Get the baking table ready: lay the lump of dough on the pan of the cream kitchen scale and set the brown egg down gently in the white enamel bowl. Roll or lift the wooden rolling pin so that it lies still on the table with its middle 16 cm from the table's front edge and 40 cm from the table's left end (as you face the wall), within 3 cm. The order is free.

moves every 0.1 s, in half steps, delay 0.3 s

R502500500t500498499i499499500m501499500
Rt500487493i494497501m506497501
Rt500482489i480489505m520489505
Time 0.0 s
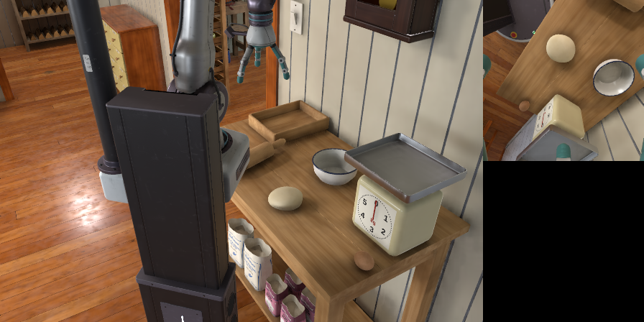C533 R510606517500600500580500560119t500431623i559534623m441534623e481527473

Ri479488504m521488504
Ri479488503m521488503
Rt500497498i479488500m521488500
Ri479488497m521488497
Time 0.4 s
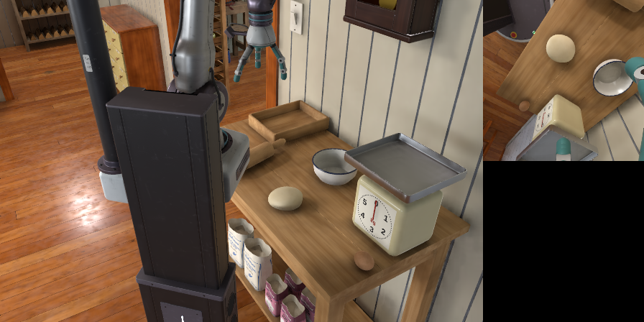C533 R510606517500600500580500560112t500416614i545526627m455526627e481527473

Ri480489496m520489496
Ri483490496m517490496
hold
Rt500499499
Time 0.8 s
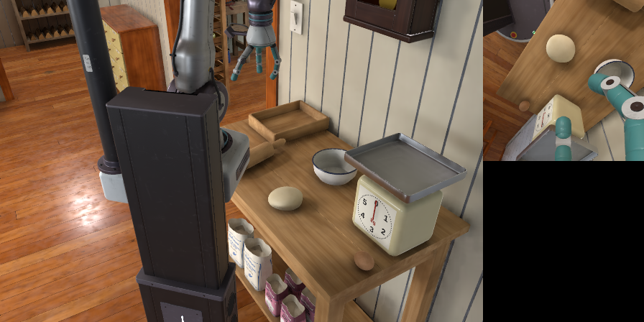C533 R510606517500600500580500560076t500413612i521512626m479512626e481527473

Rt500498499
Rt500497499
Rt500498499
hold
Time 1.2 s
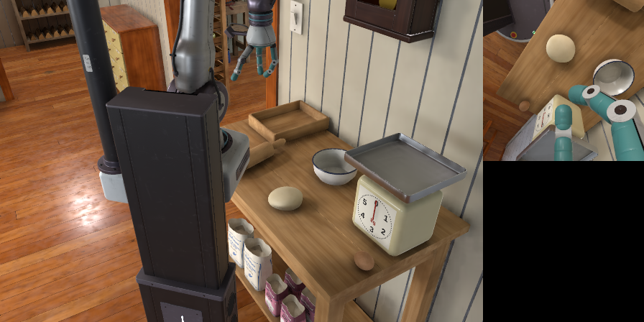C533 R510606517500600500580500560061t500412611i510506623m490506623e481527473

Rt500501500
R504500498
hold
hold
R502504502
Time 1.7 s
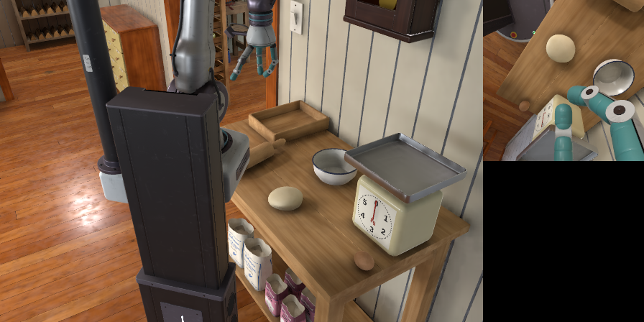C533 R510606517500600500580500560061t500410611i510506623m490506623e481527473

R503524512504500496500
R501550524509502495500
R502576534515504492500
R503592545521506488500
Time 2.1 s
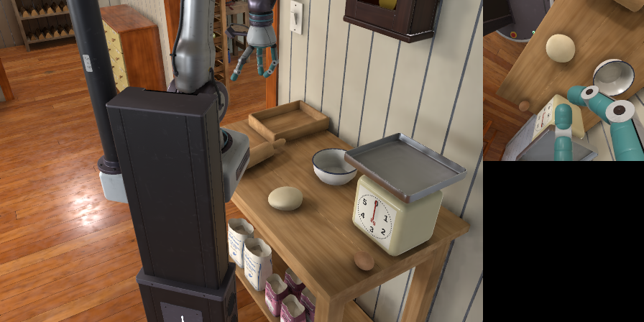C533 R510607517500600500580499560061t500411611i510506623m490506623e481527473

R502600549525510489500
R500602550527514489500
R500602550531516490500
R501598548533518492500
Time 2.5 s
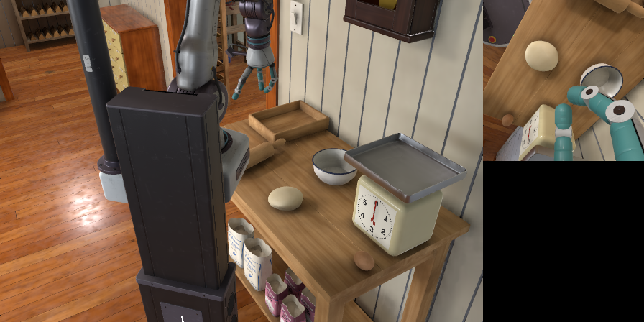C533 R511626526508599514582486555061t500410611i510506623m490506623e486529483

R499588544535522494500
R500578538534524498500
R498568532532526502500
R499560528530528505500
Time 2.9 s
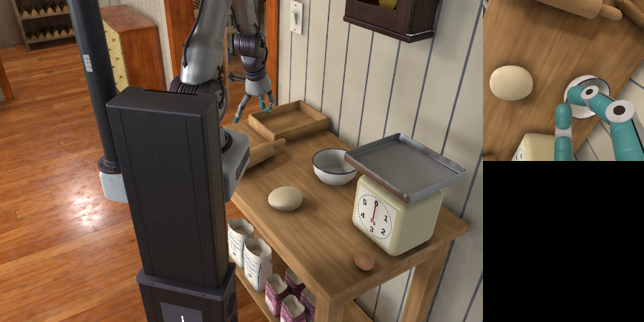C533 R511646536517593532587471539061t500410611i510505623m490506623e493539500

R499550524527530509500
R501542522525530511500
R502536518523530513500
R500532514518530516500
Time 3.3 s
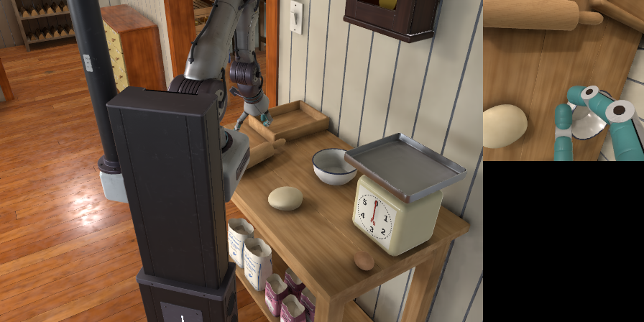C533 R511658543522586546594468515061t500410611i510505623m490506623e498552514

R501526510516530518500
R501522508514532520500
R501518508512532521500
R501516506510530521500
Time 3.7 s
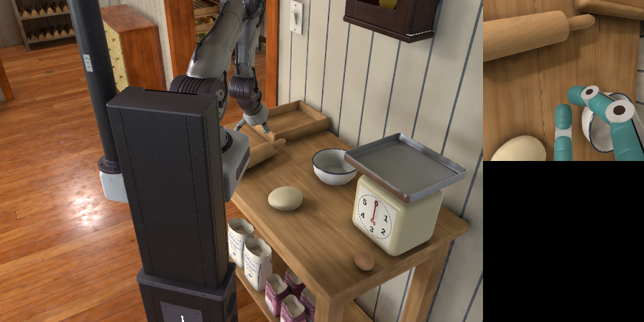C533 R512665546524582553597478490061t500410611i510505623m490506623e500561520

R501514506508530521500
R500514504505530523500
R500512504503532525500
R502514504501532524500
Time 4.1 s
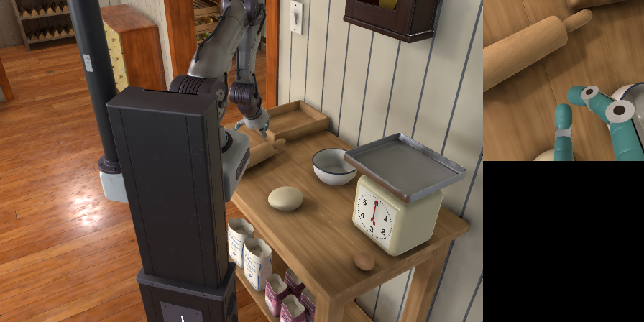C533 R512668548524581553594494468061t500410611i510505623m490506623e500565522

R501516506501532522500
R501518506501532522500
R499520508499532522500
R499524508499532522500
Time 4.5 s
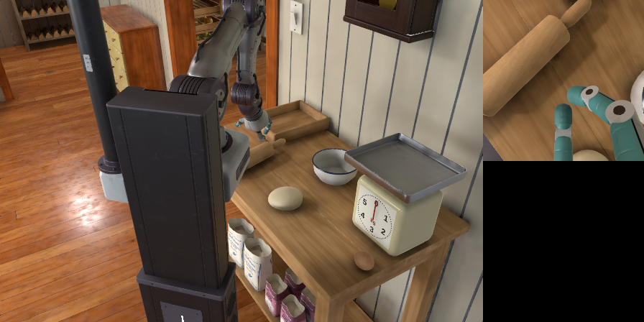C533 R511672549521584549584510447061t500410611i510505623m490506623e500566523

R499528508500530520500
R497530508502528518500
R500520504501518512500
hold
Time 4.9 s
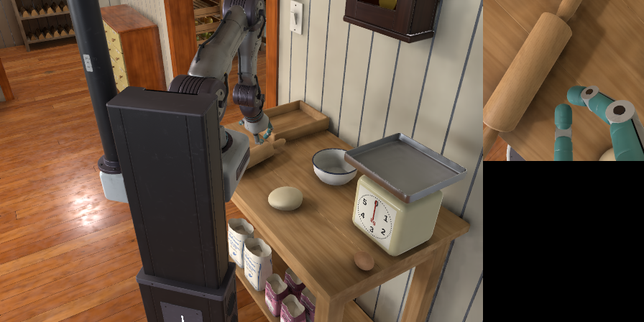C533 R511676551519587545570520431061t500410611i510505623m490506623e500568524

R500500498
R500498498502500500500
hold
hold
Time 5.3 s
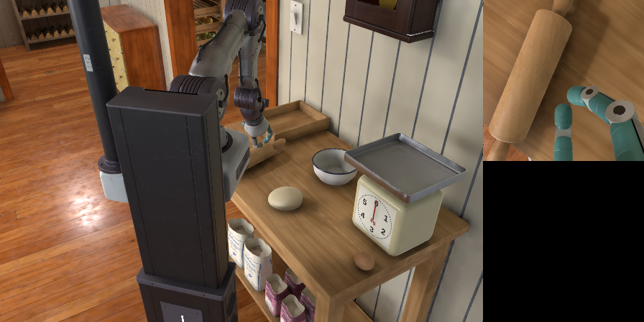C533 R511680552518589543560525424061t500410611i510505623m490506623e500572526

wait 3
R500498496
hold
hold
R502500498
hold
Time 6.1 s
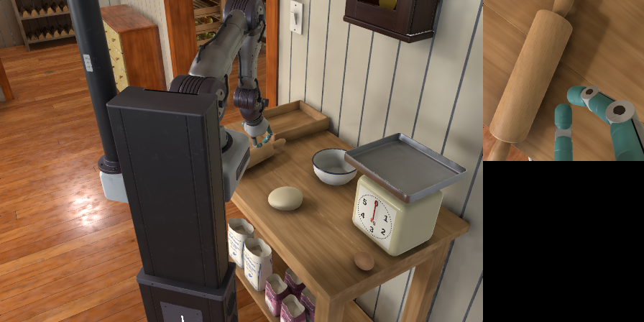C533 R511679552518588543560525424061t500410611i510505623m490506623e500572526

R498512498500498500500
R494536497
R490560501500496500500
R487576505500496500500
R487576509500494500500
R487568509
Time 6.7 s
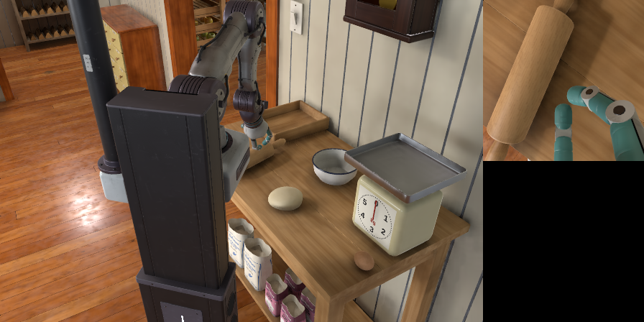C533 R510683552518588543561525425061t500410611i510505623m490506623e500575527

R491552507502496500500
R493538505
R496522502500498500500
R498508500
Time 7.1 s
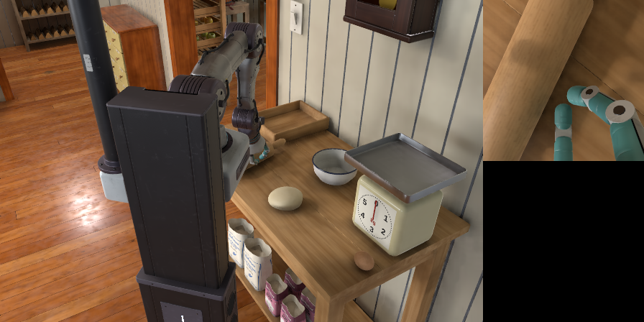C533 R507698554516589544563524427061t500410611i510505623m490506623e499590531

hold
hold
hold
Rt500512508i496498500m504497500
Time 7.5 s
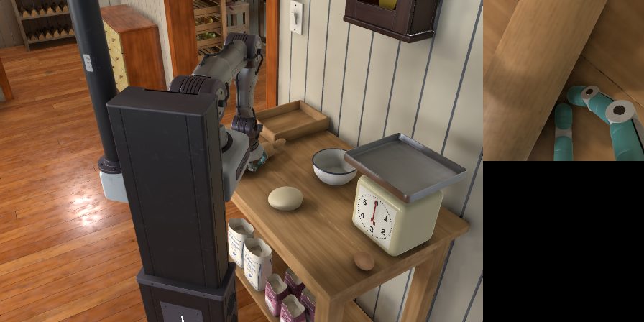C533 R506703554516588544564525428061t500410611i510505623m490506623e499596532

Rt500529513
Rt500527511i495497500m505497500
Rt500521505i495497500m505497500
Rt500510501i498499499m502499499
Rt500517502i487493491m513493491
Rt500531501i474485475m526485475
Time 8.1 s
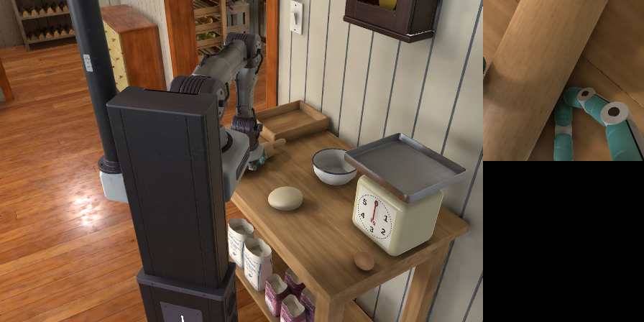C533 R506703555516588544564525428041t500433622i506504623m494504623e499596532

Rt500544496i466481459m534481458
R502500496t500544496i468481461m533481460
Ri468482463m532482462
Rm532482463
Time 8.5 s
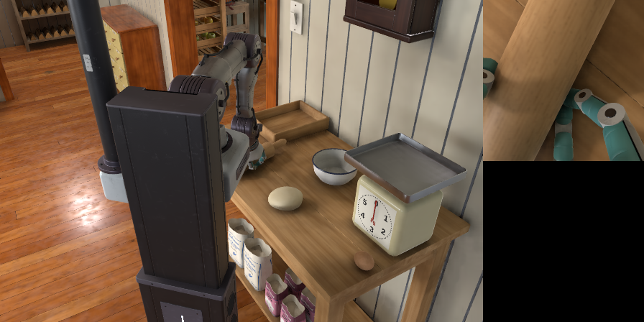C533 R506703555516588544564525428034t500439622i504503623m496503623e499596532

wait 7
R502498496t500542496i469483464m532482463
R502492496
R502482498
R502472500
R500468498
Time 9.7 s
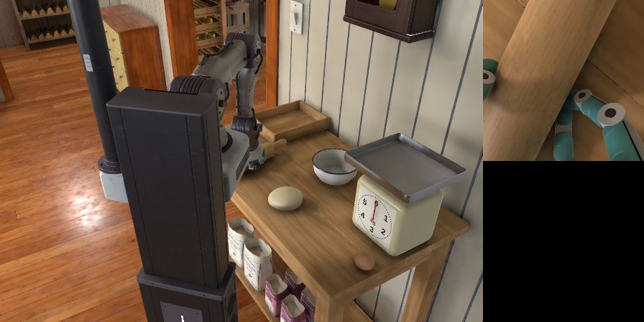C533 R506703554516589544564524428033t500440622i504502622m496502622e499595532

R498472498
Rt500542497i468483465m532483464
hold
hold
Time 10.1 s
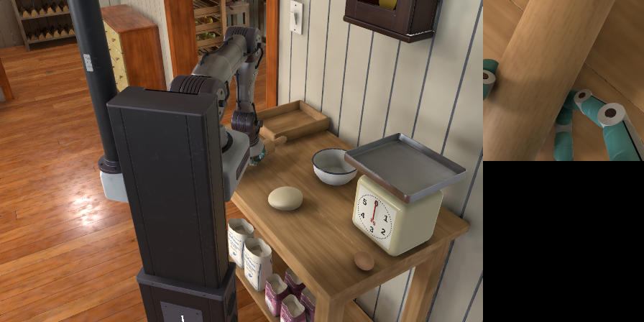C533 R507699554516589544565524428033t500440622i504502622m496502622e499591531

R500498498502500500500
hold
R505490493502502500500i468483465m532483464
R514480485502506500500i468483465m532483464
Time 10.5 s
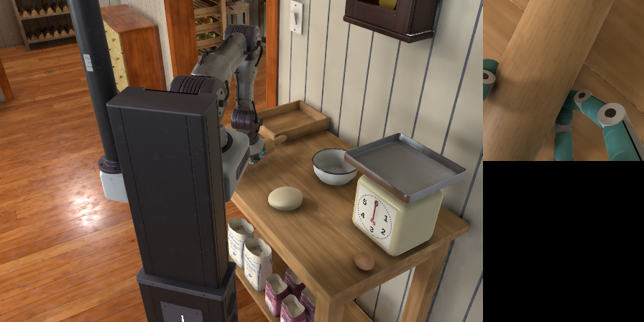C533 R507698554516589544565524428033t500440622i504502622m496502622e499590531

R532478469502512500500i468483465m532483464
R552484454502520502500i468483465m532483464
R565496443500526502500i468483465m532483464
R567504441500526500500i468484466m532483464
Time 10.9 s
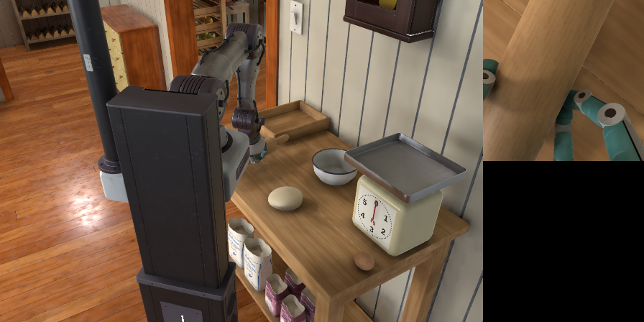C533 R509696553517588544563525426033t500440622i504502622m496502622e500589531

R556516450500522500500i468484466m532483464
R538530466502514500500t500541497i468484466m532483464
R520536480502508500500i468484466m532483464
R507530489i468484466m532483464
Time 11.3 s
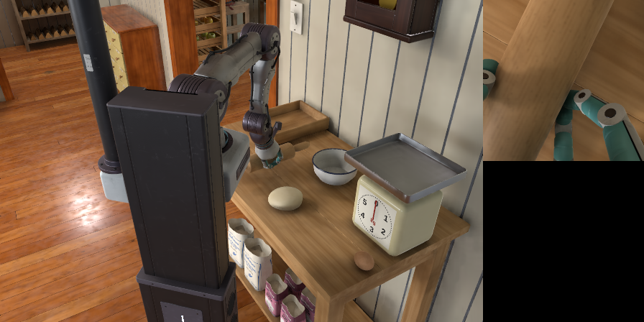C533 R522697541524588540548525416033t500440622i504502622m496502622e512589525

R501518494i468484466m532483464
R498506498i468484466m532483464
Ri468484466m532484464
Ri468484466m532484465
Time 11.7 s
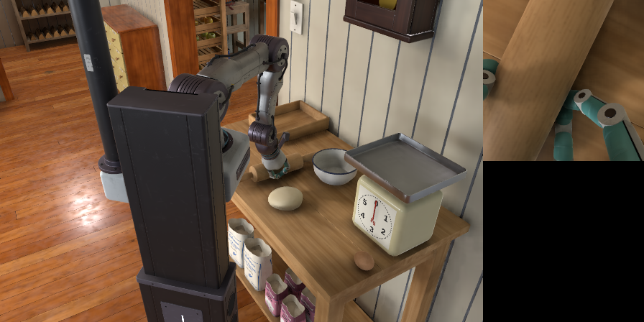C533 R525703539526588539545525414033t500439622i504502622m496502622e515596523

Ri468484466m532484465
Rt500500502i493497495m508497494
Rt500487497i510506502m490506502
Rt500481493i510506501m490506501
R500502500500500500500t500480491i507504502m493504502
Rt500485492i501501501m499501501
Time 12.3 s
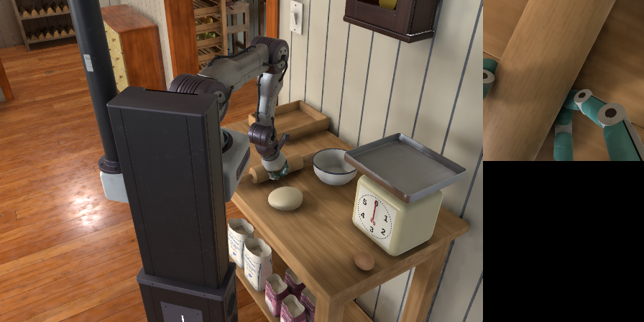C533 R525703538526588539545525414035t500437622i504503622m496502622e515596523

Rt500493497i498499500m502499500
Rt500496499
Rt500498500
Rt500496498
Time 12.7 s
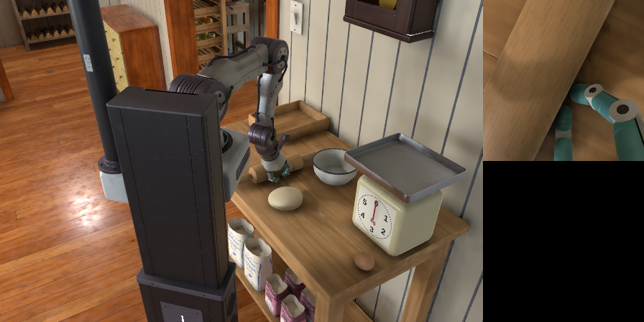C533 R525704539526588539545525414061t500415613i512507624m488507624e515597523

hold
hold
hold
hold
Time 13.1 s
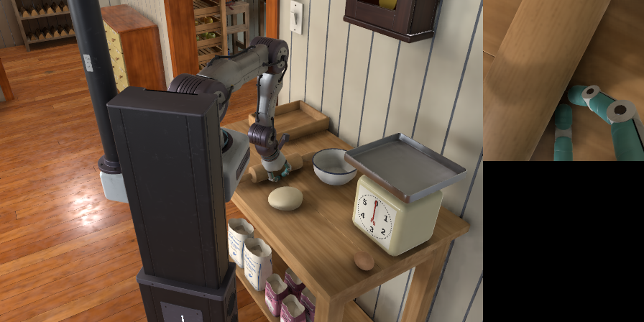C533 R525704539526588539545525414061t500411612i510506623m490506623e515597523

hold
R502488496
R503476494500502500500
R505466491
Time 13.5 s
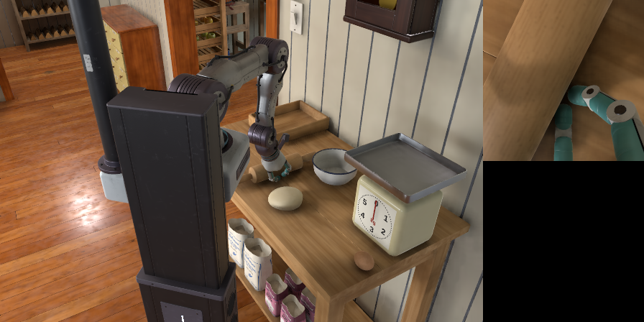C533 R525704539526588539545525414062t500410611i510506623m490506623e515597523

R505462489500502500500
R505462491500502500500
R505468493500502500500
R503482494500502500500
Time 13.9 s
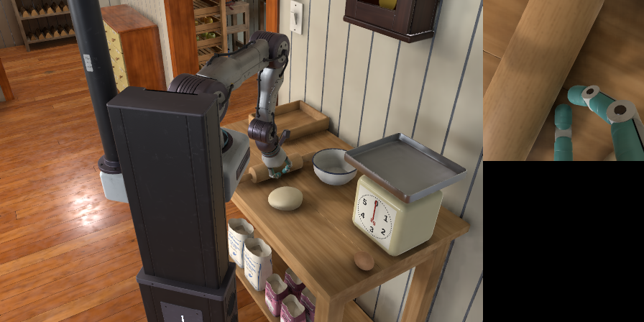C533 R526699538527588539544525414062t500410611i510506623m490506623e516593523

hold
hold
hold
R502496498
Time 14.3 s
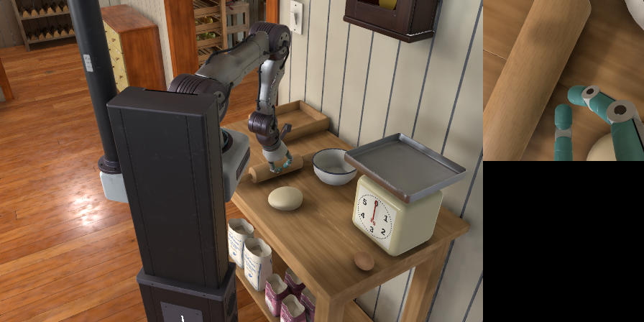C533 R526693536527588538543525413062t500410611i510506623m490506623e516586522

R500484498e500484500
R500466498e500466500
R500452498e500452500
R500444498e500444498
R500446498e500446498
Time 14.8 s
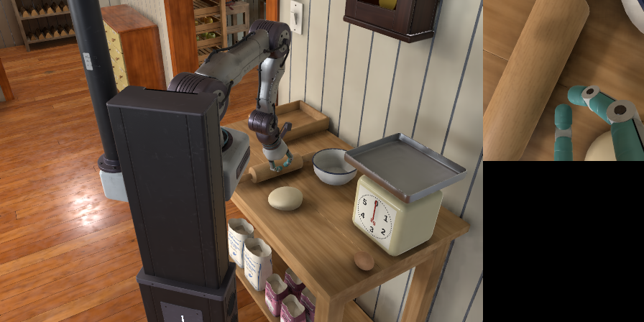C533 R526691536527588538543525413062t500410611i510506623m490506623e516585521

R500452498e500452500
R502456498e500456500
R502458500e500458500
R500462500e500462500
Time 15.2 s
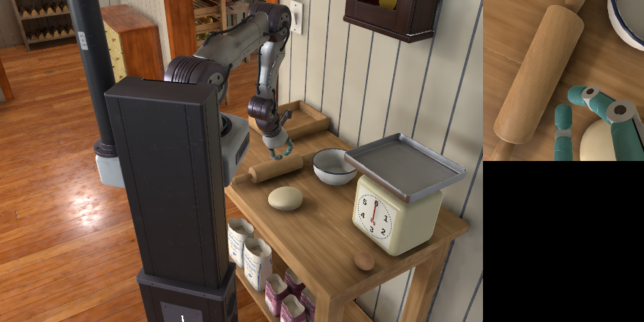C533 R526680536527588538543525413062t500410611i510506623m490506623e516574521

R500472498e500472502
R500486498e502486502
hold
hold
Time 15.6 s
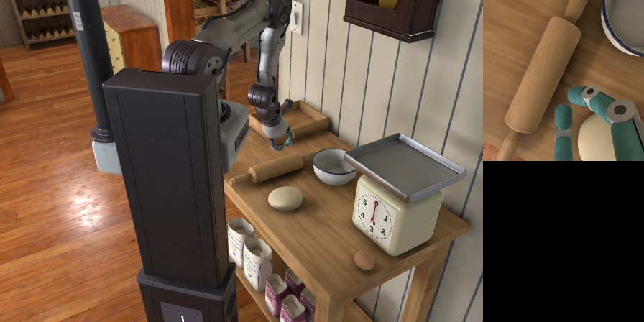C533 R526672536527588538543525413062t500410611i510506623m490506623e516565521

hold
hold
R500504482513508495500
R500508466523516491500
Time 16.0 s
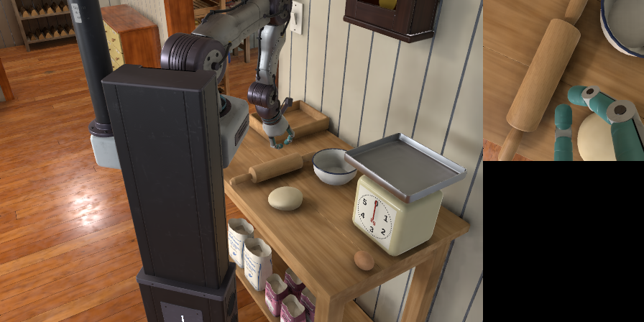C533 R526671536527588538543525413062t500410611i510506623m490506623e516564522

R501510460529520489500
R501510460531522490500
R500508462531522491500
R500506462531522493500
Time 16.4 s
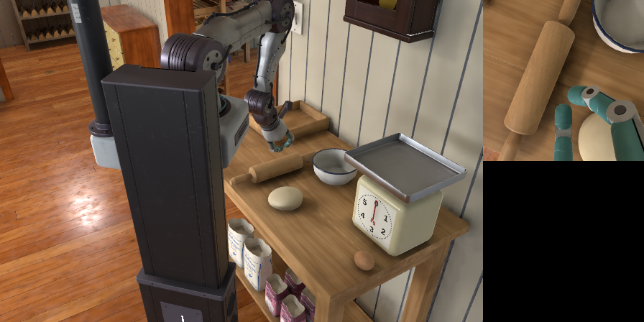C533 R526672532535581546536534413062t500410611i510506623m490506623e519572521

R500506464531522495500
R500504464530524497500
R500504464528524501500
R500502462528526505500
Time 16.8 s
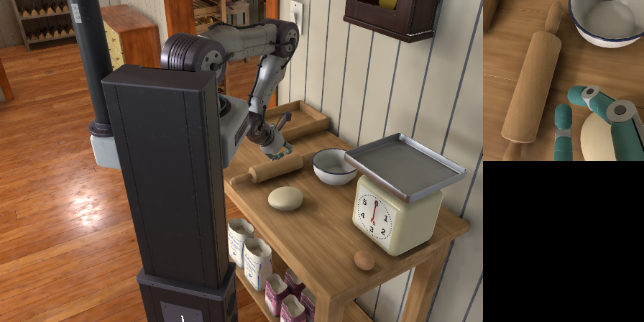C533 R526673525547568556524551417062t500410611i510506623m490506623e521588518

R500502464525526509500
R500502466523526513500
R499504470520526516500
R499506470518526520500
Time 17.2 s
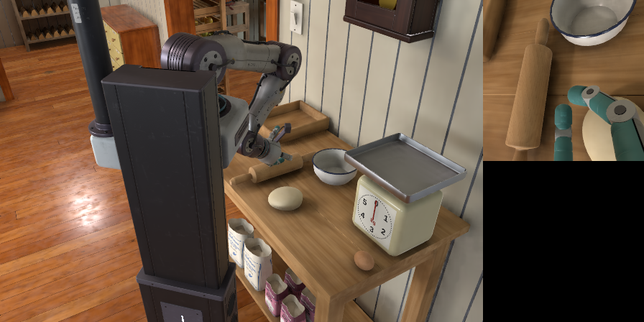C533 R526674518556559559508567426062t500410611i510506623m490506623e523599513

R499508474518526522500
R501512478516526522500
R504516482515526524500
R503518488514524522500
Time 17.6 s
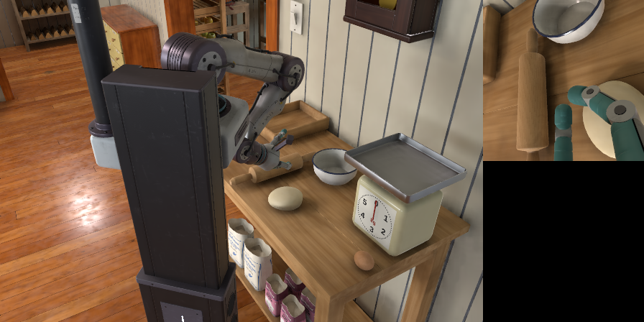C533 R526674512558559556488575435062t500410611i510506623m490506623e524603510

R503512492508516515500
R502504496503506506500
hold
R500500500
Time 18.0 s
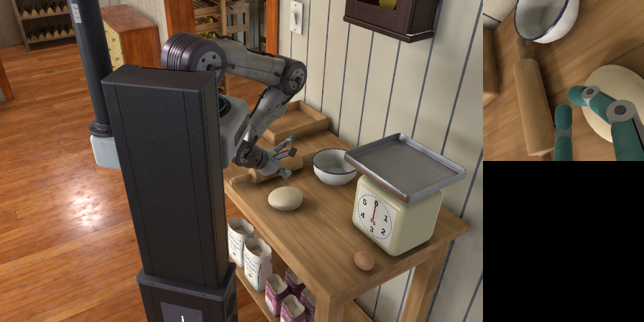C533 R526678509558562553466578447062t500410611i510506623m490506623e525605508

hold
hold
hold
R500500500
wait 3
Rt500521512i510506499m490506499
Rt500520511i513508502m487508502
Rt500522511i520512505m479512505
Rt500518505i520512503m480512503
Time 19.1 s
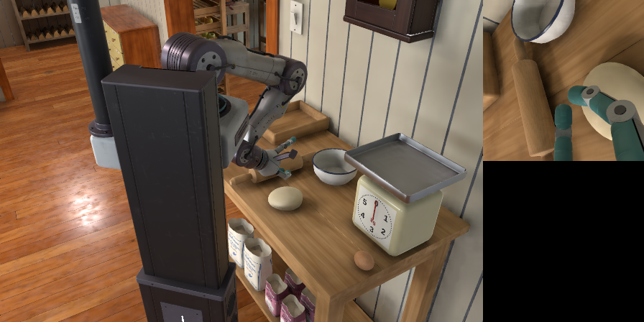C533 R526678509558562552464577448062t500410611i510506623m490506623e525604508

Rt500517503i521512501m479512501
Rt500514501i521512499m479512499
Rt500513499i521512497m479512497
Rt500512498i518510496m481511496
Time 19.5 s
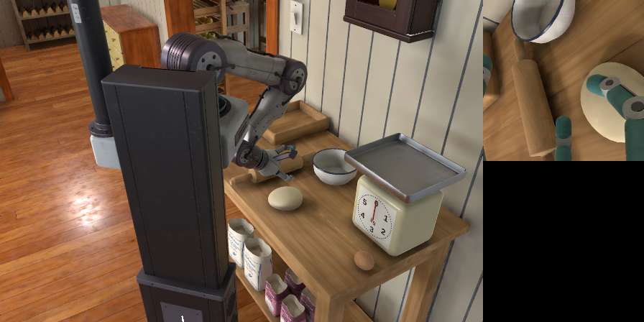C533 R526678509558562552464577448074t500435624i528516627m471517627e525604508

Ri515509495m485509495
Ri511506496m489506496
Ri507504497
Ri504502499
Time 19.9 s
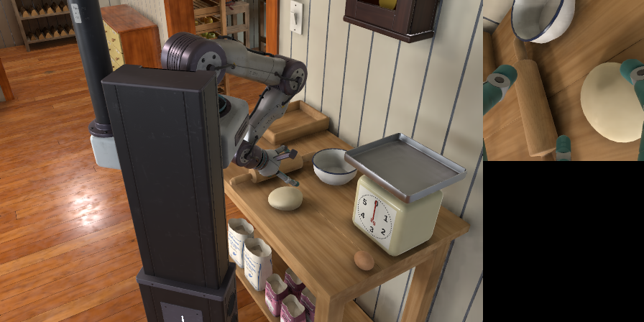C533 R526678509558562552464577448101t500455624i554531624m445532624e525604508

R500504500
R502520500t500501500
R504538502
R506554505t500502500
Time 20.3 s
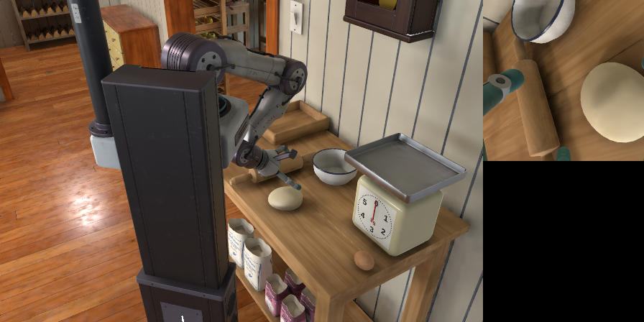C533 R526678509558562552464577448112t500457623i563536621m437536621e525604508

R507560505
R507554505
R507546505
R506534505
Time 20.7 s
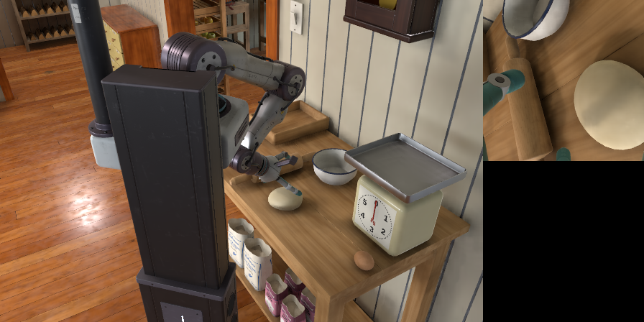C533 R527685510558562552464577448112t500458623i564537621m437536621e524609507

R504524502
R502512500
hold
hold
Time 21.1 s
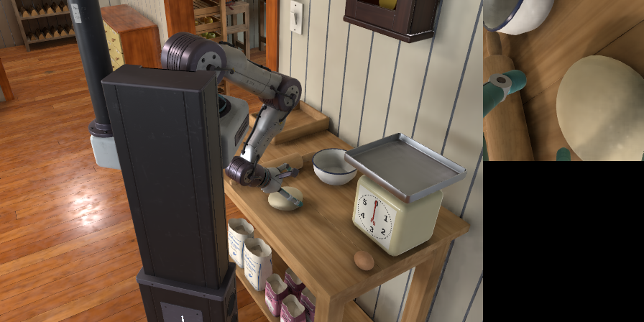C533 R528696511558562552464578448112t500459623i564537621m437536621e521615505

R502500500t500489500i490495502m509495502
R502502500t500495500i485491502m514492502
R500504500m513492501
R500506498t500501500i489494500m511494500
R500506500i489494500m510494500
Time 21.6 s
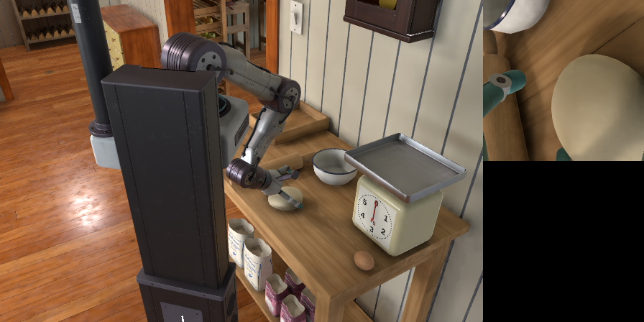C533 R529697511558562552464577448108t500454623i559534623m441534622e521615504

R500508500i489493500m511494500
R500508500t500489500i488493501m511493501
R500508500i499499501m511493501
R500506500m511494501
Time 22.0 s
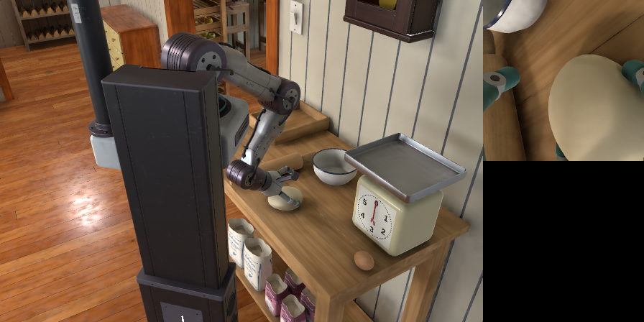C533 R529698511558562552464577448090t500454623i548528623m453527623e521616504

R500506500t500505500i493496501m505497500
Rt500520499i475486498m518489497
Rt500513500i490494501m499501500
Rt500509500i503502500
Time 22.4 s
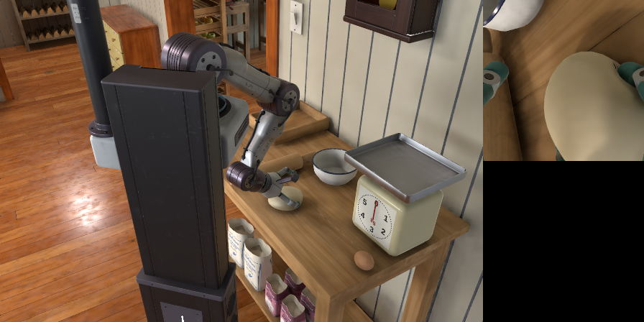C533 R529699511558562552464577447092t500444623i548528623m460523624e520617504

Rt500503500
Rt500503500
Rt500506500m499500500
Rt500512500
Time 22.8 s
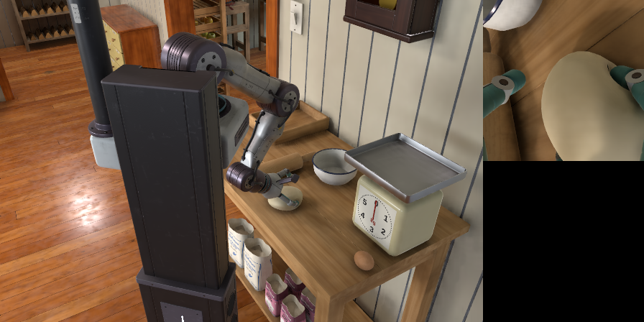C533 R529700511558562552464577447079t500459623i543525623m459524623e520617504

Rt500513497i480488500m519489498
Rt500504500i495497501m504498500
Rt500502500i489494500m510494500
Rt500510498i486492499m513492498
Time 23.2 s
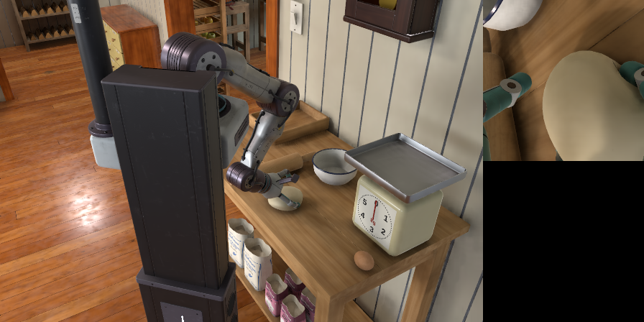C533 R529700511558562552464577447080t500466624i548528623m457525623e520617504

R502496502t500523490i467481493m531482490
R502480500t500508498i487492500m513493498
R502460500t500516494i471483492m527485490
R510442501500502500500t500522487i461477479m537479478
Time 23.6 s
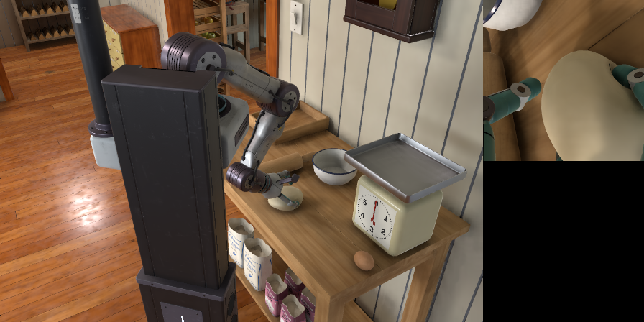C533 R529700511558562552464577447059t500478622i540523623m465520623e520617504

R520434502500504500500t500522487i462478480m536479479
R526438501500506500500t500515493i472484486m527485486
R526452501502506500500t500505500i485491494m515491494
R518472502t500500504i493496499m508496499
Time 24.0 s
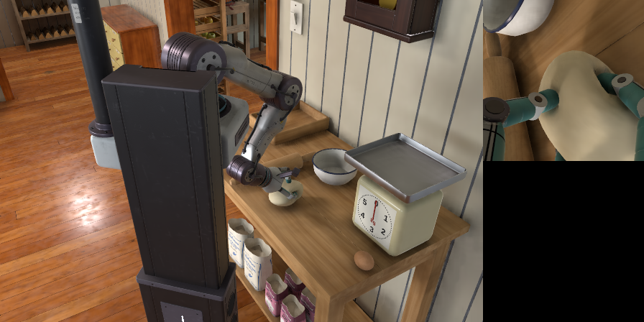C533 R530691512559563551464577448023t500495615i523514621m480511619e524609506

Rt500499503i495497499m506497499
R500498498t500500502i495497499m506497499
Rt500500501i495497499m506497499
Rt500499501i496498499m505497499
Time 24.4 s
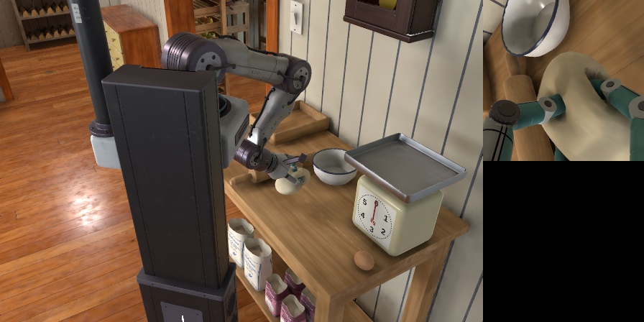C533 R534683512560563550462577449022t500496618i523513622m481511621e527603506

Ri496498499m505497499
Rt500499501i496498499m505497499
R502496498500500500500t500499501i496498500m504498499
R516480500500502500500t500498501i497498500
R532460502500506500500
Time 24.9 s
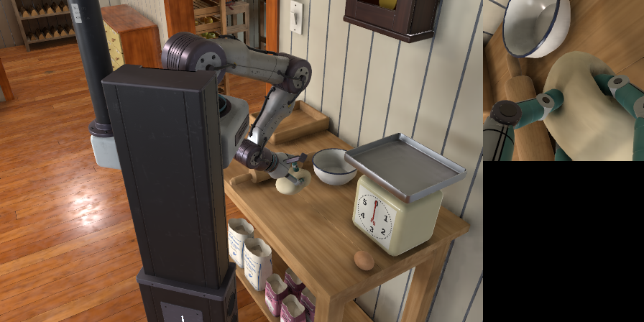C533 R534683512560562550462577449033t500492622i529517623m475514624e527603506

R550440504500510500500
R560426501500512500500m504498499
R565414497500512498500
R565408491500514498500i496498499
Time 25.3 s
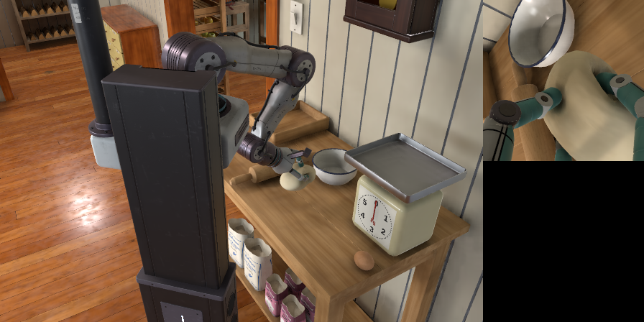C533 R538678512562562548460577450036t500491623i531518624m474515624e530598506

R564406485502514496500
R561406479502516496500
R560408471502516496500
R561412463500518496500
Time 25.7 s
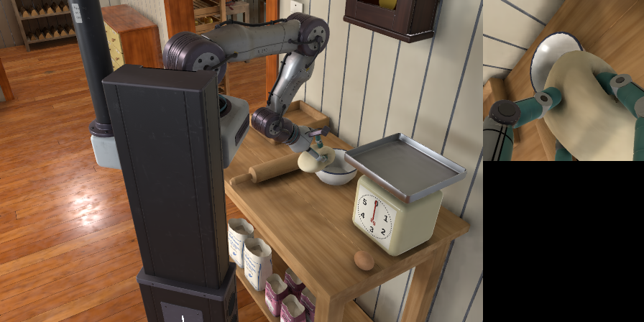C533 R553658512567562542456578455037t500490623i531518624m474515624e537572501

R564418455500520496500
R566424447502522496500
R570434438500522496500
R572446432500524496500
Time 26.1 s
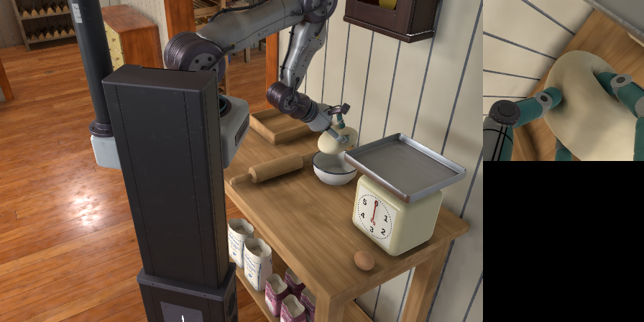C533 R564642506572560535453579461037t500490623i531518624m474515624e537555494

R575462426501524494500
R577478422501524494500
R580496421500524496500
R577512424500522496500
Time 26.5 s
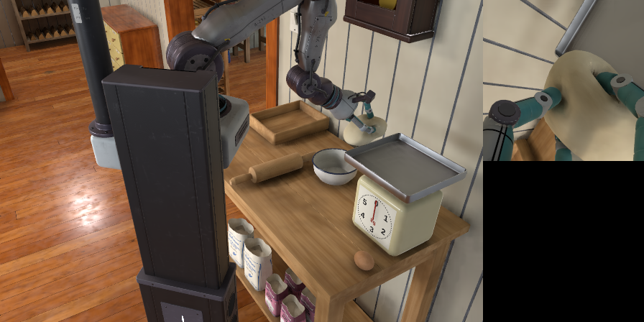C533 R579630494578558524450581469037t500490623i531518624m474515624e535541482

R566530435500518496500
R550542449500514498500
R530550469
R510552485
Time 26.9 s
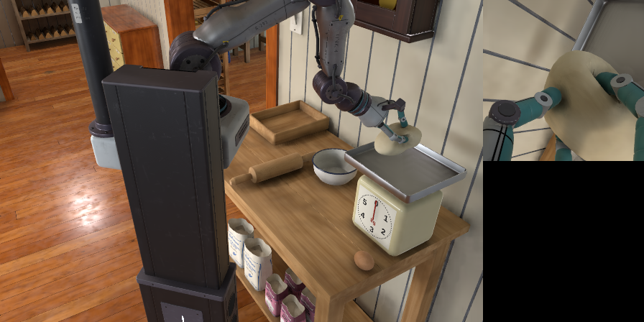C533 R595631479583555512448582478037t500490623i531518624m474515624e538541472

R498542496498500498500
R496530498
R496516500
hold
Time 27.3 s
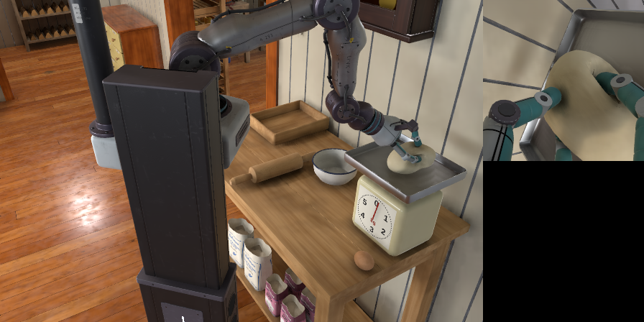C533 R601641474583555508447583481037t500490623i531518624m474515624e543552468

hold
hold
hold
hold
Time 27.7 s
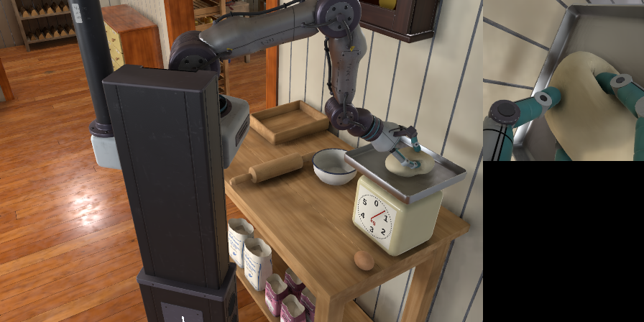C533 R601643473584554507448583480037t500490623i531518624m474515624e544556468

hold
hold
hold
hold
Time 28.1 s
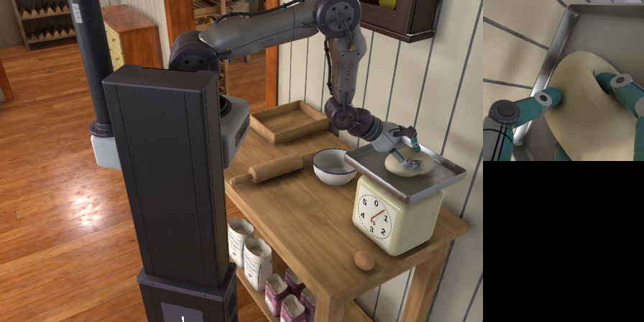C533 R601644473584554507448583480037t500490623i531518624m474515624e544556468

hold
hold
hold
hold
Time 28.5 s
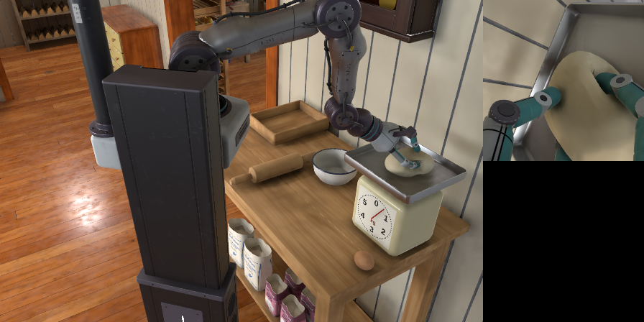C533 R601644473584554507448583480037t500490623i531518624m474515624e544556468

hold
hold
hold
hold
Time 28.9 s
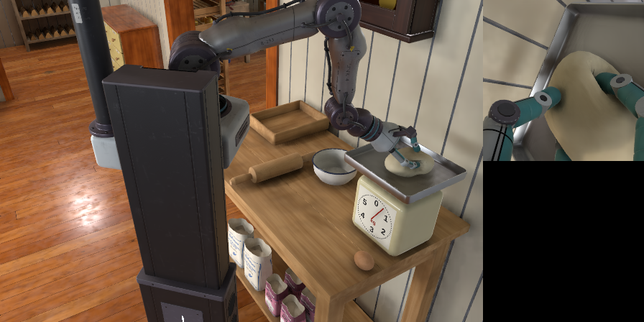C533 R601644473584554507448583480037t500490623i531518624m474515624e544556468

hold
hold
R498500500
Rt500492502i500500499m499501500
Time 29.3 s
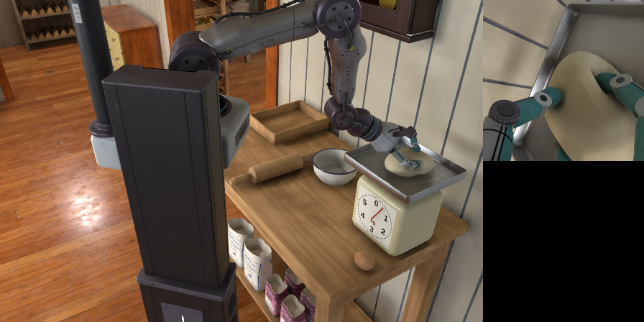C533 R601644473584554507448583480037t500490623i531518624m474515624e544556468

Rt500472504i509505501m488507501
Rt500458501i517510500m478513500
Rt500463498i518510499m478513498
Rt500477497i515509498m484509498
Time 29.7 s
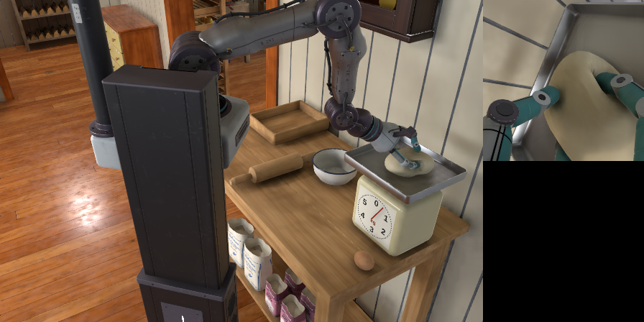C533 R601644473584554507448583480041t500486624i532518624m473516624e544556468

Rt500490498i506504499m493504499
hold
Ri499499500
hold
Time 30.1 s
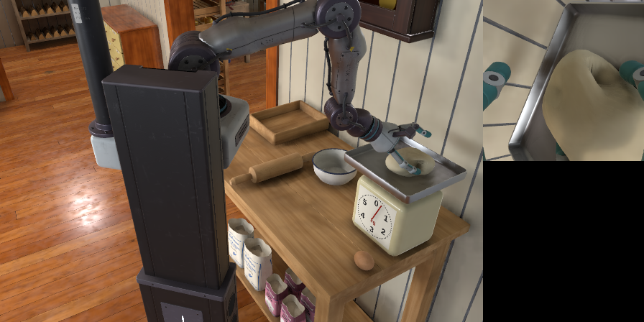C533 R600644473584554507448583480100t500445624i550529623m451528623e544556468

hold
R498484502
R494466501
R488448499
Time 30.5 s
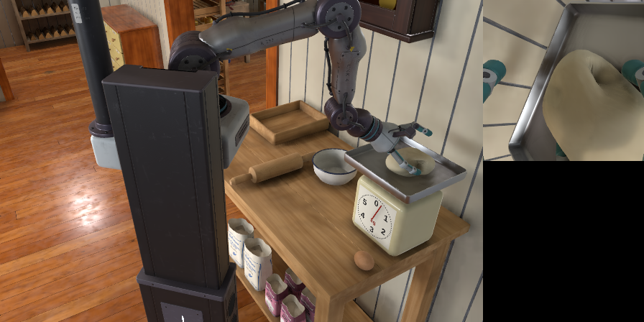C533 R601644473584554507448583480102t500443624i550529623m450529624e544556468

R483438494500502502500
R470440482500504504500
R455454469500508504500
R439476453499510506500
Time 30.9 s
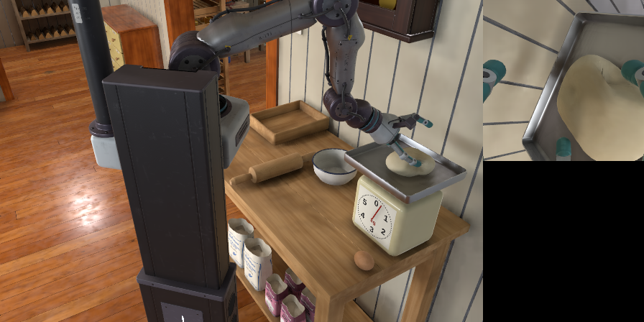C533 R599636473584554507448583480102t500443624i550529623m450529624e542550468

R426496441499514506500
R421518437501516506500
R423538437501518506500
R430558442500518504500
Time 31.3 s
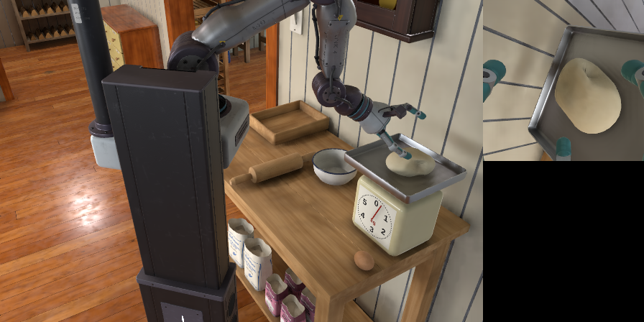C533 R589628466582557503444581483102t500443624i550529623m450529624e537539465

R439574449500516504500
R450588458500514502500
R459596467500512502500
R471602475500510500500
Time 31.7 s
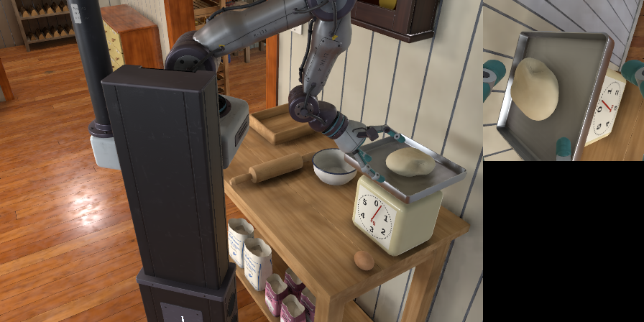C533 R574637454580560493440579490102t500442624i550529623m450529624e540544458

R478604481
R485604486498506500500
R491600489498504498500
R495590491
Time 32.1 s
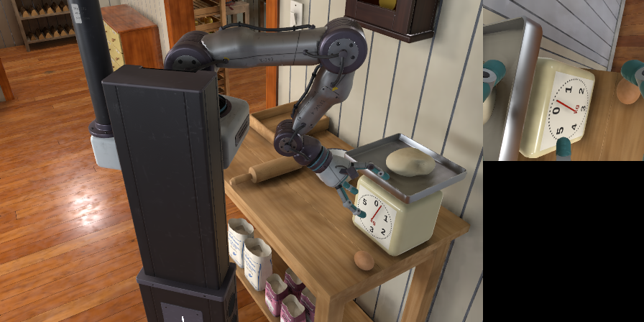C533 R567657447579560487439579495102t500442624i550529623m450529624e546567451

R499576494500502498500
R500560496
R502548496
R502528498500500500500
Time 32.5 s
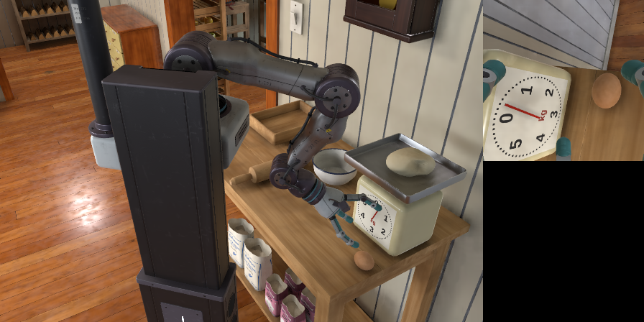C533 R565676445579559485440580496102t500442624i550529623m450529624e546590449

R502510500
hold
hold
hold
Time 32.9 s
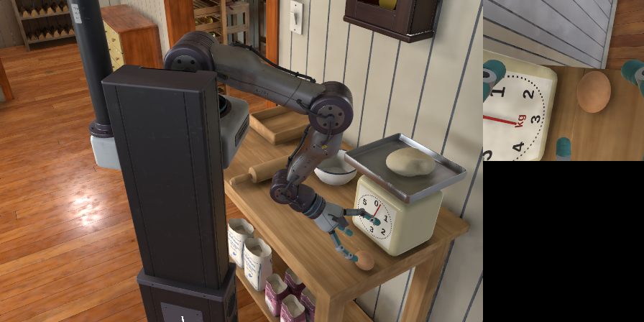C533 R566685444580559485440580497102t500442624i550529623m450529624e543599449

hold
hold
R498500504
hold
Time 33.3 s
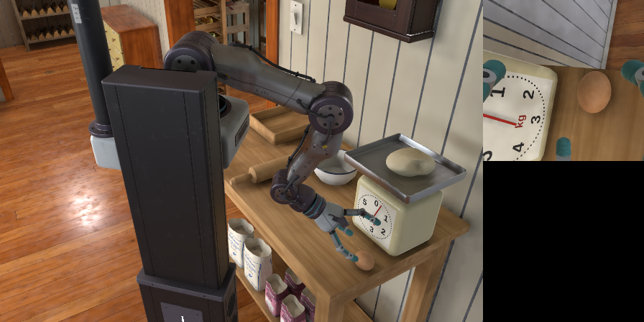C533 R566685444579559485440580497102t500442624i550529623m450529624e543599449

R500500502
hold
Rt500504500i496498500m504498500
Rt500521501i491495500m509495500
Rt500525500
Rt500521499
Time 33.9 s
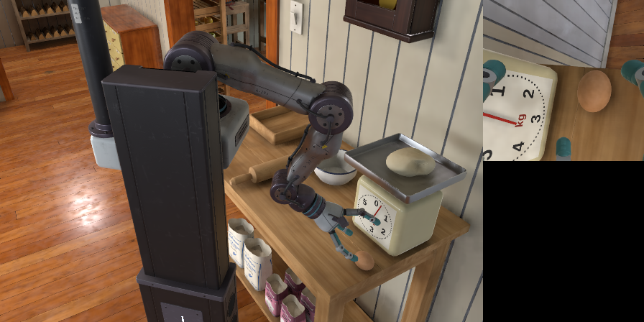C533 R566685444580559485440580497102t500443624i550529623m450529624e543599449

hold
hold
Rm501499500
hold
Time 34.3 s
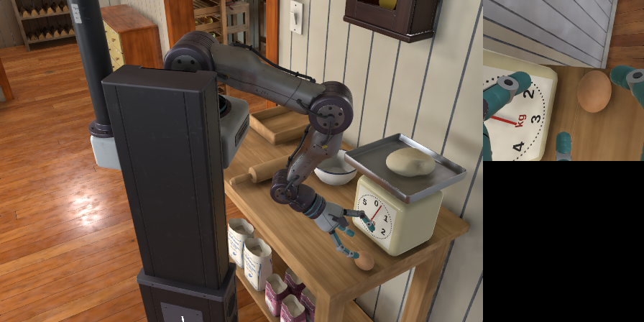C533 R566685444580559485440580497073t500467624i541524623m458524624e543599449

hold
hold
R508522501
R516544502
R518556502500498500500
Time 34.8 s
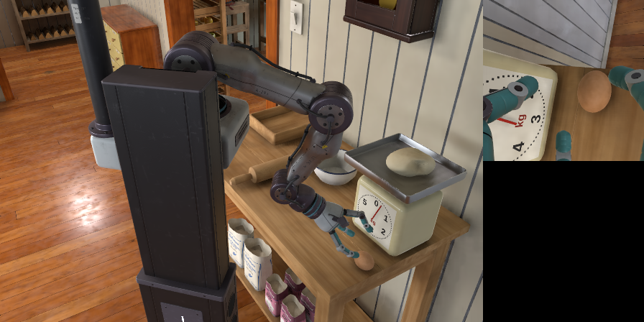C533 R566685444580559485440580497070t500470623i541524623m459524624e543599449

R514554502
R508544501
R504530500
R502516500
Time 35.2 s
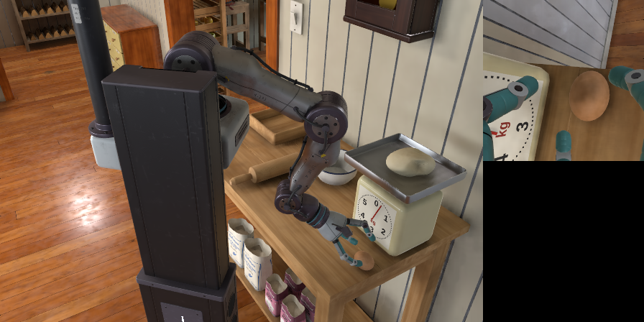C533 R569695444580558485441580496070t500470623i541524623m459524624e540607450

hold
hold
hold
R500502500t500505500i496498500m503498500
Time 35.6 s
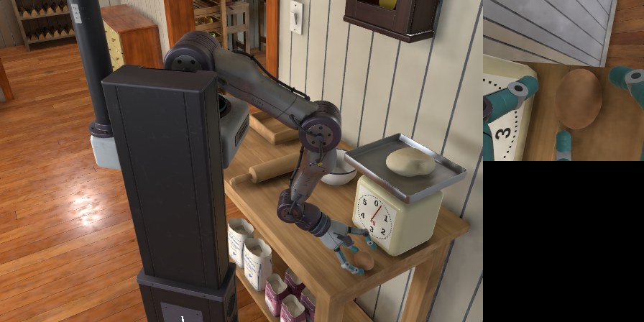C533 R570699444580558485440580496070t500470623i541524623m459524624e539610450

R500504500
R498504500t500505500i496498500m503498500
R498504502t500505500i496498500m504498500
R500504502500500500500t500505500i496498500
R500504502t500505500i496498500m504498500
R500504500t500505500i496498500m504498500
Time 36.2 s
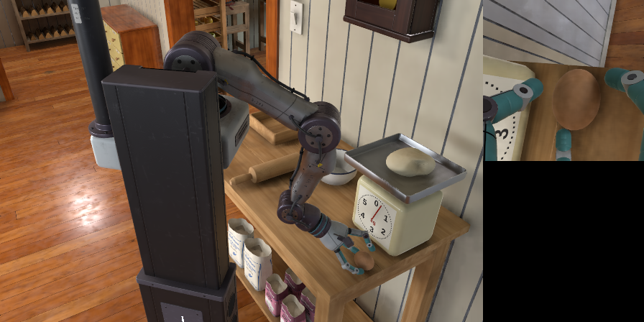C533 R570700444580559485440580496062t500475623i537522623m462522624e538611450

Rt500505500i496497500m504498500
R498502502t500505500i496497500m504497500
R498502502t500505500i496497500m505497500
Rt500499500i496497500m505497500
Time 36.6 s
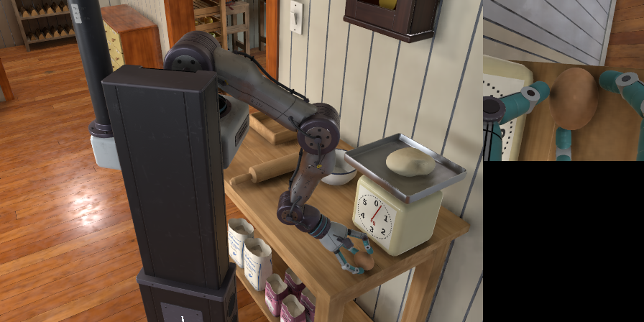C533 R570701444580559485440580496052t500480623i534519623m466520624e538612450

Rt500500499i496497500m505497499
Rt500500499i496497500m505497500
Ri500500499m505497500
Rt500505498i496497499m504498499
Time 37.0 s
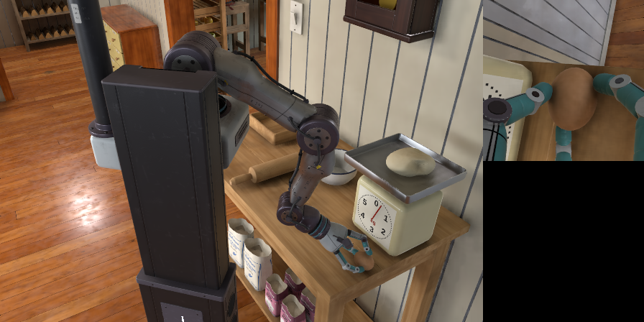C533 R570701444580558485440580496044t500482624i529517623m471517624e538612450

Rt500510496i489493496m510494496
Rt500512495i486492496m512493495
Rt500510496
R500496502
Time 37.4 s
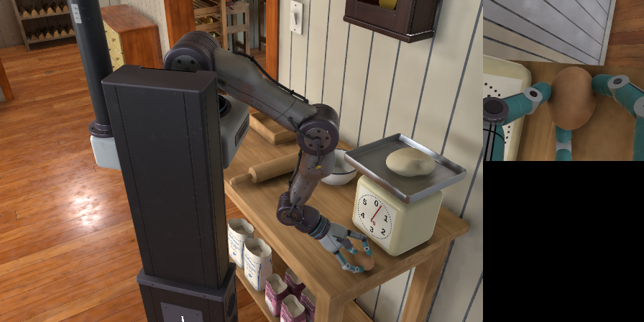C533 R570701444580559485440580496041t500482623i528516623m474515624e538612450

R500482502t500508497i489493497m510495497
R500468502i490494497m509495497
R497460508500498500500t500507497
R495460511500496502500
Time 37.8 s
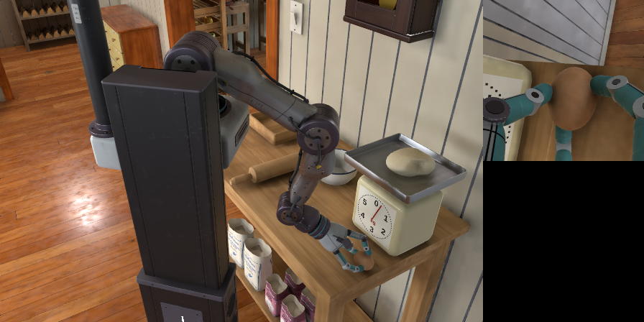C533 R570700444580559485440580496039t500483623i527516623m474515623e539611450

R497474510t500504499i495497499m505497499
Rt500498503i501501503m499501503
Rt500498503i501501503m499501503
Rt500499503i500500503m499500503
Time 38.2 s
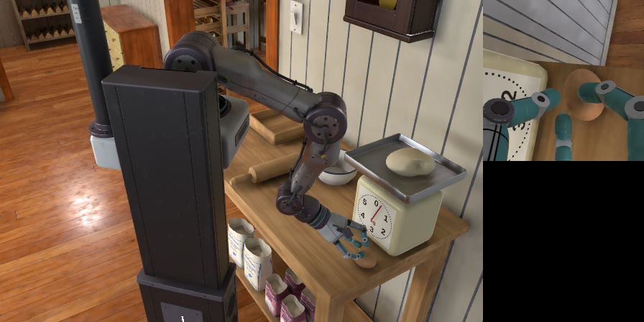C533 R569693445579560486439579495019t500490620i517510620m483510620e542604450

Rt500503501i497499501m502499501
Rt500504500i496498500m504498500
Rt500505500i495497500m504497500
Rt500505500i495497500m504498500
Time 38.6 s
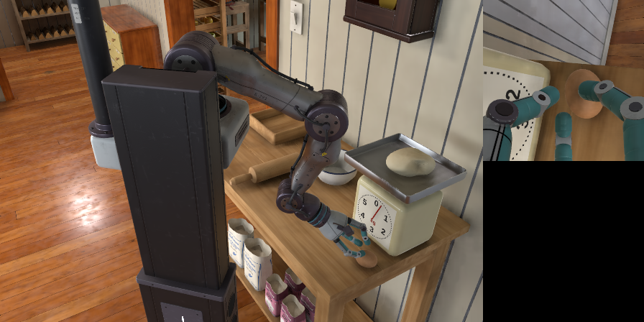C533 R569693446579559486440579495022t500489623i518511623m482510623e542604450

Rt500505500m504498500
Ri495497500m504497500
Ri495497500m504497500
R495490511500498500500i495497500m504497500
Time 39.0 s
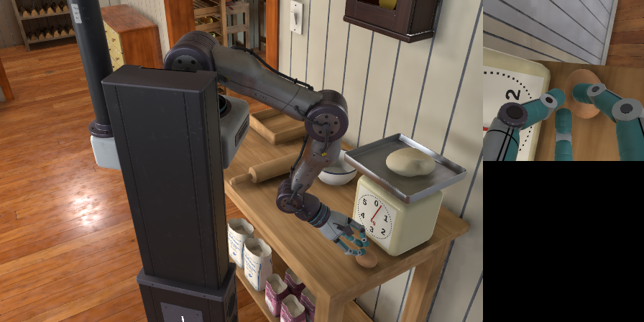C533 R569693446579559486440579495009t500496623i513507623m487508623e542604450

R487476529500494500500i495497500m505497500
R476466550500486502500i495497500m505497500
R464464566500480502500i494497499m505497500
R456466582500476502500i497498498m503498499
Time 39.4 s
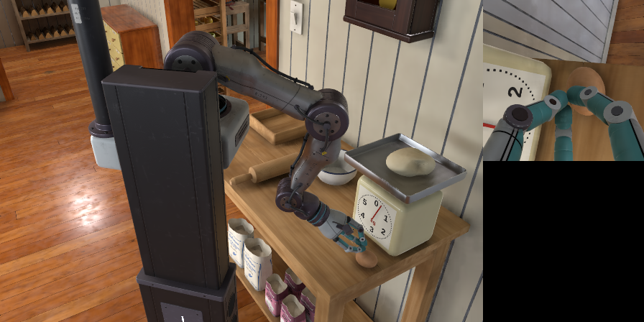C533 R568690448579560488440579494002t500497623i508505624m491505624e542603452

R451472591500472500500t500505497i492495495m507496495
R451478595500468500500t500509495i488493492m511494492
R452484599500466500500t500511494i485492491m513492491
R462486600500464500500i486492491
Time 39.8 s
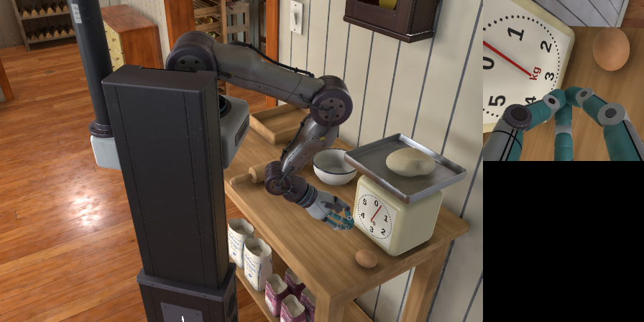C533 R561684460579561499440578486000t500496624i507504624m493504624e544600459

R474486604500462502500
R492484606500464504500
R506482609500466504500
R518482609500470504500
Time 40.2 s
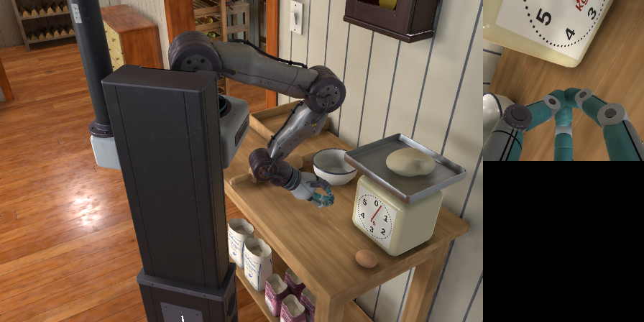C533 R552680482576561520445578470000t500497624i505503624m494503623e542599480

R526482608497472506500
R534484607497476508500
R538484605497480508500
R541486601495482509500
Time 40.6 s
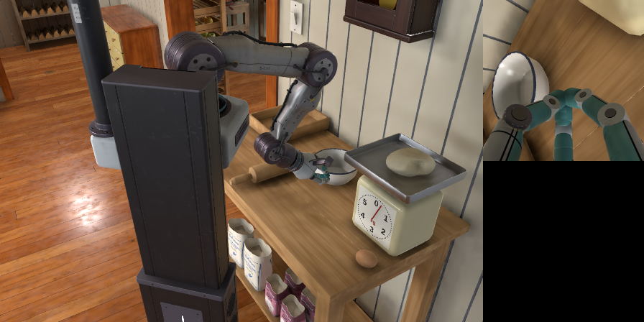C533 R555677504568564535451576457000t500497624i505503624m494503623e539589495

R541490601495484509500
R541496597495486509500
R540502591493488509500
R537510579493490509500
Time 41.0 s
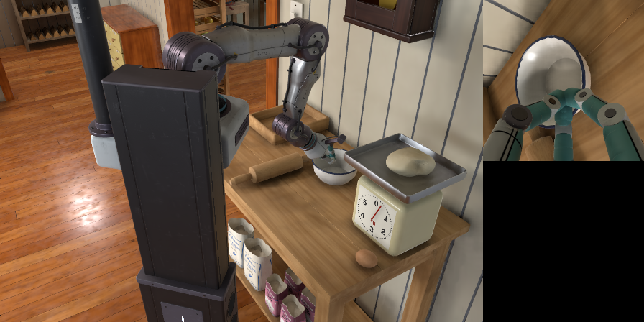C533 R563675522560569541452572449000t500497624i505503624m494503623e536580503

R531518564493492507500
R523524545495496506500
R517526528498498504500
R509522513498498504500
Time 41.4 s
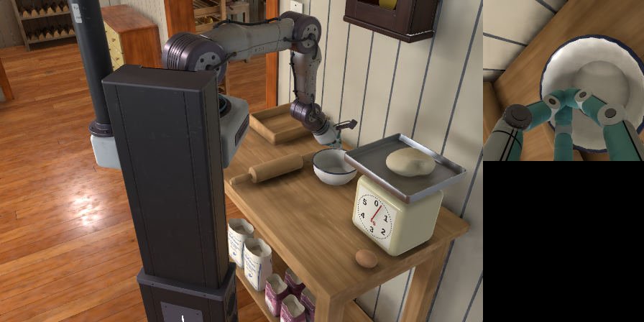C533 R571677542552575542452566442000t500497624i505503624m494503623e531579509

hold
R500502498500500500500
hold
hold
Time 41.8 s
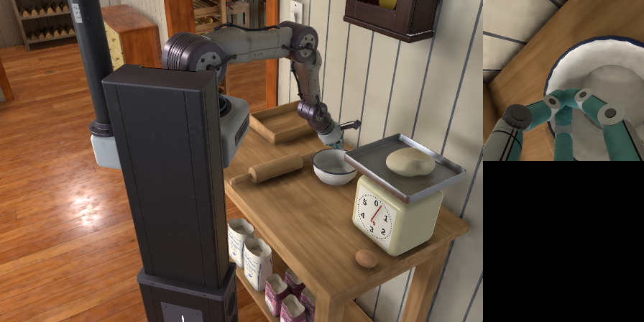C533 R574682546549577541451563440000t500497624i505503624m494503623e530584509

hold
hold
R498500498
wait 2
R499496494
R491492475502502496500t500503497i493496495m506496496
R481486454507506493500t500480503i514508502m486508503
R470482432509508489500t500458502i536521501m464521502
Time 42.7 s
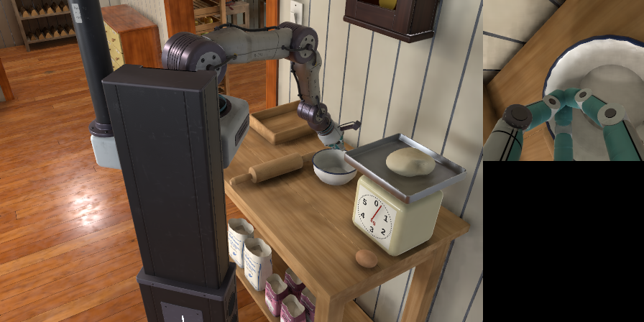C533 R574682545549577541451564440000t500497624i505503624m494503623e531584509

R461482417509510489500t500456501i541524500m459524500
R456486406507512491500t500466497
R453490402507514491500
R451494402507514489500
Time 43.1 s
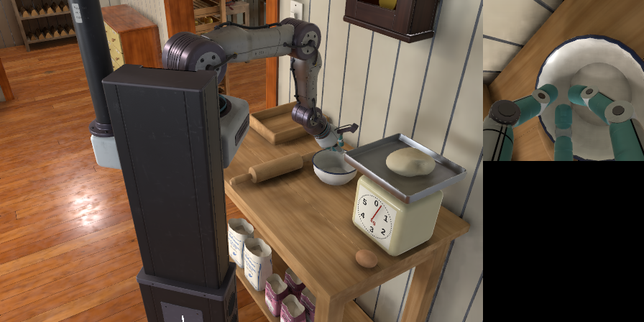C533 R570679537554573542452568444026t500479626i516509625m483510626e532581507

R451500402505516489500
R453506400505518491500
R455510398505520491500
R459512397505524491500
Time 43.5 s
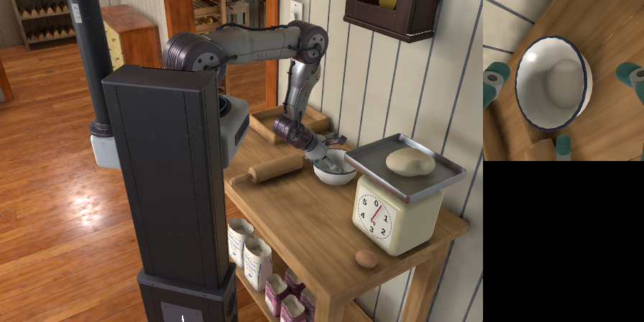C533 R561676518563566541453574452095t500445624i547527624m453527623e536583502

R468512394503528490500
R480512393503532494500
R492510394500536496500
R506506398500536498500
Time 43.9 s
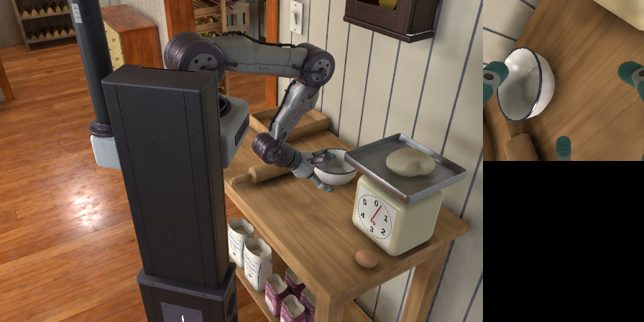C533 R551678496573560532451579463097t500445623i547527623m452528623e540598489

R519502402500536500500
R535498403500536504500
R547494405499536506500
R555494410499532510500
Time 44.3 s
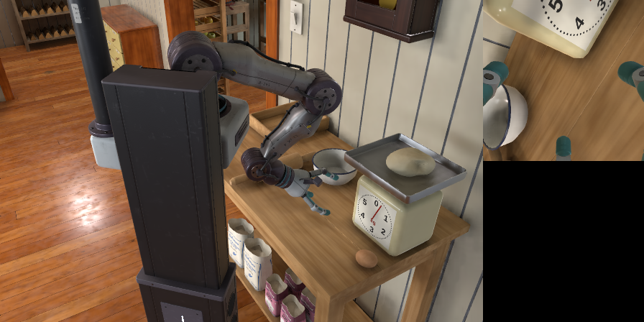C533 R550679475580558513446581476097t500445623i548527623m452528623e543603471

R558498416499526512500
R554508430499520512500
R547520445501516510500
R532528465501510508500
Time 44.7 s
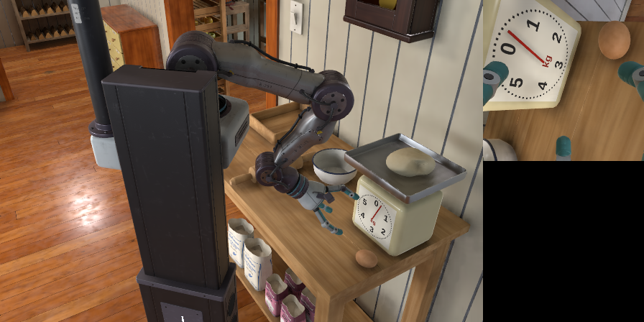C533 R560679456578562495438578490097t500445623i548527623m452528623e546593456

R518530482501504506500
R507520493500502504500
R502508498
hold
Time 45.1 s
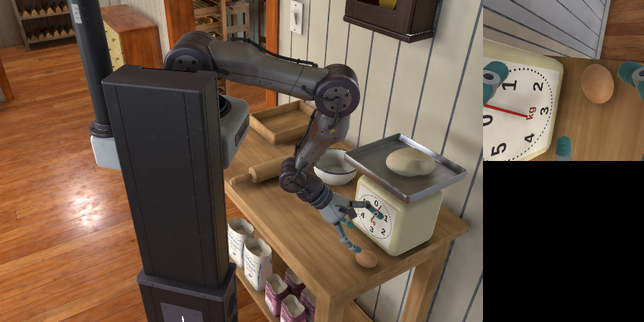C533 R568682447574567488433574496097t500445623i548527623m452528623e546591451

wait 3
R498500504
hold
R500500504
R500500502500500500500
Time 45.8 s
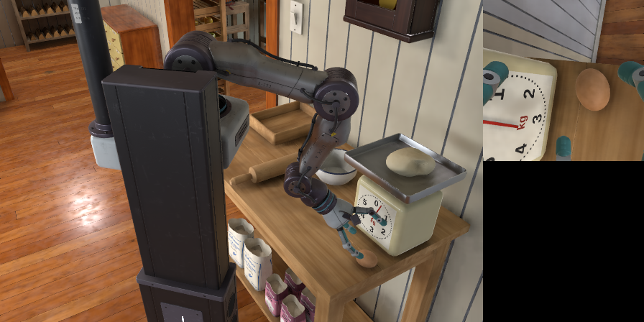C533 R569685446572568488431573497097t500445623i548527623m452528623e545592450

hold
R500498502
Rt500521500i492495500m508495500
Rt500525500
hold
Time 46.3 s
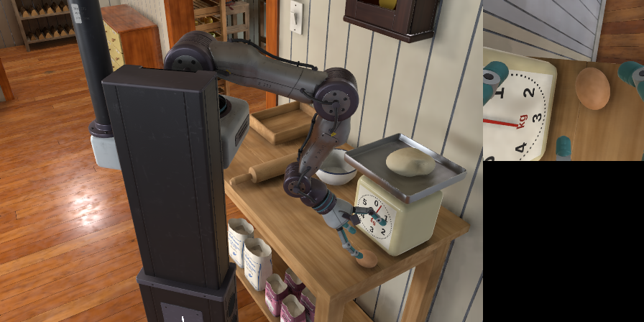C533 R569685446572568488431573497097t500445623i548527623m452528623e545592450

hold
hold
hold
hold
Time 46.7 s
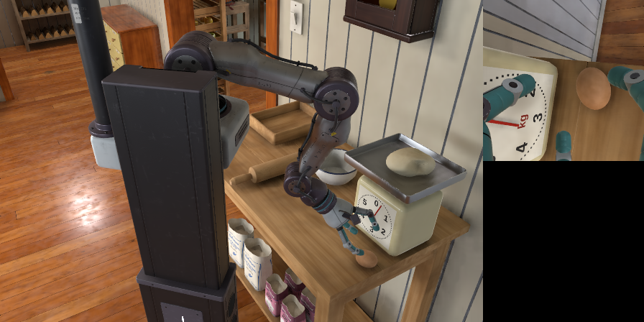C533 R569685446572568488431573497070t500468624i540523623m460523623e545592450

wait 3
R504524500
R508548499
R512560499
R510558499
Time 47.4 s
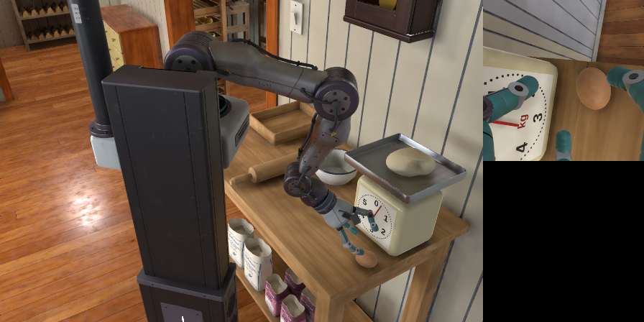C533 R570687446572568488431573497068t500470623i540523623m460523623e545593450

R508546499
R504530498
R502514500
R500506502
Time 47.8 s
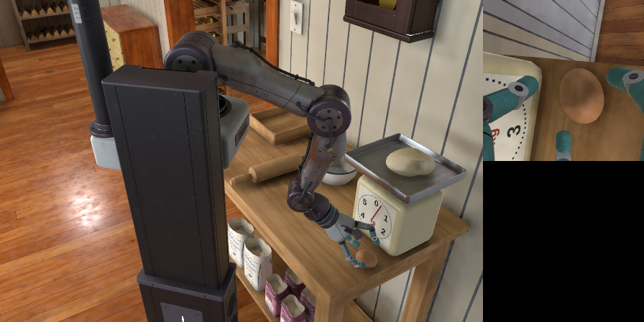C533 R572698446572568488431573497068t500470623i540523623m460523623e542604451

hold
hold
Rt500506500i496498500m504497500
R500502500
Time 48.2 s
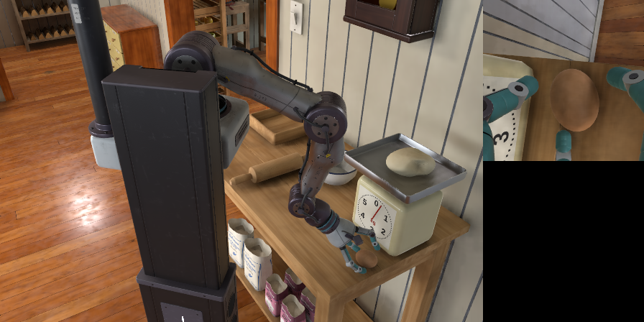C533 R572701446572568488431573497068t500470623i540523623m460523623e541605451

R500504500t500506500i496498500m504497500
R498504502t500506500i496498500m504497500
R498504502t500506500i496498500m504497500
Rt500506500i496498500m504497500
R500502500t500506500i496497500m504498500
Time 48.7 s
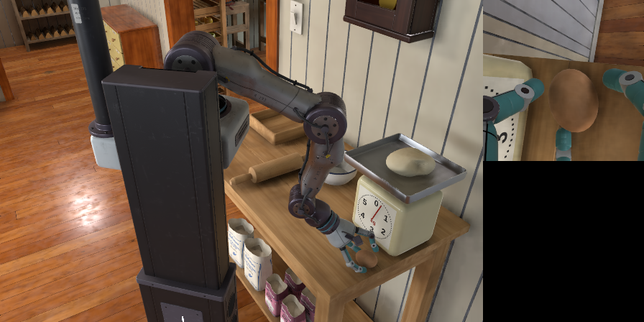C533 R572701445572568488431573497059t500475623i536521623m464521623e541606451

Rt500501500i495497500m504497500
R500502502m504497500
R498504502i495497500m504497500
Ri495497500m504497500
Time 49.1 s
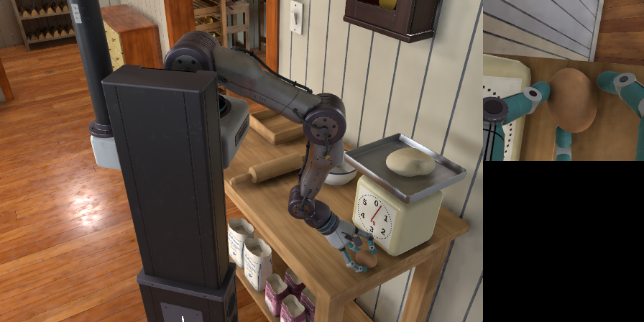C533 R572702445573568488431573497047t500482624i532518623m469518623e541606451

Ri495497500m504497500
Ri499500500m504497500
Rm504497500
Rt500505498i495497498m503498499
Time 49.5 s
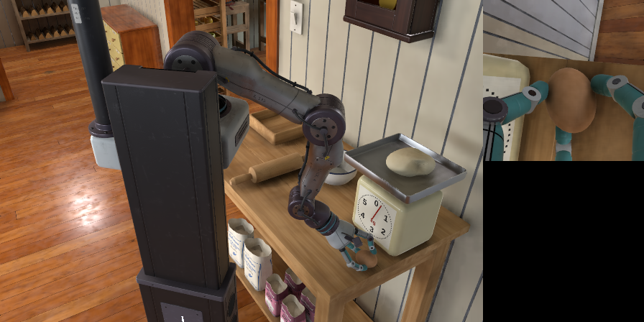C533 R572702445572568488431573497042t500480624i527516624m473515623e541607451

Rt500510496i487493496m509495497
Rt500515494i481489493m515491494
Rt500514494i483490494
Rt500514494i482489493m515491494
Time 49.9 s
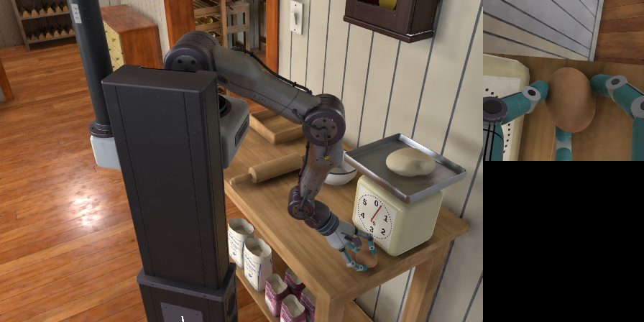C533 R572702445572568488431573497040t500480624i527516624m475514624e541607451

R500500502t500515493i481488492m516491493
R500498502t500514494i482489493
R500492502t500513495i483490494m514492495
R500484502t500512495i484490494m512493495
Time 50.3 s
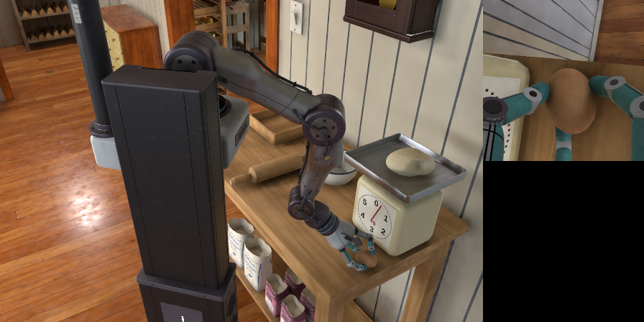C533 R572702445572568488431573497037t500481623i526515623m477513623e541607451

R500476502i485491495m512494496
R500472502t500511495i486491495m511494496
R498472504i486491495
R497474506500498500500i486491495m511494496
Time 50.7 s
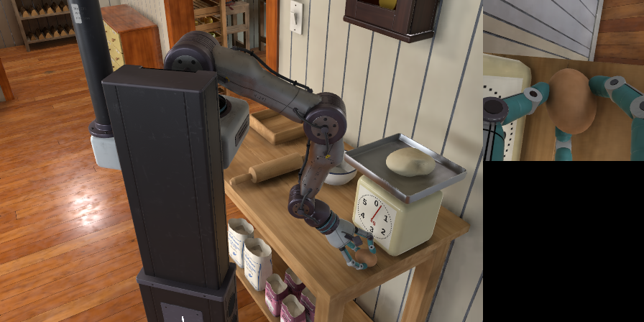C533 R572701445572568488431572497037t500481623i526515623m477513623e541605451

R497484506t500510496i486491495m511494496
R500494504
hold
Ri487491496m511495497
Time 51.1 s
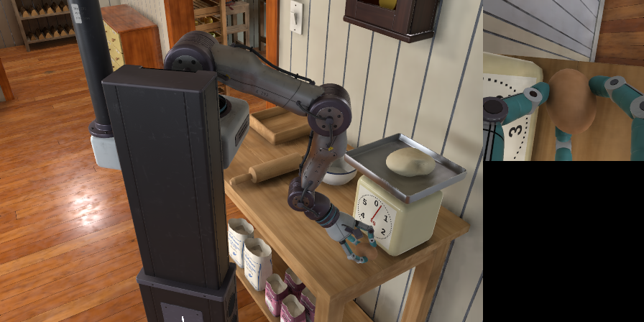C533 R572695446572568488431572497037t500481623i526515623m477513623e543600451

R498498504
R492484513500496498500
R485470528498492498500
R472462547498488498500i487491495m511495496
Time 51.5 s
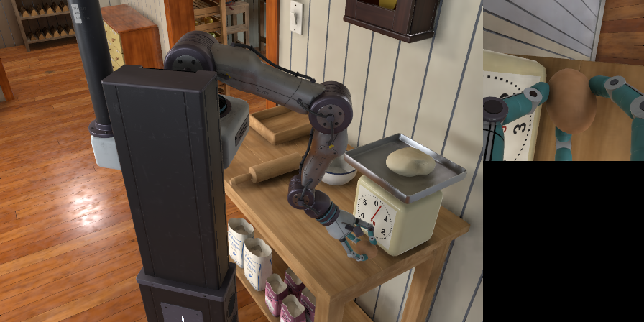C533 R572694446572568488431572496037t500481623i526515623m476514623e543600451

R463462562500482496500i487491495m511495496
R455464573500478496500i487491495m511495496
R453472579500476496500i487491495m511495496
R452478583500474496500i487491495m511495496
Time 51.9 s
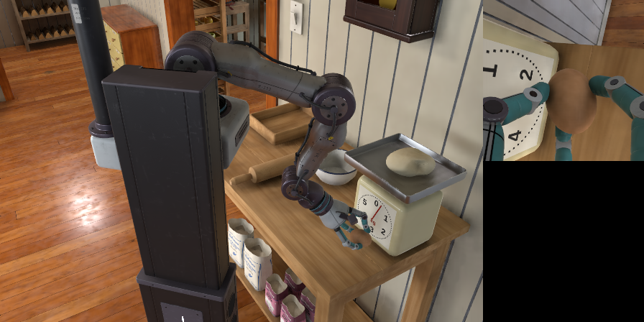C533 R567687455574567494433574490037t500481623i526515623m477513623e545596456

R454482585500470496500i487491495m511495496
R461484590500468496500i487491495m511495496
R471484593500468496500i487491496m511496497
R483486595502468498500i487491496m511496497
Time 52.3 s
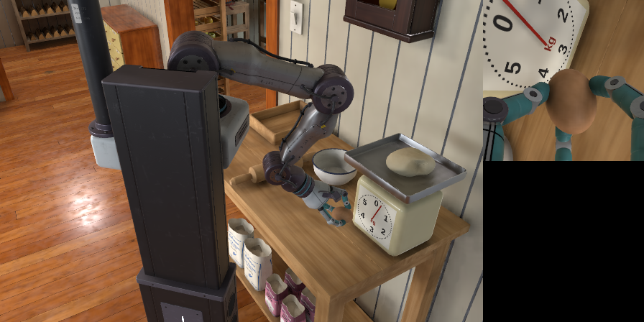C533 R557682471576565508438575478037t500481623i526515623m477513623e545597469

R497484596500468500500i487491496m511496497
R509484598500470504500i487491495m511496496
R517484597500472504500i487490495m511496496
R523486595499476506500i487490495m511496496
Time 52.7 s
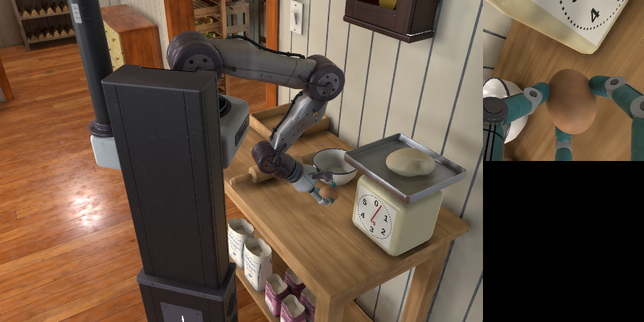C533 R553679487573564523444576467037t500481623i526515623m477513623e543596481

R528486594497478506500i487491495m511496497
R532486592497480506500i487491495m511496497
R534488592497482506500i487490495m510496497
R536492591497484508500i487491495m511496497
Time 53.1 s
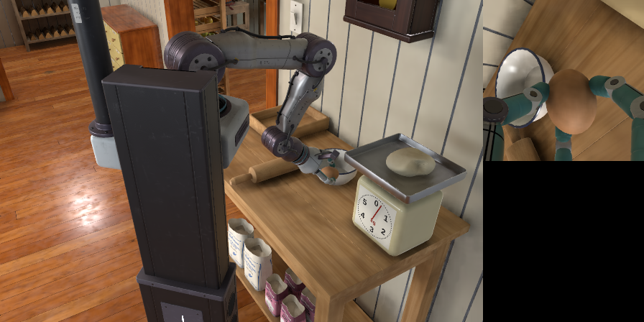C533 R557677506566567535449574456037t500481623i526515623m477513622e539587495

R536494589495486507500i487491495m511496497
R538500587495488507500i487490495m511496497
R539506583495490507500i487490495m511496497
R534514572495492507500i487490495m510496497
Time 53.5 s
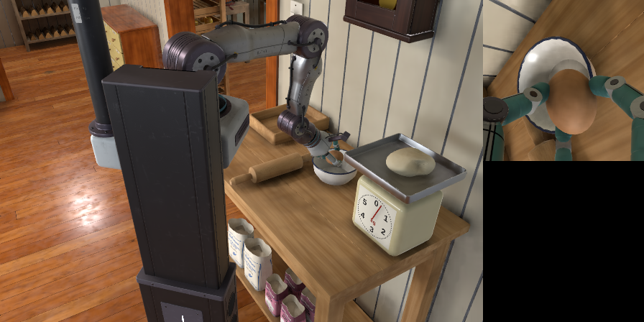C533 R565675525559570540451570448037t500482623i526515623m477513622e535579503

R528520558495494506500i487490495m510496497
R520526538498496504500i487490495m510497497
R514526522498498504500i487490495m510497497
R507516509t501509496i487490495m510497497
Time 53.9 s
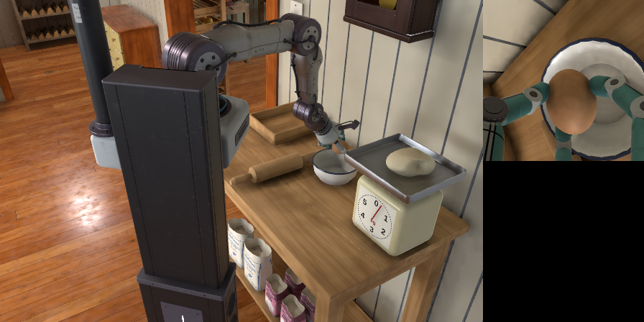C533 R573678542551575541452565442037t500482623i526515623m477513623e531580509

Rt501509496i487490495m510497497
R498500498t501509496i487490495m510497497
Rt501509496i487490495m510497497
Rt501509496i487490495m510497497
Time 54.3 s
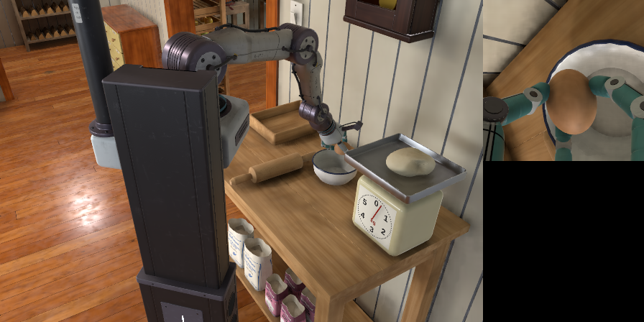C533 R575682546550577541451564440037t500482623i526515623m477513623e531585509

Rt501509496i487490495m510497497
Rt501509496i487490495m510497497
R500498496t501509496i487490495m510497497
Ri487490495m510497497
Ri487490495m510497497
Ri487490495m510497497
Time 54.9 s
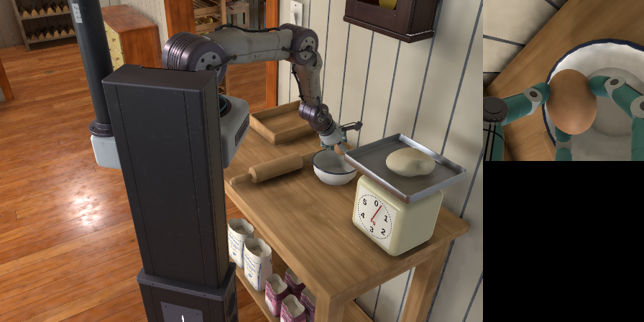C533 R575682545550577541451564441037t500482623i526515623m477513623e531585509

Ri487490495m510498497
R498506498i487490495m510498497
R498518500i487490495m510498497
R498532502i487490495m510498497
R496540502500498500500i487490495m510498497
R496542500i487490495m510498497
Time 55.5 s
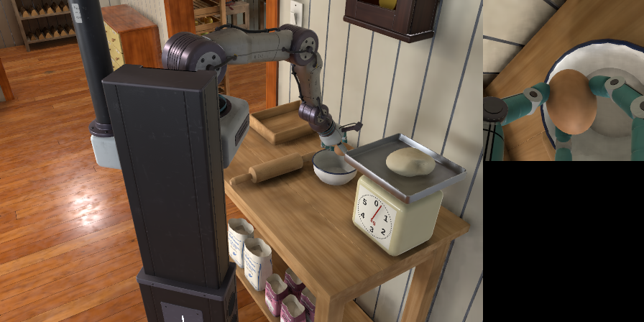C533 R575684545550576541451564441037t500482623i526515623m477514622e531587509

R496542500i487490495m510498497
R498538498i487490495m510498497
R498532498t501509497i487490495m510498497
R500528498t501509497i487490495m510498497
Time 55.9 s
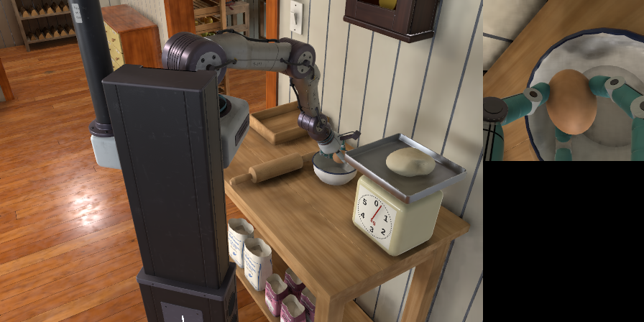C533 R574693546549577541451564440037t500482623i526515623m477514622e529596508

R498524498i487490495m510498497
R500518498t501509496i487490495m510498497
R500512498t501509496i487490495m510498497
R498508498t501509496i487490495m510498497
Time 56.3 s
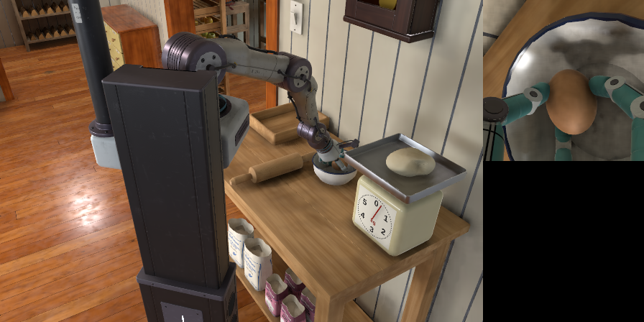C533 R574699546549577541451564440037t500482623i526515623m477513622e527604506

Rt501509496i487490495m510498497
Rt501509496i487490495m510499497
Ri487490495m510499497
Ri487490495m510499497
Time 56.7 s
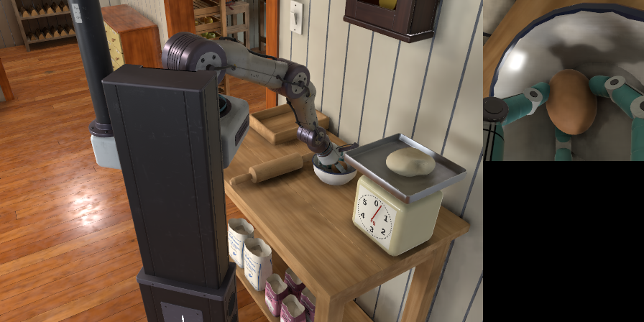C533 R574701546550577541451564440037t500482623i526515623m477513622e526606506

Rt500504498i493495498m505499499
Rt500500501i499500500m500500501
Rt500498500i502501500m498501500
Rt500496500i503502500m497502500
Rt500484499i509505500m491505500
Rt500481499i511507499m489507500
Rt500486500i507504500m492505501
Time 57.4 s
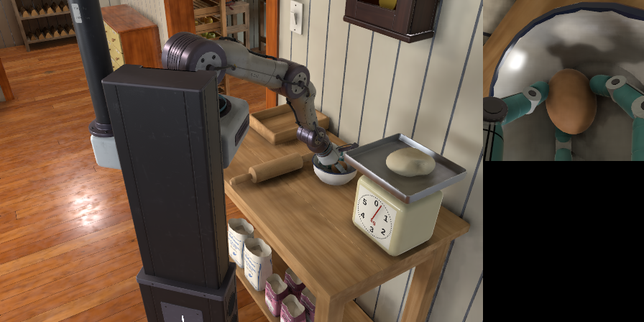C533 R574701546550576541451564440041t500480624i528516623m475514623e526606506

Ri500500499m498501500
Rt500499500i497498500
hold
R500492498
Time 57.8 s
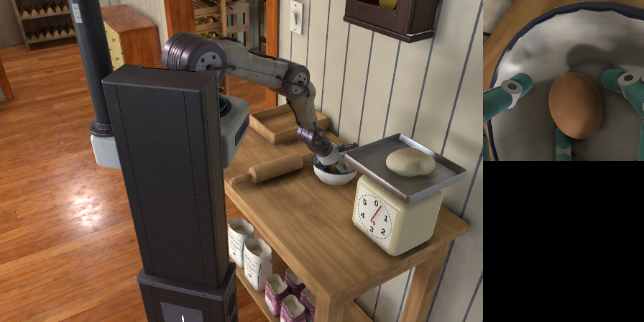C533 R574701546550577541451564440067t500462623i537521623m465520623e526606506

R498478498
R496458498
R494440495
R489430489
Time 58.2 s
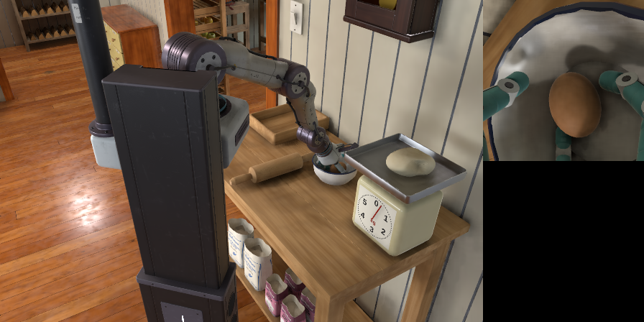C533 R574701546550577541451564440064t500462623i534520623m467519623e526605506

R478426479502500498500
R467428472504500496500
R456438463505500494500
R452450460505500493500
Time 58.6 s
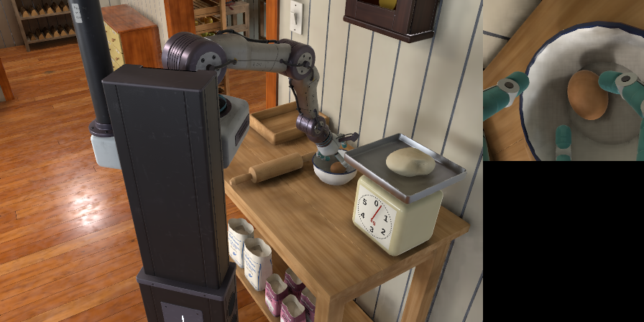C533 R573690545550576541452564440064t500462623i534520623m467519623e530592508

R456462463505500493500
R463470470505500494500
R470476476504500496500
R480484484502500496500
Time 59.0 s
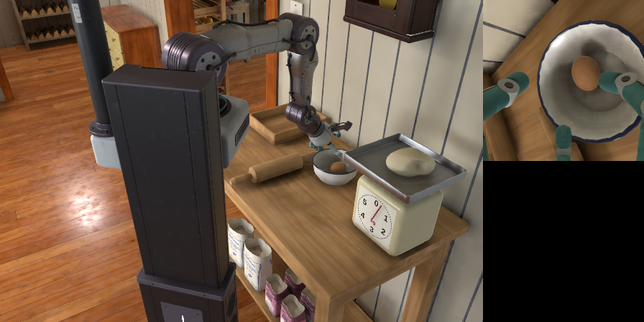C533 R564675537553572544455568443064t500462623i534520623m467519623e531576509

hold
hold
hold
hold
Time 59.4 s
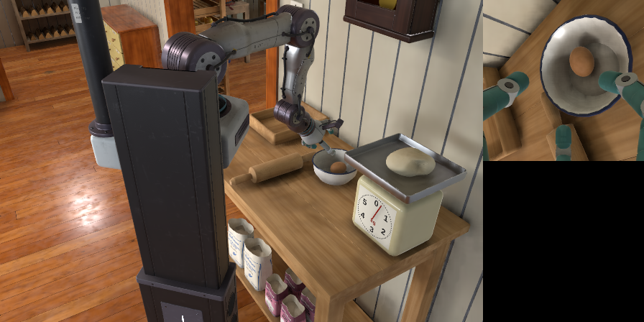C533 R559671533555570546457571444064t500462623i534520623m467519623e531574509

hold
hold
hold
hold
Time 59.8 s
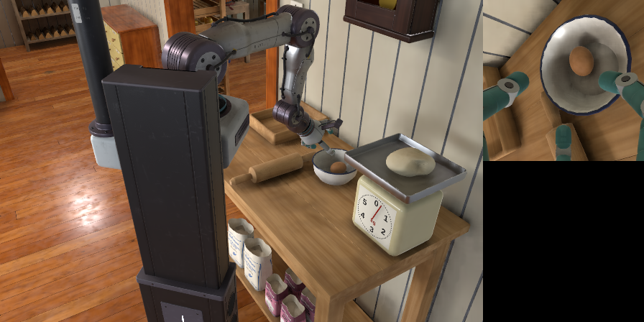C533 R559671533555570546457571444064t500462623i534520623m467519623e531574509

hold
hold
hold
hold
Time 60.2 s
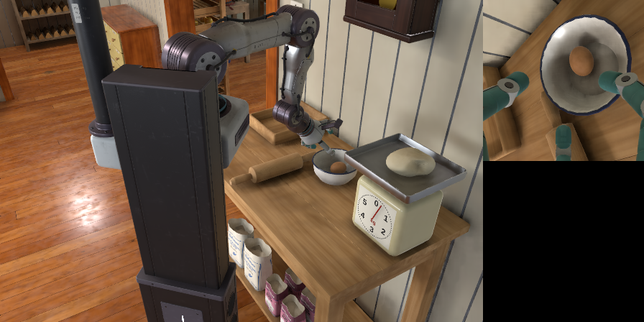C533 R559671533555570546457571444064t500462623i534520623m467519623e531574509

done
